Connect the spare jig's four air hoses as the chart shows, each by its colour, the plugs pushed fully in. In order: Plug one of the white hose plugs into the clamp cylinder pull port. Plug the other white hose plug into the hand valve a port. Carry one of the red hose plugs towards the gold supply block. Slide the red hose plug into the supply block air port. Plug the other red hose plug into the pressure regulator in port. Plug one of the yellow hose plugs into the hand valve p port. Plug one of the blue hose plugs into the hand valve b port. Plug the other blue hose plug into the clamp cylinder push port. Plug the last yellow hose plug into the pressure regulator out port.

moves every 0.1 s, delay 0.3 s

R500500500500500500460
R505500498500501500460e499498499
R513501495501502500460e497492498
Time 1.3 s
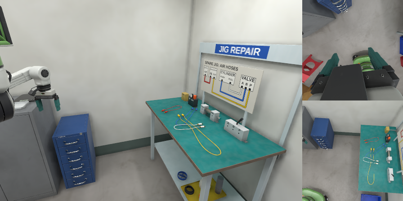C522 R340606469500600500600500505094e307562394

R528502489502504500500e498494499
R544504482503507500460e501502501
R559507475504510500460e505511504
R567509470504511499460e509515508
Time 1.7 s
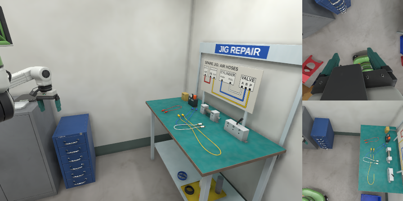C522 R345607466500600501600500502080e307560394

R568509467504511499468e513516512
R566509466504511499500e516513516
R565508466504511499500e519512520
R565507465504510498500e524511524
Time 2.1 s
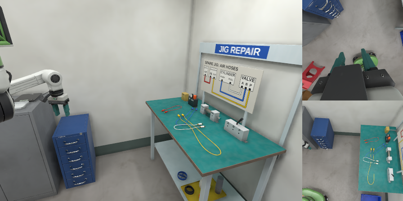C522 R372610455501600508599500487044e310566397

R565506463504510498500
R566505461504511498500
R566505459504511498500
R563506457504511498500e548493538
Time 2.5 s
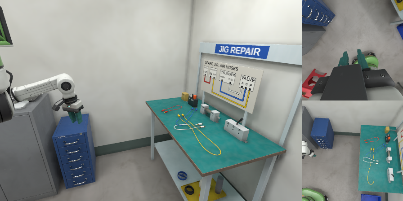C522 R399613440504599514596500472030e320570407

R561506455504510498500e554490538
R560505456504510498500e564498534
R556505460503509498500e565506527
R546505467502507498500
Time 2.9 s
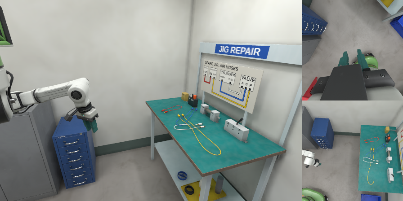C522 R426616422508598519591501458030e340570423

R532504475502505498500e543501511
R520504484501504499500e527490509
R510502492e514487507
Re505493503
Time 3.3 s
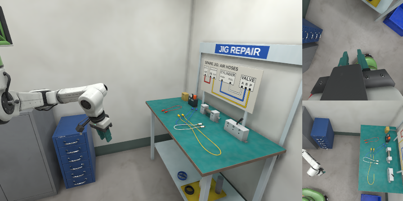C522 R447618407513597522585500448030e364572431

R501500499
hold
hold
hold
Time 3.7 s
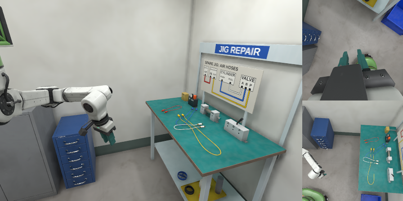C522 R448619406514597522585500447030e368569433

B501500500
B503500499
B505500497
B507501496
B509501496
B511500495
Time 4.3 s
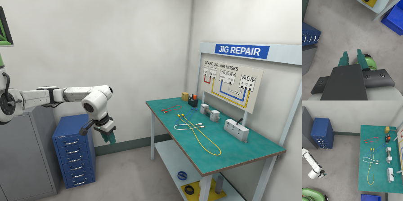C522 R449619407514597522584500446030e369569434

B513500494
B515501493
B517501492
B519501491
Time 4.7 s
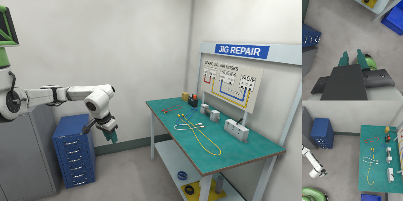C522 R451619411514597521584500445030e371569439

B521501490
B523501490
B524501489
B526501488
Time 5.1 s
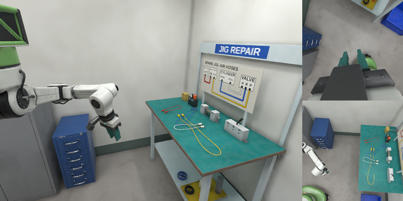C522 R454619417515597521582500443030e375569448

B528502487
B529502486
B530501485
B532501485
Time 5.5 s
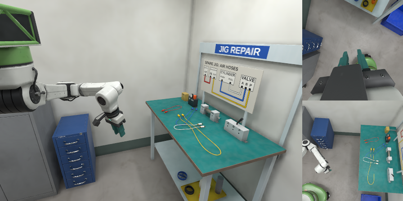C522 R458619426515597520580500440030e381569460

B534502485
B535502484
B536501483
B537501482
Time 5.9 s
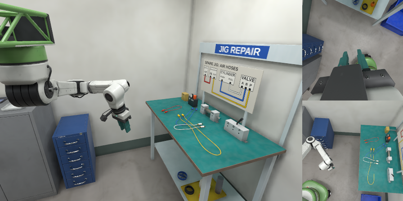C522 R464619437516597520577500437030e388569474

B538502482
B539502482
B540501481
B541501481
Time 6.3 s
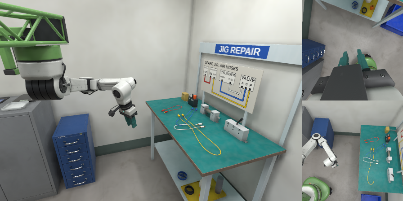C522 R472619448517597519574500433030e398569489

B541502481
B542502480
B543502480
B543502480
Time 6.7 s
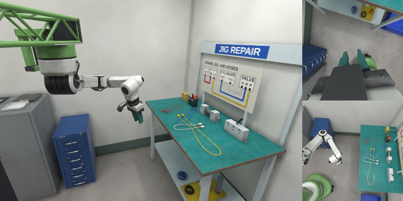C522 R483619462518597518569500428030e410569506

B543501480
B543501479
B544502479
B544502480
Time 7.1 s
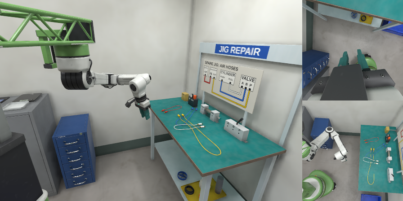C522 R492619474519597517565500424030e423569523

B544502480
B543502479
B543501479
B543501480
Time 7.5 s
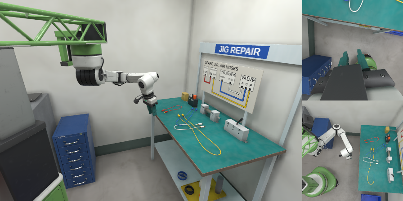C522 R503619486520597515560500420030e438569540

B543502480
B542502480
B541502481
B540502481
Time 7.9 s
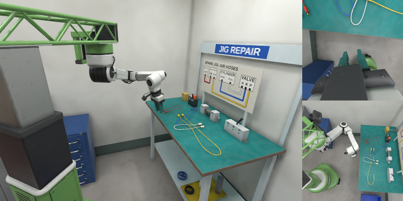C522 R516619497521597514555500417030e454569555

B540501481
B539501482
B538502483
B537502483
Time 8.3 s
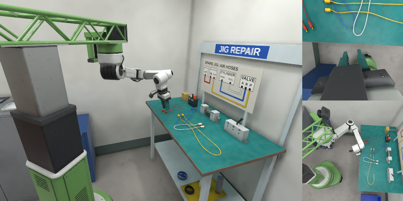C522 R528619507522597513550500414030e469569568

B535501483
B534501484
B533502485
B532502485
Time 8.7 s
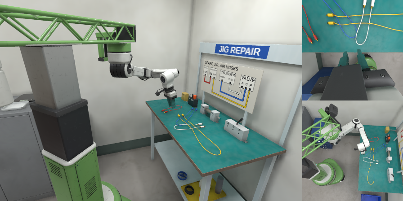C522 R539619515523597512546500411030e484569580

B530501485
B529501486
B527501488
B525501488
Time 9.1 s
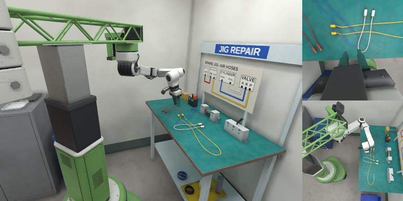C522 R549619522523597511542500409030e497569589

B524501489
B522501490
B520501490
B519501491
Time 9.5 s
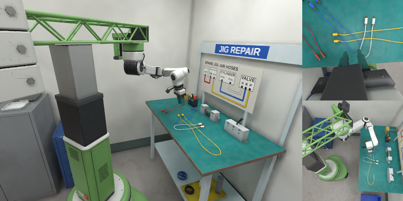C522 R558619528524597510538500407030e508569596

B517501492
B514501493
B512501494
B511501495
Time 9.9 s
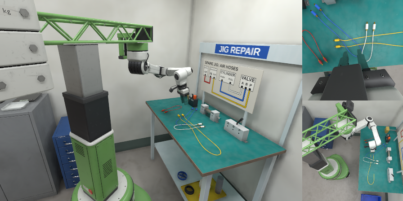C522 R565619531524597509535500406030e516569601

B509500496
B507500497
B504500498
B502500499
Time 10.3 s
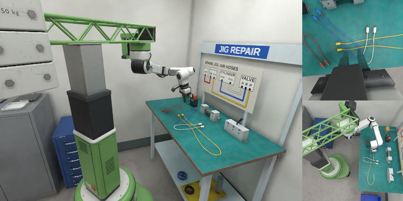C522 R568619533524597509534500406030e521569603

hold
hold
hold
R504505497500501500500
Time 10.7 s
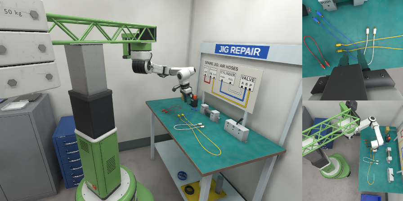C522 R569619533524597509534500406030e522569604

R509512493
R518522486500503500500
R526530479500505500500
R533537476500505500500e525516477
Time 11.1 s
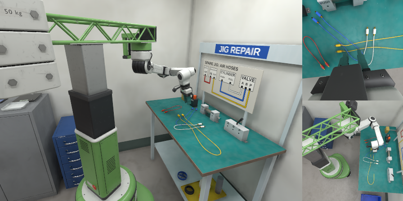C522 R570621532524597508533500406030e524570603

R534538477500505499500e524515476
R531533480500505499500
R525526483500504500500
R517518488500503500500
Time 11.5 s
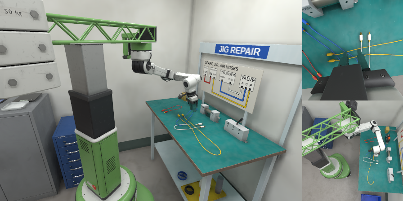C522 R583636523524597507526500404030e533577594

R510512493
R504505497
hold
hold
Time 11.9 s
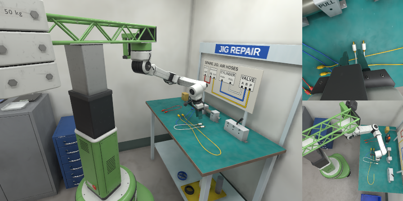C522 R591644518524597506522501402030e538581588

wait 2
R501504499500501499500
R501509499500502499500
R500517499500503500500
R500523499499503500500e497508497
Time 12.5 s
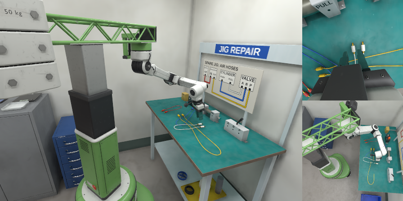C522 R591645517525597506522500402030e538582587

R501523499
R501519500500501500500
R500513500
R499509500
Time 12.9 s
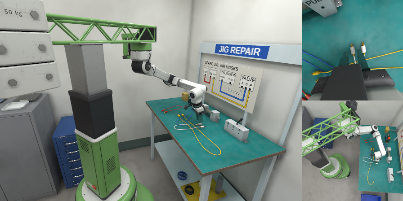C522 R591653517526597504518500402030e537585586

hold
hold
hold
R500499500500500500470
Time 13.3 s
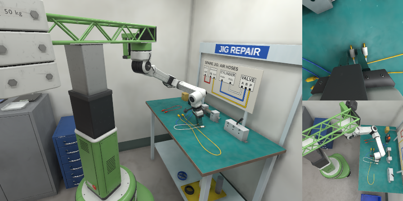C522 R591658517525597504518500402030e536587586

hold
hold
hold
hold
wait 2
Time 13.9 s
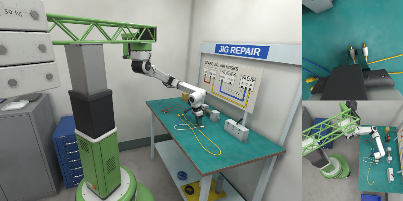C522 R592658517525597504518500402023e536587586

hold
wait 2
R500491500
R500480501
R501469504500498500500e504484507
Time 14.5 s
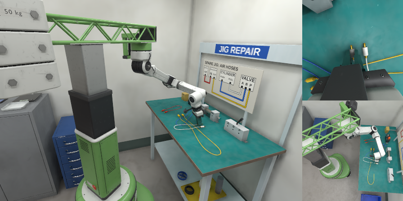C522 R592658517526597504518500402013e536587586

R503466509500496500500e503481509
R509477520500492500500
R516493528500490500500
R528505528500492500500
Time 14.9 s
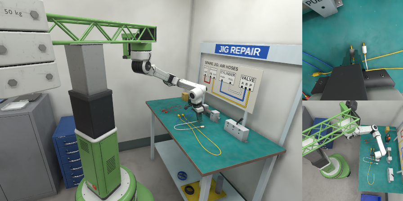C522 R592647519526597505520500402013e537581588

R539509523500495500500e507498495
R538507517
R531503512
R521501507
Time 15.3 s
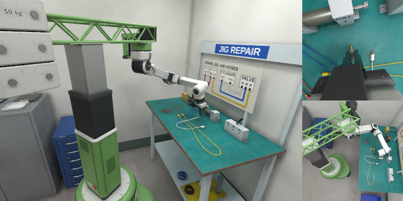C522 R603647530524597508531500405013e537580589

R513501503
R507500501
hold
hold
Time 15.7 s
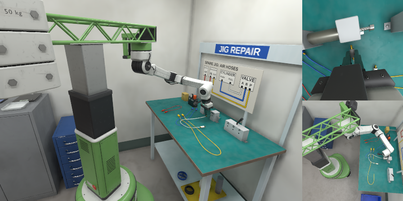C522 R613648534524597508532500405013e540580587

hold
hold
R500500499
R501500498
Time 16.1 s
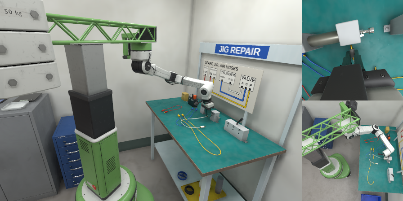C522 R614648534525597508532500405013e540580586

R502500498
R503500500
R504500501
R505499501
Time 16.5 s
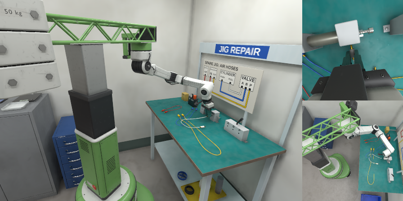C522 R614648533525597508532500405013e541580586

R506499501
R506499501
R506499501
R507499501
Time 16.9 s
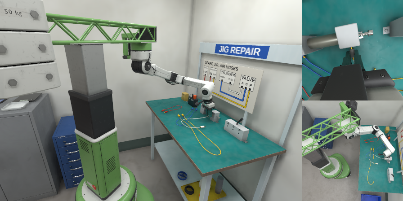C522 R616648534524597508532500405013e542580585

R508499501
R509499502
R510499502
R509499502
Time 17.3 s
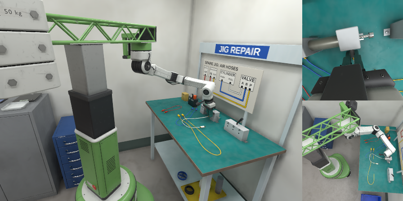C522 R617648534523597508532500405013e543580584

R510499503
R501499499500500498500
hold
R501499499
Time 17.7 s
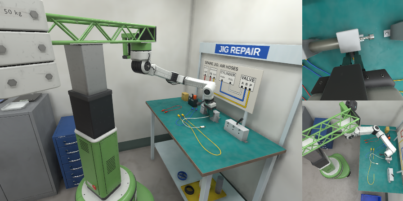C522 R618648534522597508532500405014e543579584

hold
hold
hold
R500500500500500500500
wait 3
R500500500500500500517
hold
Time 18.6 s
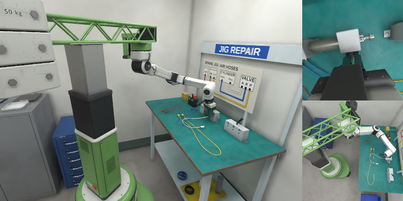C522 R618648534523597508532500405013e543580584

hold
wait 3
R498497499
R493492497500501499500
R486486491500502498500
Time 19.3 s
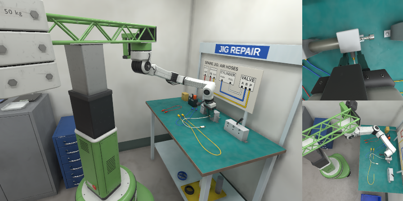C522 R618648535523597508532500405030e543580584

R474481481500503499500
R465481470500504500500e499495504
R463488458500506500500e505498496
R466498454500508501500e510504487
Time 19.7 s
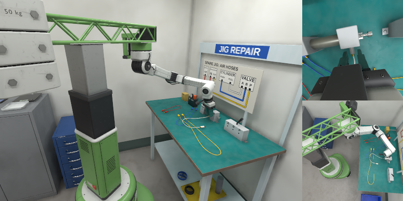C522 R614644532525596508530500405030e541579586

R471507459500507501500e509509485
R478511469500505500500e506510487
R486510480500503500500e504508491
R492506489500502500500
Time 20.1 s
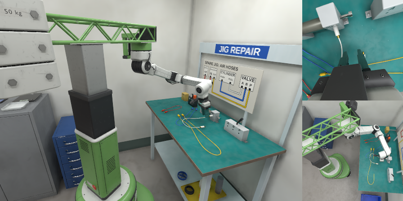C522 R598641513525597505521500402030e544580583

R497503496
hold
hold
hold
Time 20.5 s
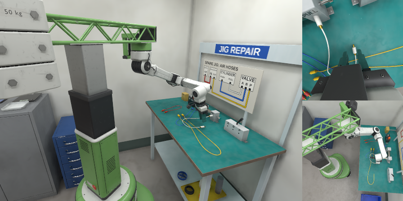C522 R594644508526596505518500402030e545582580

R499503499
R499509498
R499518498500501501500
R499524498
R499524499500501500500
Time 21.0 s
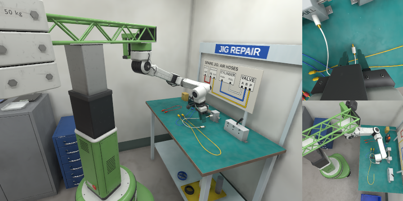C522 R594646507526596505518500402030e544583580

R498520499e496507498
R499513500
R500508500
hold
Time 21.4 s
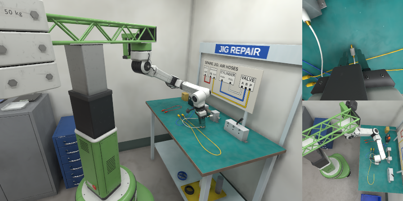C522 R593655507525597504516500401030e543588578

hold
R500499500500500500470
hold
hold
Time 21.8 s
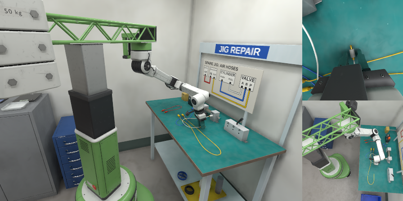C522 R593658507525597504516500401030e542589578

hold
hold
hold
hold
hold
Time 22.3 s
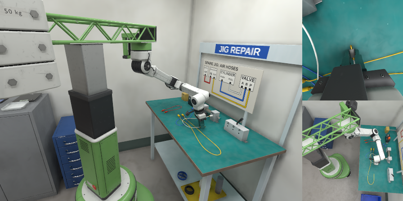C522 R593658507525597504516500401014e542589578

R500492500
R501482498
R504471493500499500500
R509466485500497500500e518485490
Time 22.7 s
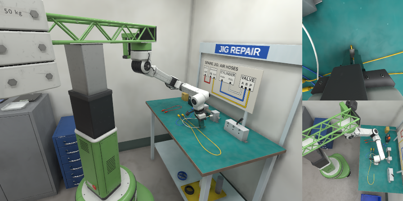C522 R593657507525597504516500401013e542588578

R519473472500494500500e528487473
R529486461500491500500e532493458
R536497462500491500500e528497454
R539503472500493499500e521498460
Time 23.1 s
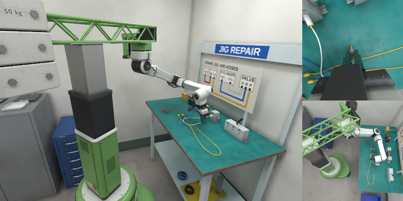C522 R598645500525597505521500402013e550583573

R540508489500496499500e513498473
R539511503500498499500e507499484
R535509510e504498491
R527506510
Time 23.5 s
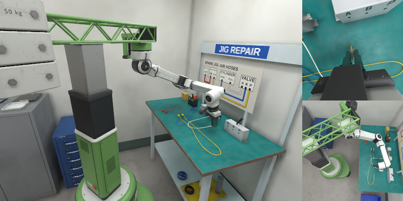C522 R613646489524597508531501405013e559582557

R519502507
R512501505
R506500502
R502500501
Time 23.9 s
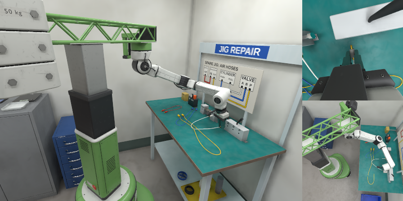C522 R625648492524597508531500405013e561581553

hold
hold
hold
R501500500
R502501500
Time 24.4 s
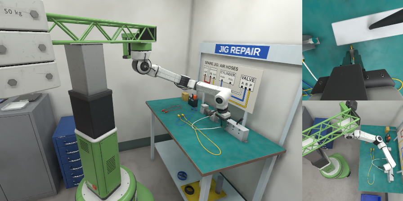C522 R626649493525597508531500405013e561581553

R504501500
R506500501
R506500502
R506500502
R506500502
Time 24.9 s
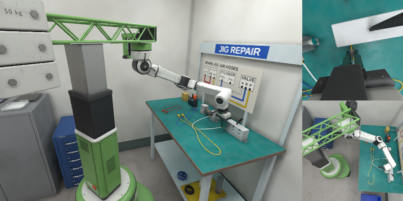C522 R628649493525597508531500405013e561581552

R508500503
R508501502
R507500502
R509500502
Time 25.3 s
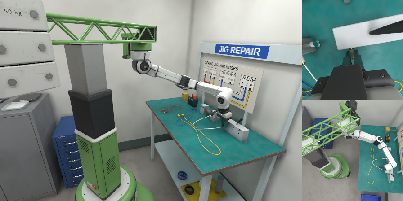C522 R630649494524597508531500405013e562580551

R511500502
R510501501
R500500499500500499500
hold
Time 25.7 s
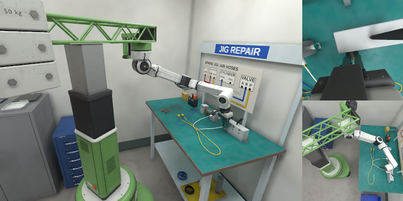C522 R631649494523597508532501405013e562580550

hold
R501500499
hold
hold
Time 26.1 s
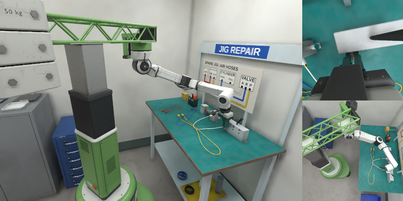C522 R631649494523597509532501405013e562580550

R500500500500500500500
hold
hold
hold
R500500500500500500517
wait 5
R499498499
R495494497499501499500
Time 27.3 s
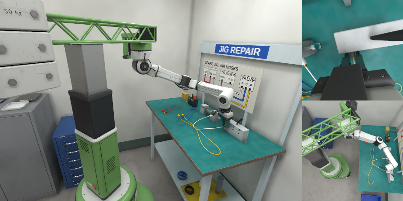C522 R631649494523597509532501405029e562580550

R489488497499502498500
R477483502500507499500
R467481509500513500500
R463486520500521500500e480498546
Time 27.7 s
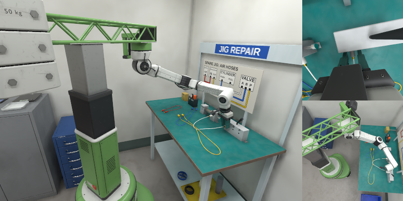C522 R630647493524597508531500405030e562580552

R462492529500527500500e474497551
R462496533500529501500e469497552
R462497533500530501500
R462496534500530501500
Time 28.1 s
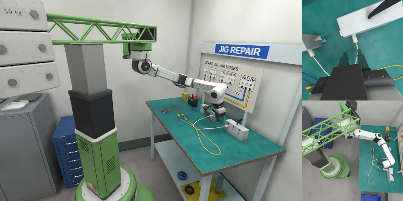C522 R616641499526596502508500400030e554579570

R462495535500530501500
R462496536500530500500e459488542
R462497537500531500500
R461496537500531501500
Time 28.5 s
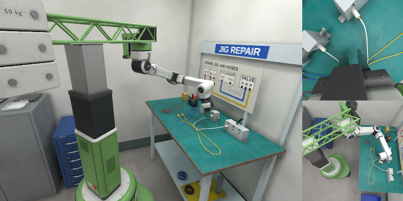C522 R601639513525596491466500406030e538578589

R462496536500530501500
R462496535500530500500
R462497535500530500500e456484523
R462498535500530501500
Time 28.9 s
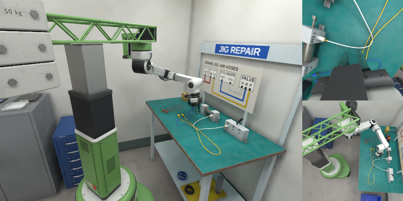C522 R584637528518597481429500429030e519573604

R463498536500530501500
R462499535500530500500
R461499534500530500500
R461502535500530500500e462485508
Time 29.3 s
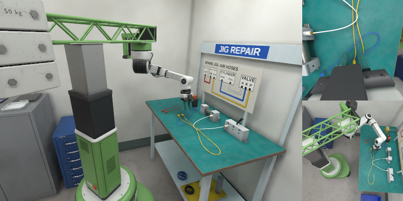C522 R568636543509597475406500466030e501567613

R462505536500530500500e464485506
R462509536501530500500e467489503
R462511536501530500500e469491501
R462511535500530500500e470490500
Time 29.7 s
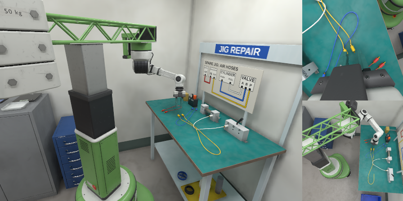C522 R552637557498596474400500509030e483561616

R463510533500528501500e472489500
R467510528500525501500e478492499
R473509523500521500500e482492499
R481506515500514500500
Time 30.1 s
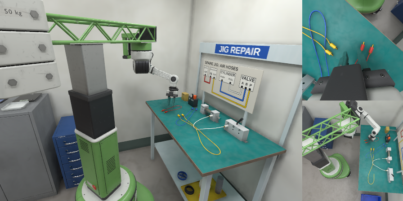C522 R536641572488597477413501550030e470557616

R488503509501508500500
R495501504500504500500
R498500501
hold
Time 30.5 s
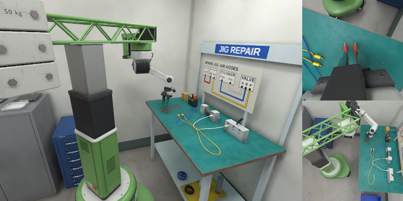C522 R526644581482597481429500570030e464555616

hold
hold
hold
hold
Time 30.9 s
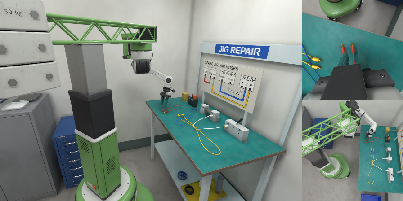C522 R525645581481597482430500572030e464555616

hold
R501499499
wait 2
R500500500
hold
R500502500500501500500
R500507500501502500500
R500514499501503500500
R500522499500505500500
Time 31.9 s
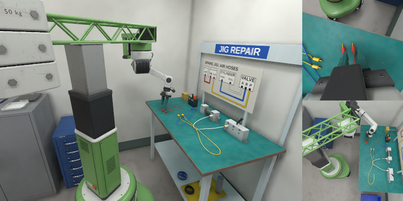C522 R525645581481597482431500572030e464555616

R500524500500504500500
R500522501500503500500
R500516501
R500511500
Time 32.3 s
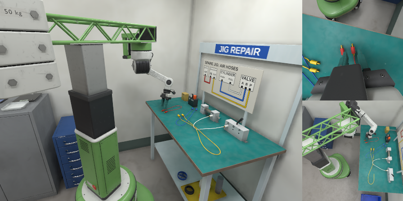C522 R525653581480597483435500576030e467560615

R500506500
hold
hold
R500500500500500500470
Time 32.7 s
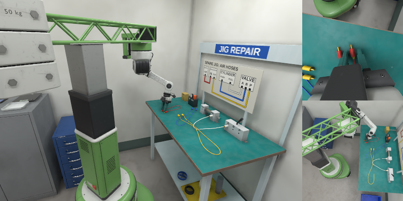C522 R525658581480597483436500577030e467564615

hold
hold
hold
hold
hold
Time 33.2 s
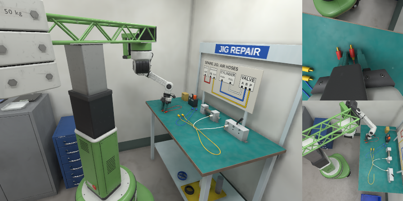C522 R525658581480597483436500577025e467564615

hold
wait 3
R500491499
R500482500500499500500
R502472503500495500500e495480503
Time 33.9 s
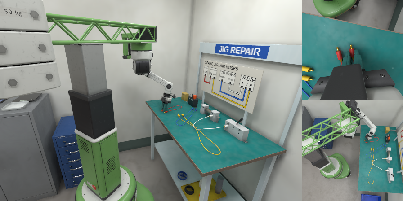C522 R525658581480597483436500577013e467564615

R505467508500489500500
R509473515500479500500
R511484521500470500500
R513494526500464500500e486502497
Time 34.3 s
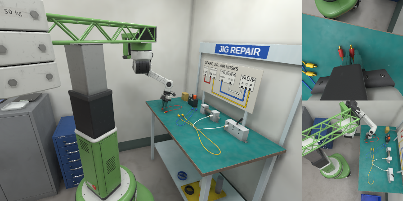C522 R526650582481597482432500573013e465557616

R515499527500462500500
R516501527500462500500
R516501527500462500500
R515500529500462500500e492506497
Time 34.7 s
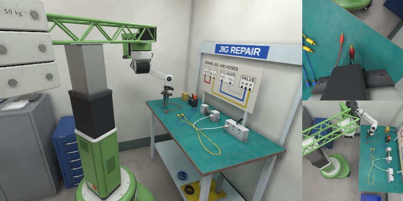C522 R531644591490597476407500537013e460557615

R513500530501463500500e493502498
R514499529501463499500e494502498
R514500528501462499500e495503498
R514500529500462500500e498502499
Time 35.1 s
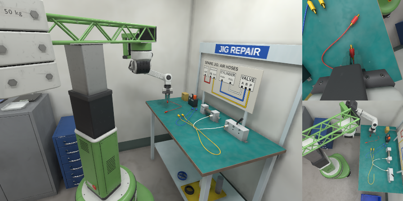C522 R537644603504596474402499482013e457560613

R514500529500462500500e501502500
R515501530500462500500e504501501
R514501531501462500500e505501501
R514501531501462500500e508499502
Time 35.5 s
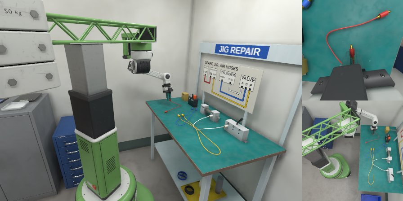C522 R544644617518597482431499428013e456562613

R514501531500462500500e511497503
R515501531500462500500e515497504
R515502531501463500500e517497504
R520502529501468500500e523500504
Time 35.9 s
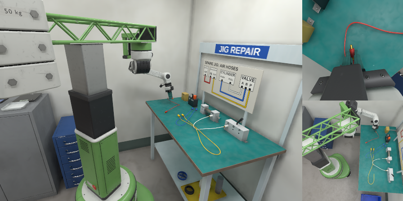C522 R549645628525597493472500404013e459561614

R526504527500474500500e531501504
R532508522500484500500
R535511517501493500500
R534509512
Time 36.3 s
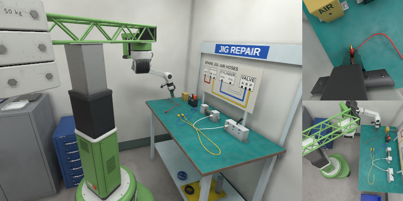C522 R556646641525597505521500402013e469561616

R530504509
R521500505
R513499503
hold
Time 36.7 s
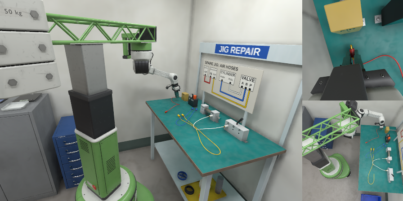C522 R570650648524597508532500405013e485566615

hold
hold
hold
hold
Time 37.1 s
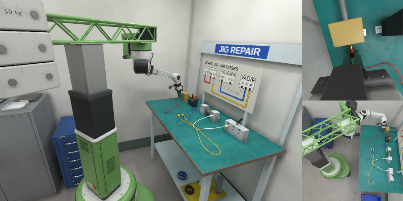C522 R575650649524597508531500405013e489566615

R500499500
hold
R502498501
R504499501
R505499501
R506500500
R506499500
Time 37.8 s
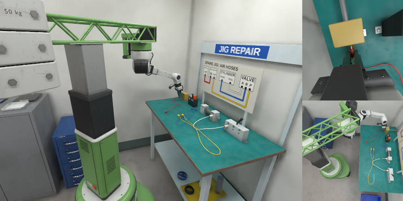C522 R576649650524597508531500405013e489566615

R507500500
R507500501
R508500501
R509501502
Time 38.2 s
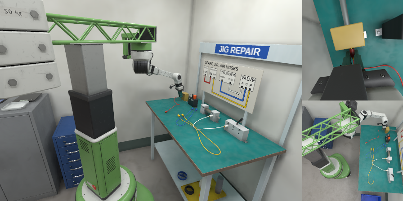C522 R578649650524597508532500405013e492566614

R510501502
R509501502
R511501503
R500501499500500499500
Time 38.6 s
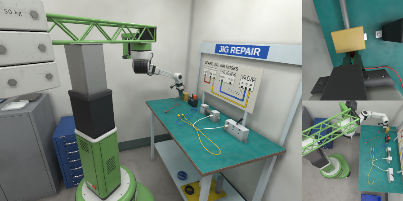C522 R579649651523597508531500405013e494567614

hold
hold
R502500499
hold
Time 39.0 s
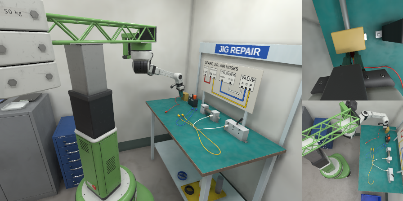C522 R579649651523597508532500405013e494567614

hold
R500500500500500500500
hold
hold
hold
R500500500500500500517
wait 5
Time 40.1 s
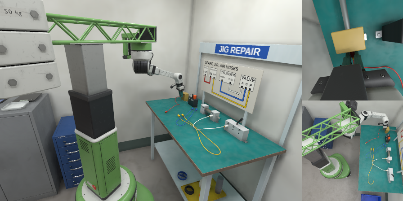C522 R579649651523597508531500405017e494567614

R498498499
R493493497500500498500
R486488493500503498500
R478483484500510499500
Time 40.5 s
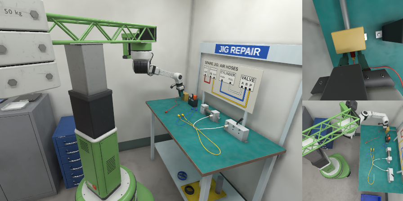C522 R579649651523597508532500405030e493567614

R474482474500519500500
R474486467500527500500e464492502
R478492463500533500500e470494500
R481494460500536500500e476497499
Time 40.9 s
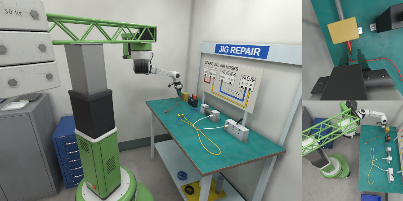C522 R571643644526597505518500402030e480564616

R481495459499537501500e480500498
R480496458499536501500e483500498
R479496459499536500500e484499498
R479495459500536500500e485499498
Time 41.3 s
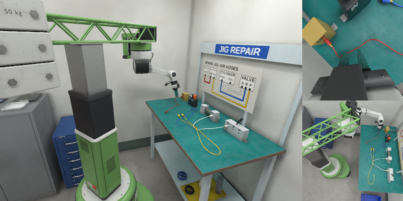C522 R562640628525597492469500405030e470562615

R480494460500536500500e490497499
R480495462499536500500e492497499
R479496463499536501500e495495500
R478499463500536501500e497497500
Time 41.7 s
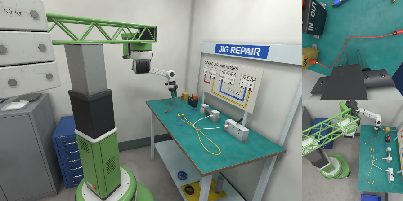C522 R553638611518597481426501433030e463561615

R479502462500536500500e499499500
R479504463499536500500e502500500
R479506463499535501500e505499501
R479508465500534500500e507500501
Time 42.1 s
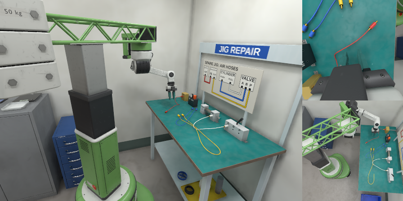C522 R544638596506597475402500479030e461560615

R479510468500533500500e507499502
R482510472500529500500
R485510478500523500500
R490508485499515500500
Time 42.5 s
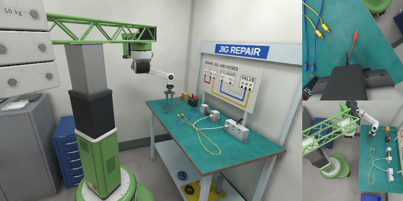C522 R536641581493597475404500529030e464560615

R495505491499508501500
R498503495500503501500
R500501498500501500500
hold
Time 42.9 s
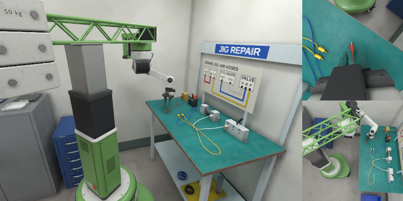C522 R531644574487597477414500552030e466561615

hold
R500504500500501500500
R501510499
R501518498500502500500
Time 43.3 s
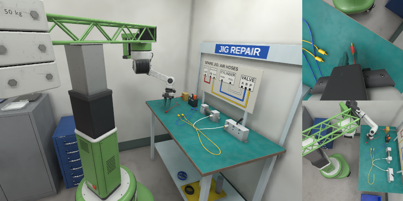C522 R531645574486596478415500553030e467561615

R500523498501503500500
R499523499501503500500
R500519500
R500513500
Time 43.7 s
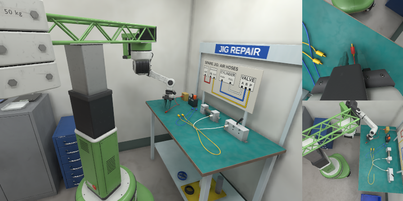C522 R531653573485597479417500556030e468565615

R501508499
hold
R500501500
Re501497501
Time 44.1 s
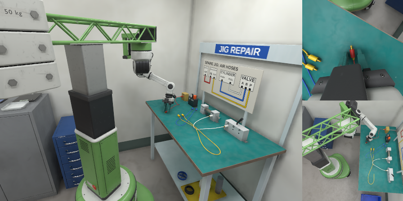C522 R531658573485597479417500556030e469569614

R500500500500500500470
hold
hold
hold
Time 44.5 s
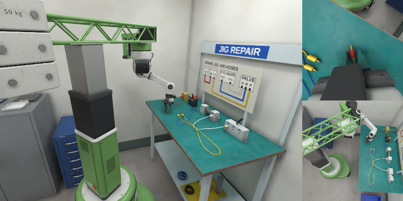C522 R532658573485597479417500556030e470569614

hold
hold
hold
hold
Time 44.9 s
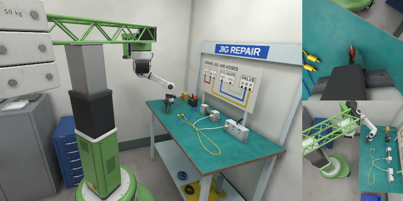C522 R532658573485597479417500556014e470569614

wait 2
R499491500
R499480500500499500500
R503470503500494500500
R508466506499486500500
R513473512499475500500e489490500
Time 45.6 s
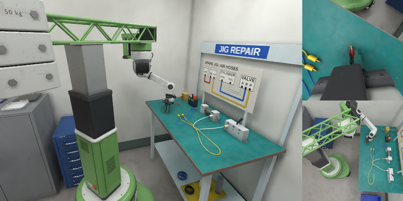C522 R531654573486597479417500556014e469567614

R517485516500465500500e487496499
R521494518500460500500e490502498
R522497520500459500500e491507497
R522499522500459500500e492508497
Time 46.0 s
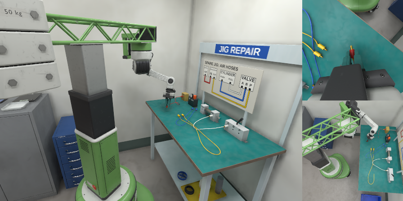C522 R535644577492597475405500532014e465562615

R521501522500459500500
R521501522501458500500
R521501521501458500500
R521500521500459500500e501505499
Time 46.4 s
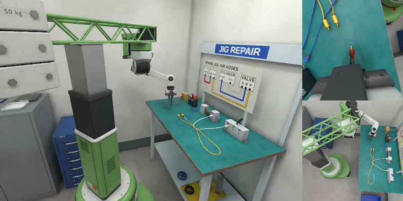C522 R544643585506596475404499473013e462565614

R520500522500459499500e503504499
R519500522501458500500e505503500
R519500522501458500500e509503501
R519500522500458500500e512504501
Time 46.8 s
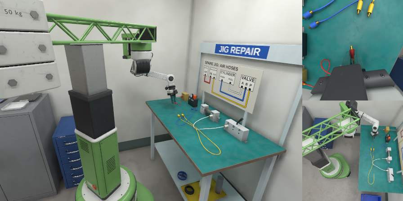C522 R553644595519597483436499423013e462568613

R520501522500459500500e516505501
R524503522500463500500e523507501
R529505522500468500500e530507501
R534508520500479500500e536508500
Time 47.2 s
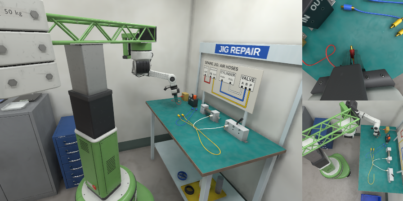C522 R561644604526597497492500400013e467570613

R538510517501490500500e539507499
R536509514e536505498
R530505511501499499500
R521502507
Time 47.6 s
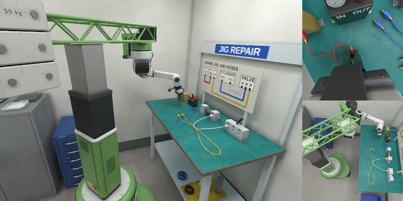C522 R574647613524597507530499405014e481573613

R513501504
R506500502
hold
hold
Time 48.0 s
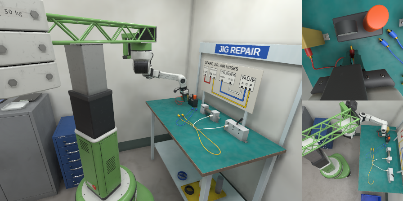C522 R585649617525597508532500405014e490574612

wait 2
R501500500
R502500500
R504500501
R505500502
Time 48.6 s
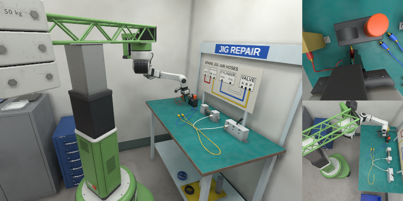C522 R586649617525597508532500405014e491574612

R505500502
R505499501
R507499502
R508501502
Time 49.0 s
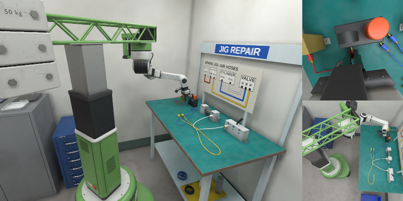C522 R588649618524597508532500405014e493574612

R507500502
R508501502
R509501502
R508501501
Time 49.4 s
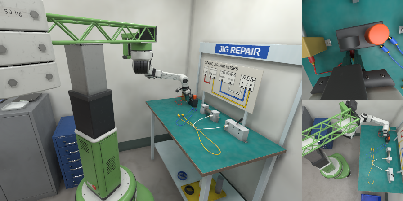C522 R589649619524597508532500405014e495574612

R500500500500500500500
R500501499
hold
hold
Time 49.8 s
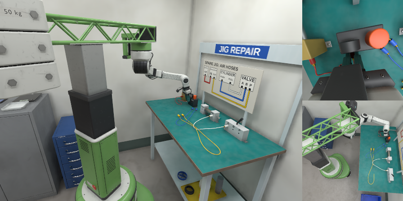C522 R590649619524597508532500405013e496574612

hold
hold
R500500500500500500500
hold
hold
hold
R500500500500500500517
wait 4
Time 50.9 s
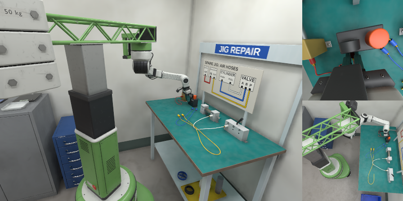C522 R590649619524597508532500405013e496574611

hold
hold
R497496497
R491490494500501499500
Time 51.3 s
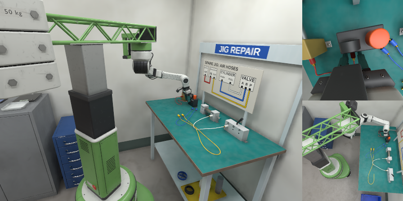C522 R590649619524597508532500405030e496574611

R485484487500497499500
R480480477500489500500
R480482466500481500500e488491504
R483488459500475500500
R487493455500471500500
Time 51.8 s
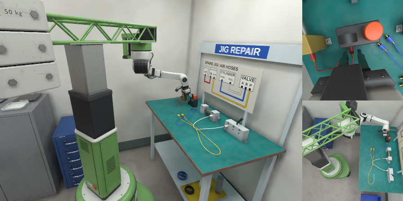C522 R586644615524597509535500406030e489572613

R490494453499469501500
R489495454499469501500e520510494
R487497454500470500500e520512493
R485499453500470500500e522516490
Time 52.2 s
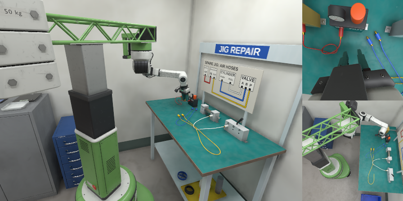C522 R579640598520596518567500426030e491573613

R486500452500469500500e526521486
R487504453500469501500e529521484
R487508454500470501500e532511486
R488511459500473500500e531499490
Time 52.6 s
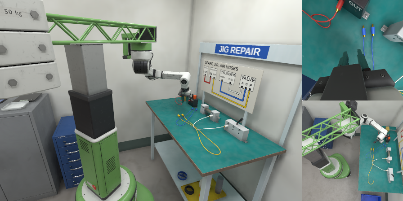C522 R574639578510597524592500461030e500580609

R490512467500478500500e528493493
R492511477500484500500e520496494
R495508485500489500500e511503494
R497504492e504505496
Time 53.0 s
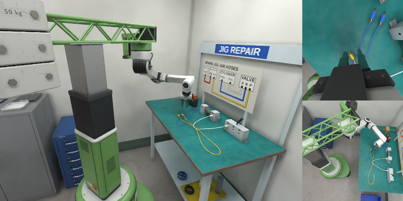C522 R568643559499597526600500504030e512581604

R499501496499498500500e501503498
R500500499
hold
hold
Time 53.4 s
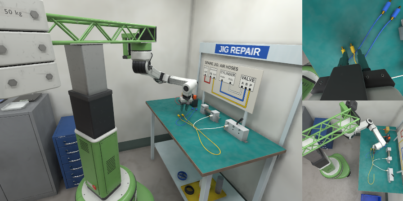C522 R567645555496596526599500514030e515583602

R499502504500497500500
R498505508500494500500
R496511511500490500500
R495518511500488500500
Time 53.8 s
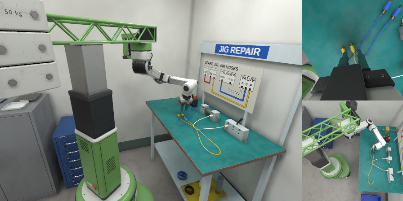C522 R567645555496597525599500516030e515583602

R496524508500491500500
R499526504e496510496
R502519496
R504510489500500500500
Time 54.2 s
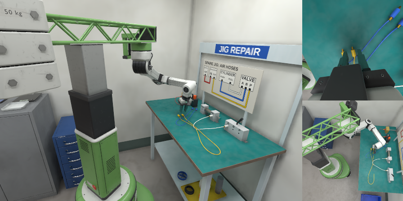C522 R565651559493597524596500529030e510588602

R504504488
R503501490
R502501492499501500470
hold
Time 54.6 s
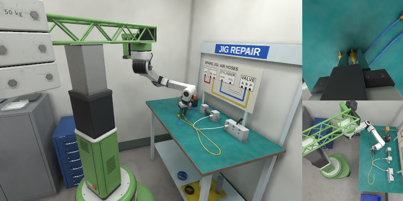C522 R566658557492596525595500531030e512590600

hold
hold
hold
hold
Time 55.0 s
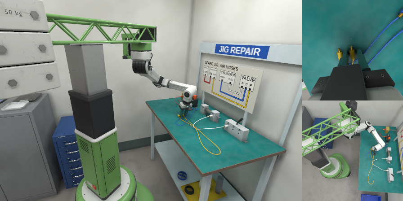C522 R567658556492596525595500532030e513590599

hold
hold
hold
hold
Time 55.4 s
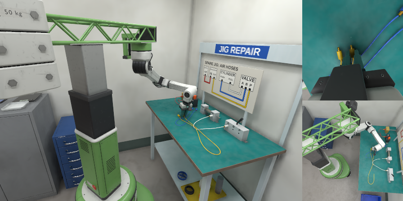C522 R567658555492597524595500531014e513591599

hold
hold
R499500501
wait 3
R497497508501501500500
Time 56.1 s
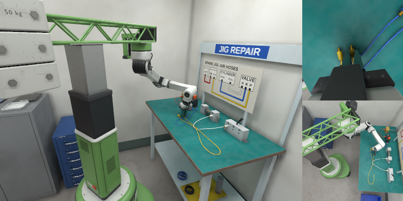C522 R567658555492597524595500531013e513591599

R494494519500502500500
R490487535500504500500e476481519
R487482548500506500500e467472525
R487480554500507500500
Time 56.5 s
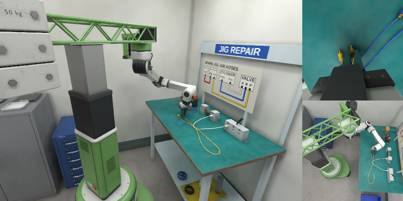C522 R565657559493597525596500529013e510589601

R489481551500507500500
R495480538500510500500
R501478522500515501500
R511473500501521500500e506475507
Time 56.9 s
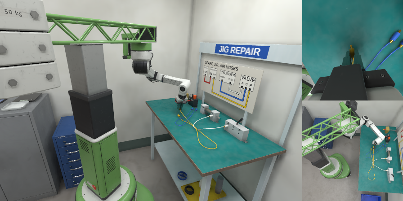C522 R560650580495597525598500520013e495578610

R519469480501526500500e521474504
R523469467500528500500e530477500
R524470462500528500500e533480497
R525472459500528500500e535484494
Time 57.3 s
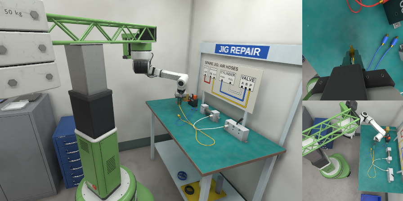C522 R564639581502596526600500491013e496568613

R526473456500528500500e538484491
R525481451499526500500e542488486
R525489445499524500500e546493481
R524495443500521500500
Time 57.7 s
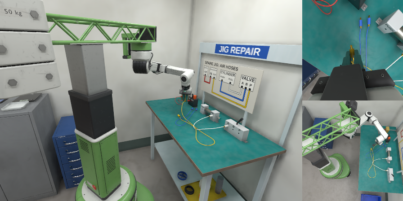C522 R575627565512596523588500452013e511560611

R523498442500519500500
R523502441500518500500e547503467
R524504440500518500500e546502463
R523505438500518500500e543504460
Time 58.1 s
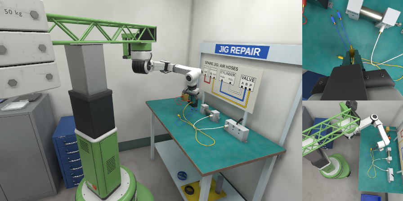C522 R586624538519597517566501425013e531559601

R521506436499517500500e540506456
R521508435499516499500e537505454
R522510436499515499500
R523516438500511499500
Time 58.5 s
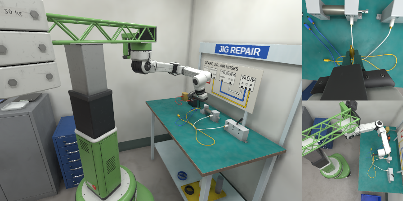C522 R594626515522597513547501412013e550561584

R524521439500506500500e526513443
R525526440e522514439
R527528442499501499500e516515440
R530528450e511514443
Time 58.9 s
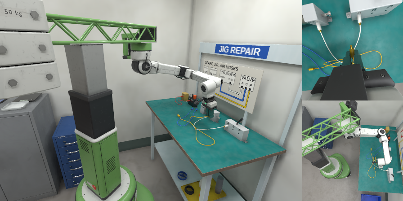C522 R604632489524597509532501405013e563565561

R534526461e507510448
R538522479
R540517497
R537511509
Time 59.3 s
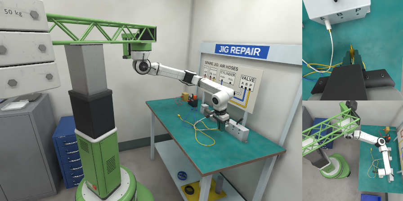C522 R617644467524597508531501405013e569570536

R531505511
R523501510
R515499508
hold
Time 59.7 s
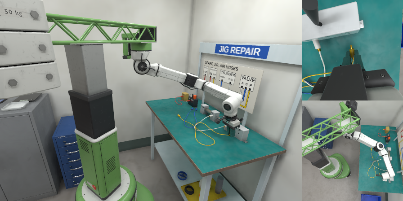C522 R631649468524597508531500405013e569572527

R502499501
hold
hold
hold
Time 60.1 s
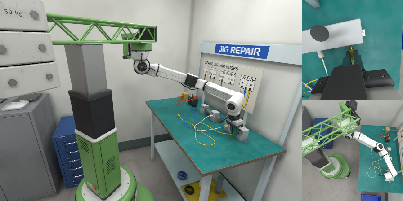C522 R635649470525597508531500405013e569572527

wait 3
R502499499
R503499499
R504499499
R505499500
R505499501
R506500502
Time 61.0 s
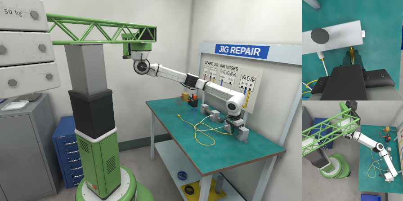C522 R636649470524597508531500405013e569572525

R507499502
R507499502
R508499502
R510499502
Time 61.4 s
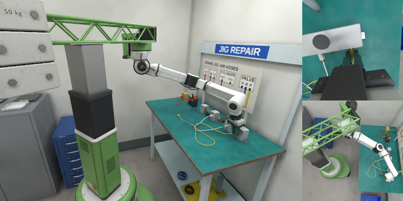C522 R638649470524597508532500405013e569572524

R511499502
R510499502
R500500500500500499500
R500500499500500498500
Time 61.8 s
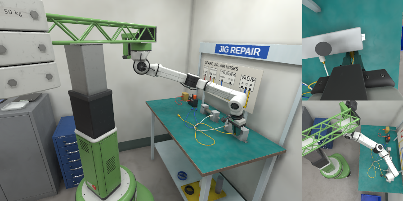C522 R639649470523597508532501405013e569572522

hold
R501499499
hold
hold
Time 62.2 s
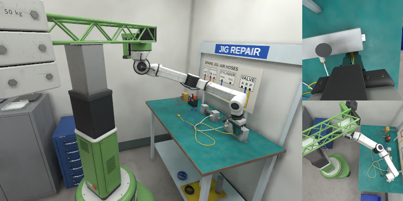C522 R639649470523597509532501405013e569572523

R500500500500500500500
hold
hold
hold
R500500500500500500517
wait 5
R498498499
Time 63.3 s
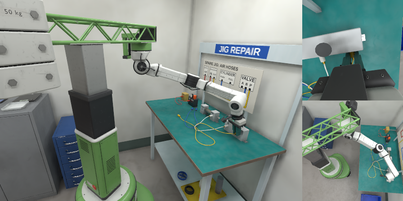C522 R639649470523597509532501405023e569572523

R492492497500501499500
R485486499500500498500
R478481512500498499500
R473481529500496500500
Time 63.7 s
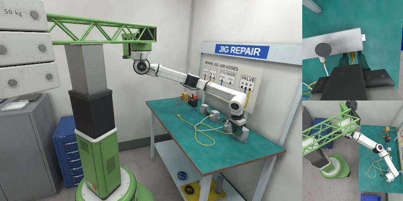C522 R638648470523597509532501405030e569571524

R470486547500494501500e492496560
R468493559500492501500e486498565
R468496566500491501500e480499566
R469497566500492501500e474500564
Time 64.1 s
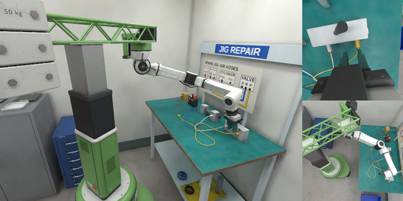C522 R627641480525596509536500407030e568570543

R471496567500492501500e470499561
R472495567500491501500e466498558
R473495568500491501500e463496554
R474494568500491501500e459495551
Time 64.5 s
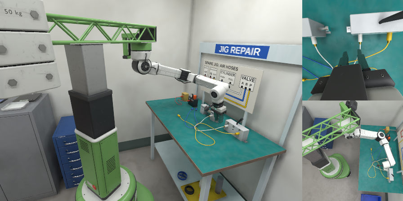C522 R616639504523597512545500411030e558569570

R474495569500491501500e455494548
R475497569501492500500e453495543
R480499568501491500500e454495537
R487501567500491501500e458496529
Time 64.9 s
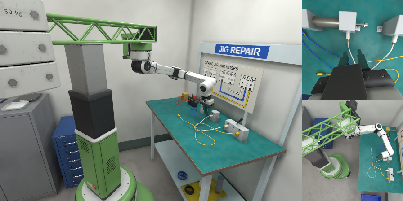C522 R603637536521597514558499418030e540567592

R496506568500491501500e464498522
R503511567500491500500e472500515
R510515557500492500500
R513514543501493500500
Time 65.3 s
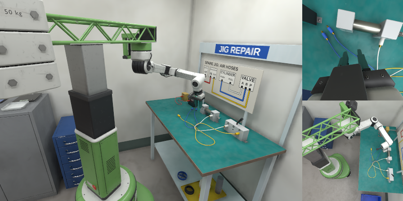C522 R597637565519597517568500426030e522566605

R512512527
R509508516500498500500
R505504508
hold
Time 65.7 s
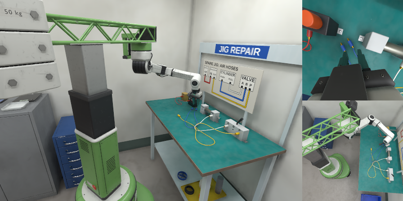C522 R601643583517597519574500433030e518568606

hold
hold
hold
hold
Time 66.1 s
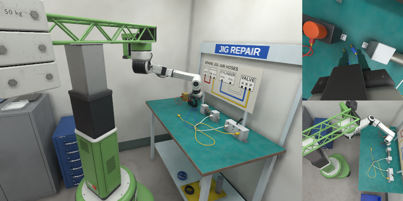C522 R603644586517597519575500434030e519569606

R500500499
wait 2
R500500499
R500504499500499500500
R499509498
R499518498500499499500e502507497
R500524498501499499500
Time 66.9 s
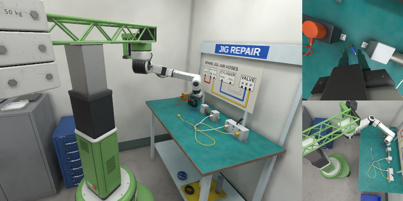C522 R603645585517597519575500434030e519570606

R500524499501499500500
R500520499
R499513500
R499508499
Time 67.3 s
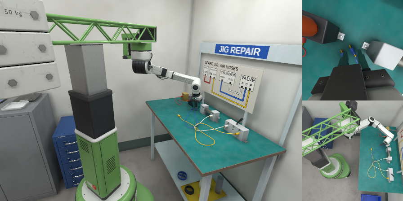C522 R603654585517597520576500435030e520574604

hold
R500501500
hold
R500500500500500500470
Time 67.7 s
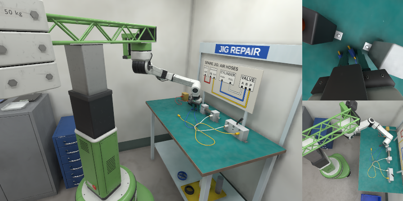C522 R603658584517597520576500435030e520576603

hold
hold
hold
hold
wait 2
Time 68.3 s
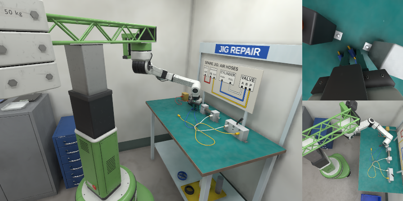C522 R603658584517597520576500435016e520576603

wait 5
R499499501
hold
hold
hold
R497493495500502500500
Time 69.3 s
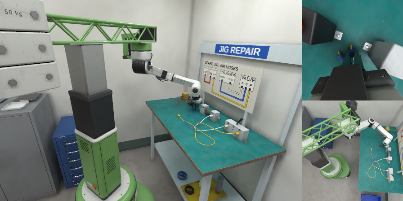C522 R602658585517597520576500435013e520576603

R492484490500504500500
R483472484500507500500e488483512
R476464478499510500500e485478514
R477464469499511500500e491480510
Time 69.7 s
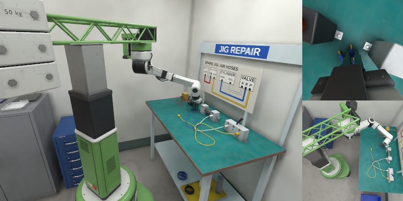C522 R602656583517596520575500434013e518575604

R484471459500511501500e504486502
R495482446500511501500e522495491
R505491437500509501500e536501482
R511499433500508500500e544506474
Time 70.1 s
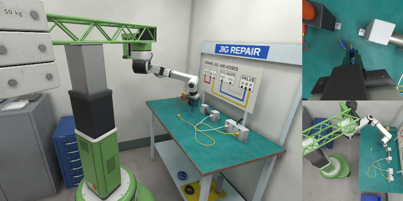C522 R593643573520596517565499424013e515567608

R513503432500507500500e545509469
R513506432500507500500e545510464
R513508431500507500500e544510459
R512506430499507500500e542509455
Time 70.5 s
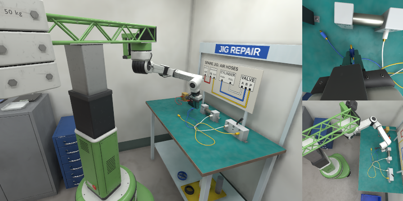C522 R596640543522597514554500416013e532569598

R512504431499507499500e539506453
R513504431500507499500
R515505430500507500500
R516505432499507500500
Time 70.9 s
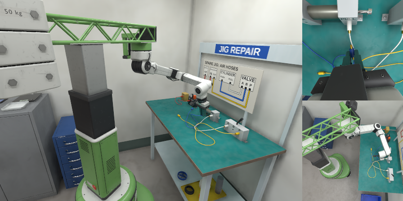C522 R601642518522597512546500411013e550572580

R516505438499507499500e523502447
R519505449500506499500e518499452
R524506462500505499500e513499459
R531508483
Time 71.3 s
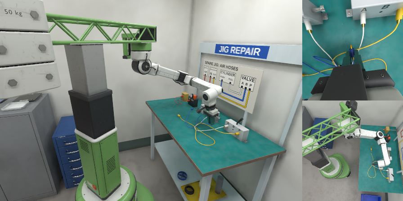C522 R607645489523597510537500407013e562575556

R536508501
R536506509
R531504509
R522501508
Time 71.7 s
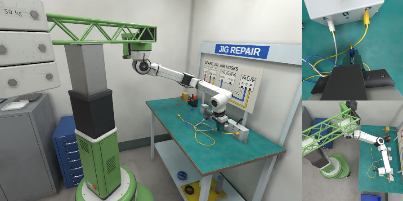C522 R618648476524597509532501405013e566575543

R513499507
R506498504
R502499502500500500500
hold
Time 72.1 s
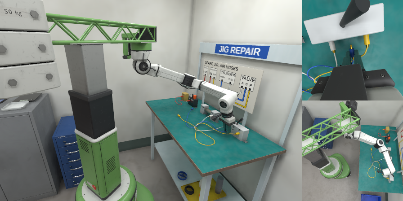C522 R629649479525597508532500405013e567575540

R500500500
hold
R501500500
R502500502
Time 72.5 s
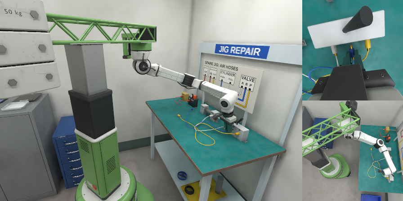C522 R630649480525597508532500405013e567575540

R503499503
R504499502
R505499501
R505499501
R505499502
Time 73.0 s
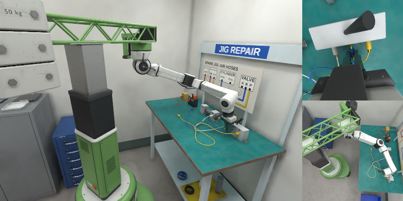C522 R631649481525597508531500405013e567575540

R506500502
R506500502
R507500502
R508500503
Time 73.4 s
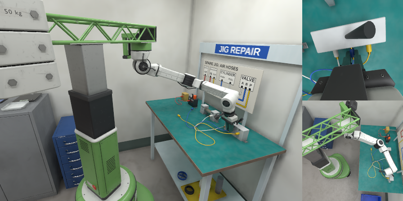C522 R633649482524597508532500405013e567575539

R509501503
R511501504
R510500503
R500500500500500500500
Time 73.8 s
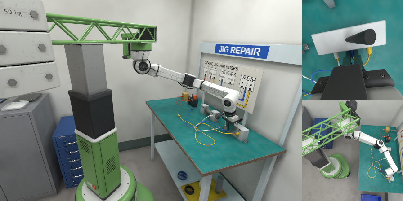C522 R635649482524597508532500405013e567575538

R500500500500500498500
hold
hold
hold
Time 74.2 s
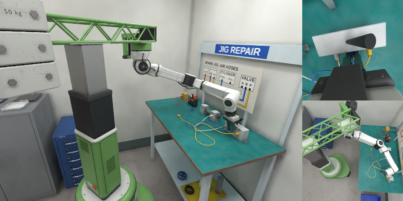C522 R635649482524597508532500405013e567575538

hold
R501500500500500500517
R501500500500500499500
hold
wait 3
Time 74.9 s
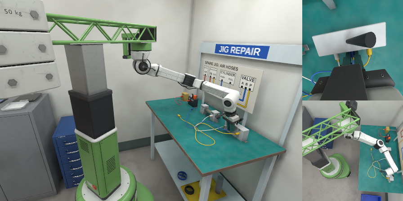C522 R635649482524597508532500405013e567575538

R499499500
R494494499
R488488498
R481483507500498500500
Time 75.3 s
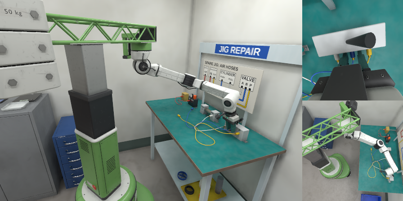C522 R635649482525597508532500405030e567575538

R475481519500495500500
R475485539500492500500e489495545
R477491555500489501500e484495552
R479494564500487501500
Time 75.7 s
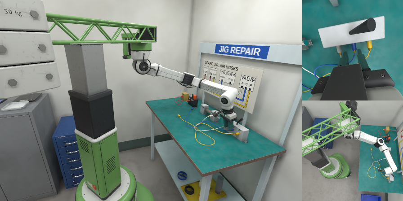C522 R628643485525596509535500406030e566573547

R480495565500487501500
R481495565500487501500
R482495565500487501500e470497546
R482496564501487501500e469496542
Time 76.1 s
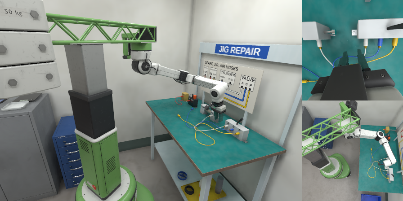C522 R619639509523596513550499413030e557573569

R482497564501487500500e466497540
R481498562500487500500e465498536
R481498560500487500500e465498532
R483501561500487501500e465499528
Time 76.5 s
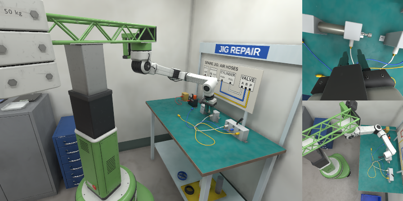C522 R611638536520597517565500424030e543572587

R484504564500487501500e464501525
R484508564500487500500e464502522
R484511561500488500500e466504518
R485511552501490500500e471503514
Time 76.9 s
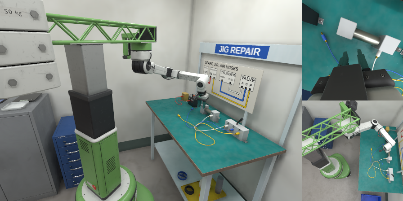C522 R603639566516597520580500440030e528572600

R487509541501491500500e478502510
R490506528500494500500
R493504518500496500500
R496502508
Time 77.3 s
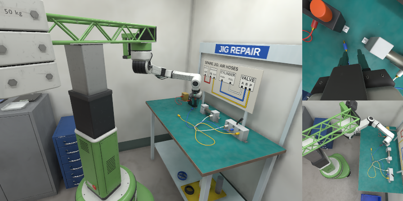C522 R597643585513597523587500451030e515573606

hold
R500500500
hold
hold
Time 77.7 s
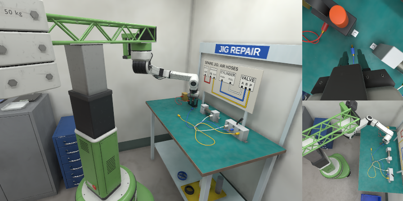C522 R595644590512597523589500454030e512574607

R499505499500501500500
R498511499500502500500
R497519499500503500500
R496523499500503500500
R497524499500502500500e498509497
R498520498500501500500
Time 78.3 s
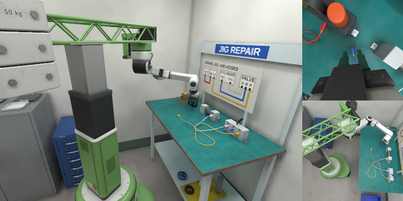C522 R595647589513597523588500452030e512576606

R500514498
R500509499
hold
hold
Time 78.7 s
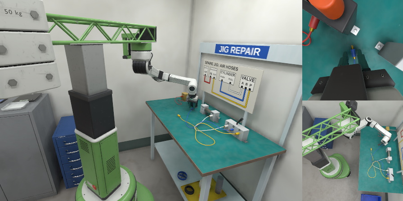C522 R594657589513597522586500450030e511580605

hold
R500500500500500500470
hold
hold
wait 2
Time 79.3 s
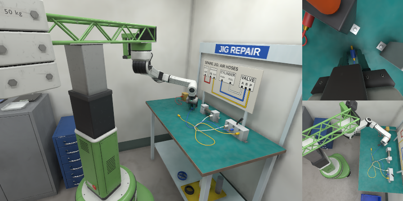C522 R594658589513597523586500450030e511581605

hold
hold
hold
hold
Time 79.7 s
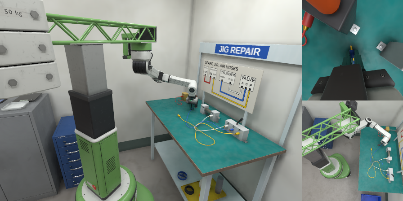C522 R594658589513597522586500450013e511581605

hold
R499492499
R499483498500501500500
R499472494500505500500
R498467488500510500500e499481508
R496474477500519500500e498482507
R493485468500526501500e498488505
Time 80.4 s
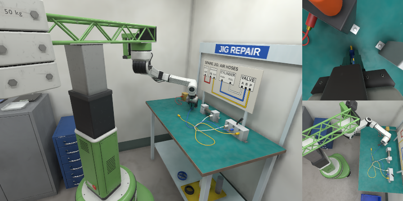C522 R593654588513597522586500448013e511578606

R492494463500530501500e498494503
R493498464500529500500e499496502
R497501468499526500500e503497500
R502503474499522500500
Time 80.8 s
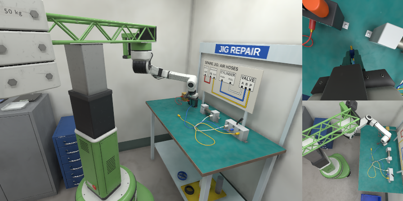C522 R591645578519597518567500425013e510572608

R510507484500515500500
R518510494500509500500
R523509501
R523505504
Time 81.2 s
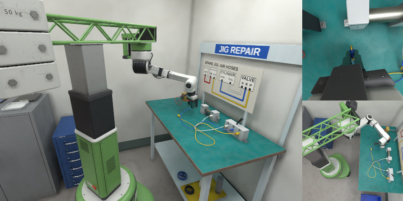C522 R591645565524597509536500407013e513572608

R518502504
R513501503
hold
hold
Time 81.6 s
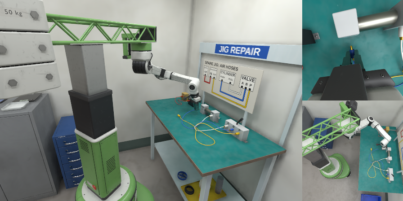C522 R601649566524597508531500405013e518574604

hold
hold
R502499501
R504499501
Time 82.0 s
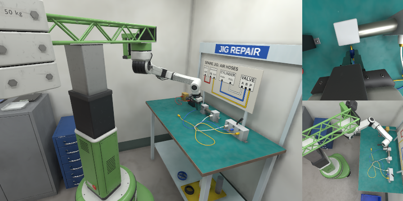C522 R602649566524597508532500405013e519574604

R505499501
R505500502
R506500503
R507500502
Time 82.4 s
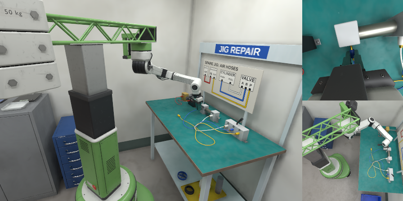C522 R604649567524597508532500405013e520574603

R507499503e504496499
R506499503
R507499503
R508500504
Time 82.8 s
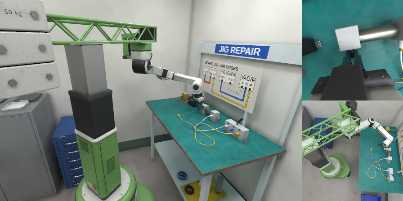C522 R606649567524597508531500405013e522573603

R509500504
R509500504
R510499505
R500500501500500499500
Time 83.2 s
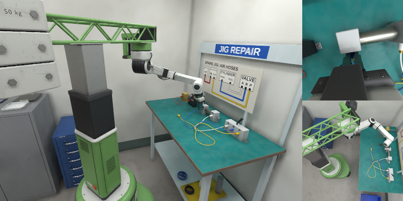C522 R607649568523597507531500405013e523573602

hold
hold
hold
hold
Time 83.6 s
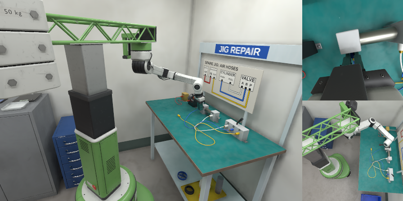C522 R607649568523597507531500405013e523573602

hold
R501500501501500499517
hold
hold
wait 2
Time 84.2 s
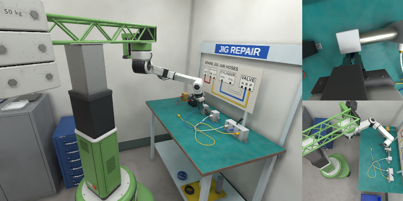C522 R607649568524597508531500405013e523573602

hold
R498497499
R492491497
R484485495500497499500
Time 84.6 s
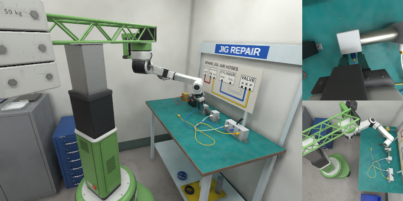C522 R607649568524597508531500405030e523573602

R472481491500488500500
R464480487500479500500e487494508
R461484486500470500500e490499505
R461490488500464500500e494505501
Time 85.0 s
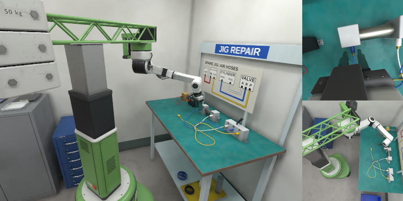C522 R601644566524597510538500407030e519572605

R463493488500462501500
R463494489500462501500
R462497489500461501500e496518495
R462501489500461500500e499509497
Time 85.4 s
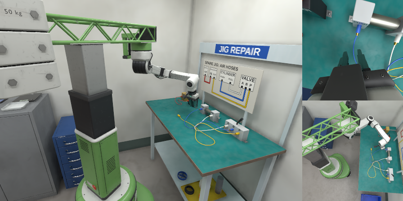C522 R585638561517597520576500435030e515573606

R462506488500462500500e504497499
R464509488500464501500e502501499
R470512489500469501500e496514496
R477513491500475501500e493520494
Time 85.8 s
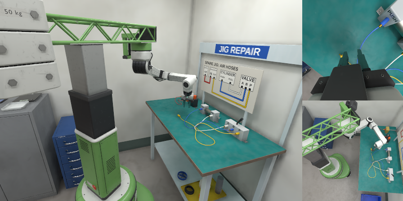C522 R569639556505597526599499485030e514577605

R485511494500484500500
R491507496500491500500
R496503498500496500500
hold
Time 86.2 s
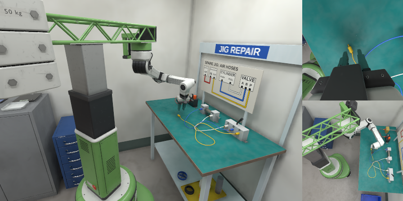C522 R559644552495597525598500522030e512583603

hold
R500504500500497500500
R500509500500495500500
R500516501500492500500
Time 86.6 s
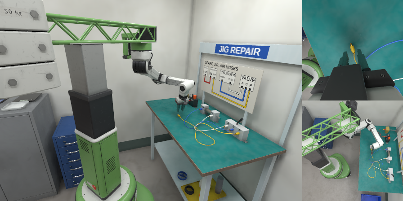C522 R558644552494597525597500525030e511584603

R500522500500490500500
R499524500500492500500
R499522499500495500500e498509496
R500515500e499504498
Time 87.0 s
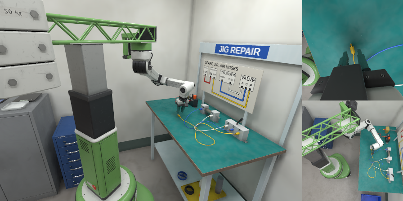C522 R558651552491597524593500536030e510589601

R500509500
R500504500
hold
hold
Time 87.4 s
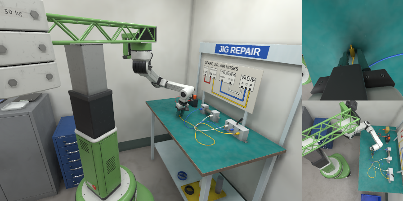C522 R558658552490597524592500540030e509592599

R500499500500500500470
hold
hold
hold
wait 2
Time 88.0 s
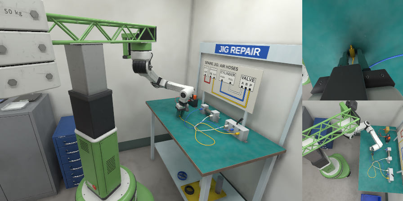C522 R558658552490597524592500540029e509592599

hold
hold
R499491500
R499481501500501500500
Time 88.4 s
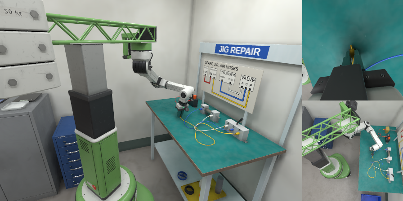C522 R558658552490597524592500540013e509592599

R500471506500506500500
R501466513500512500500e500473515
R504472523500521500500
R508485532500530501500
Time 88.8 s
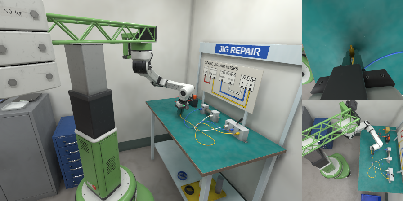C522 R558651553491597524593500537013e509589601

R510495536500535501500
R510498536500537500500e477467518
R509499536500538499500e474467516
R509500537500538500500e473469514
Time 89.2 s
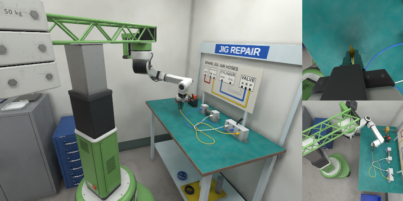C522 R561644565500597526600501498013e504575609

R509500537500537500500e473473511
R510500536500537500500e475474509
R510500536500537500500e478478506
R511501536500537500500e481483504
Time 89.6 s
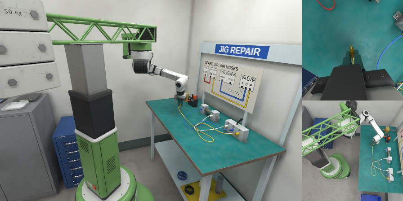C522 R565644580514597522584500446013e493562615

R515503534500533500500e490490502
R522504530500527499500e502496500
R531507524500518500500e516504498
R536510518500509500500e525510496
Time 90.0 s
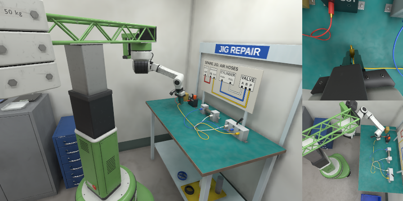C522 R569644595522597512547500412013e486555617

R535508513e527510495
R530504509
R521501506
R512500504
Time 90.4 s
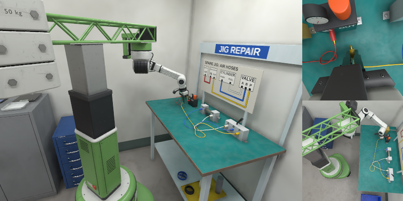C522 R585648604524597508532500405013e495558616

R505500502
hold
hold
hold
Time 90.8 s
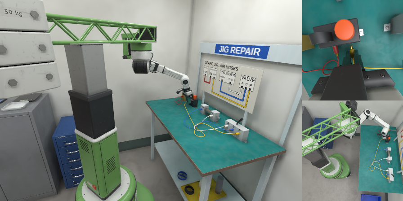C522 R589648606524597508532500405013e500560614

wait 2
R501500500
R503501501
R504500501
R505499501
R505499502
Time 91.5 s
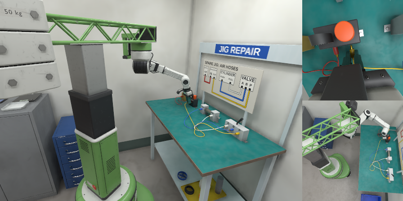C522 R590649606524597508532500405013e501560614

R505499502
R506499503
R507500503
R507500504
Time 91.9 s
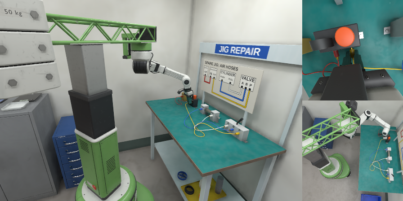C522 R592649606524597508531500405013e502560614

R508500504
R509500505
R509500505
R500500500500500500500
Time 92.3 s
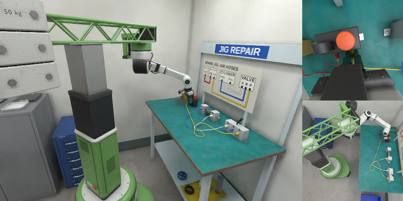C522 R594649607523597507531500405013e504561613

R500500501501500499500
hold
hold
hold
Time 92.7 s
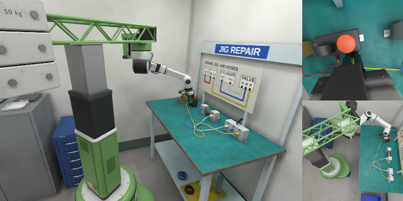C522 R594649607523597508531500405013e504561613

hold
R500500500
hold
hold
hold
R500500500500500500517
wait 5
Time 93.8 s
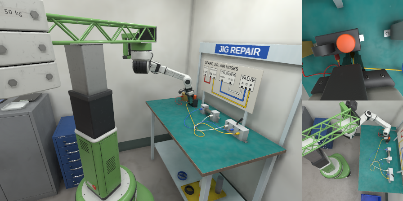C522 R594649607524597508531500405021e504561613

R499499500
R496495499500500499500
R491490497
R481481494
R471471491
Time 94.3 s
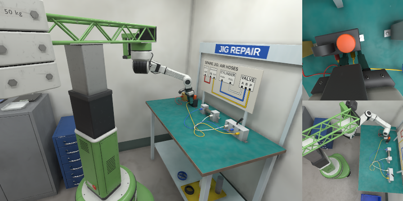C522 R594649607524597508531500405030e503561613

R463464489e466470509
R460463487
R463467488
R470472491
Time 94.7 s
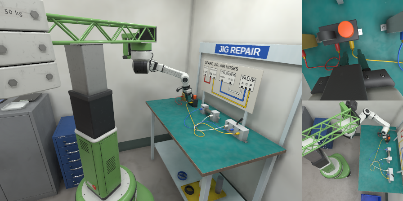C522 R584639604525597508531500405030e492553617

R479480494
R486488496
R493495497
hold
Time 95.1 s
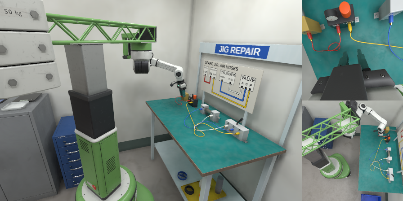C522 R570626600525597508531500405030e480544618

hold
hold
hold
hold
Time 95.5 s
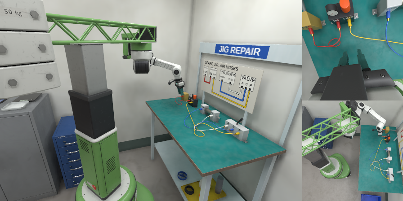C522 R568624599525597508531500405030e478543618

hold
hold
hold
hold
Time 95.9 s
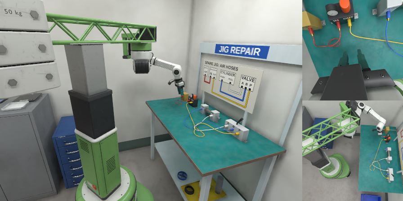C522 R568624599524597508531500405030e478543618

hold
hold
hold
hold
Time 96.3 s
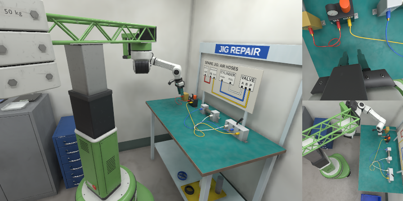C522 R568624599524597508531500405030e478543618

done
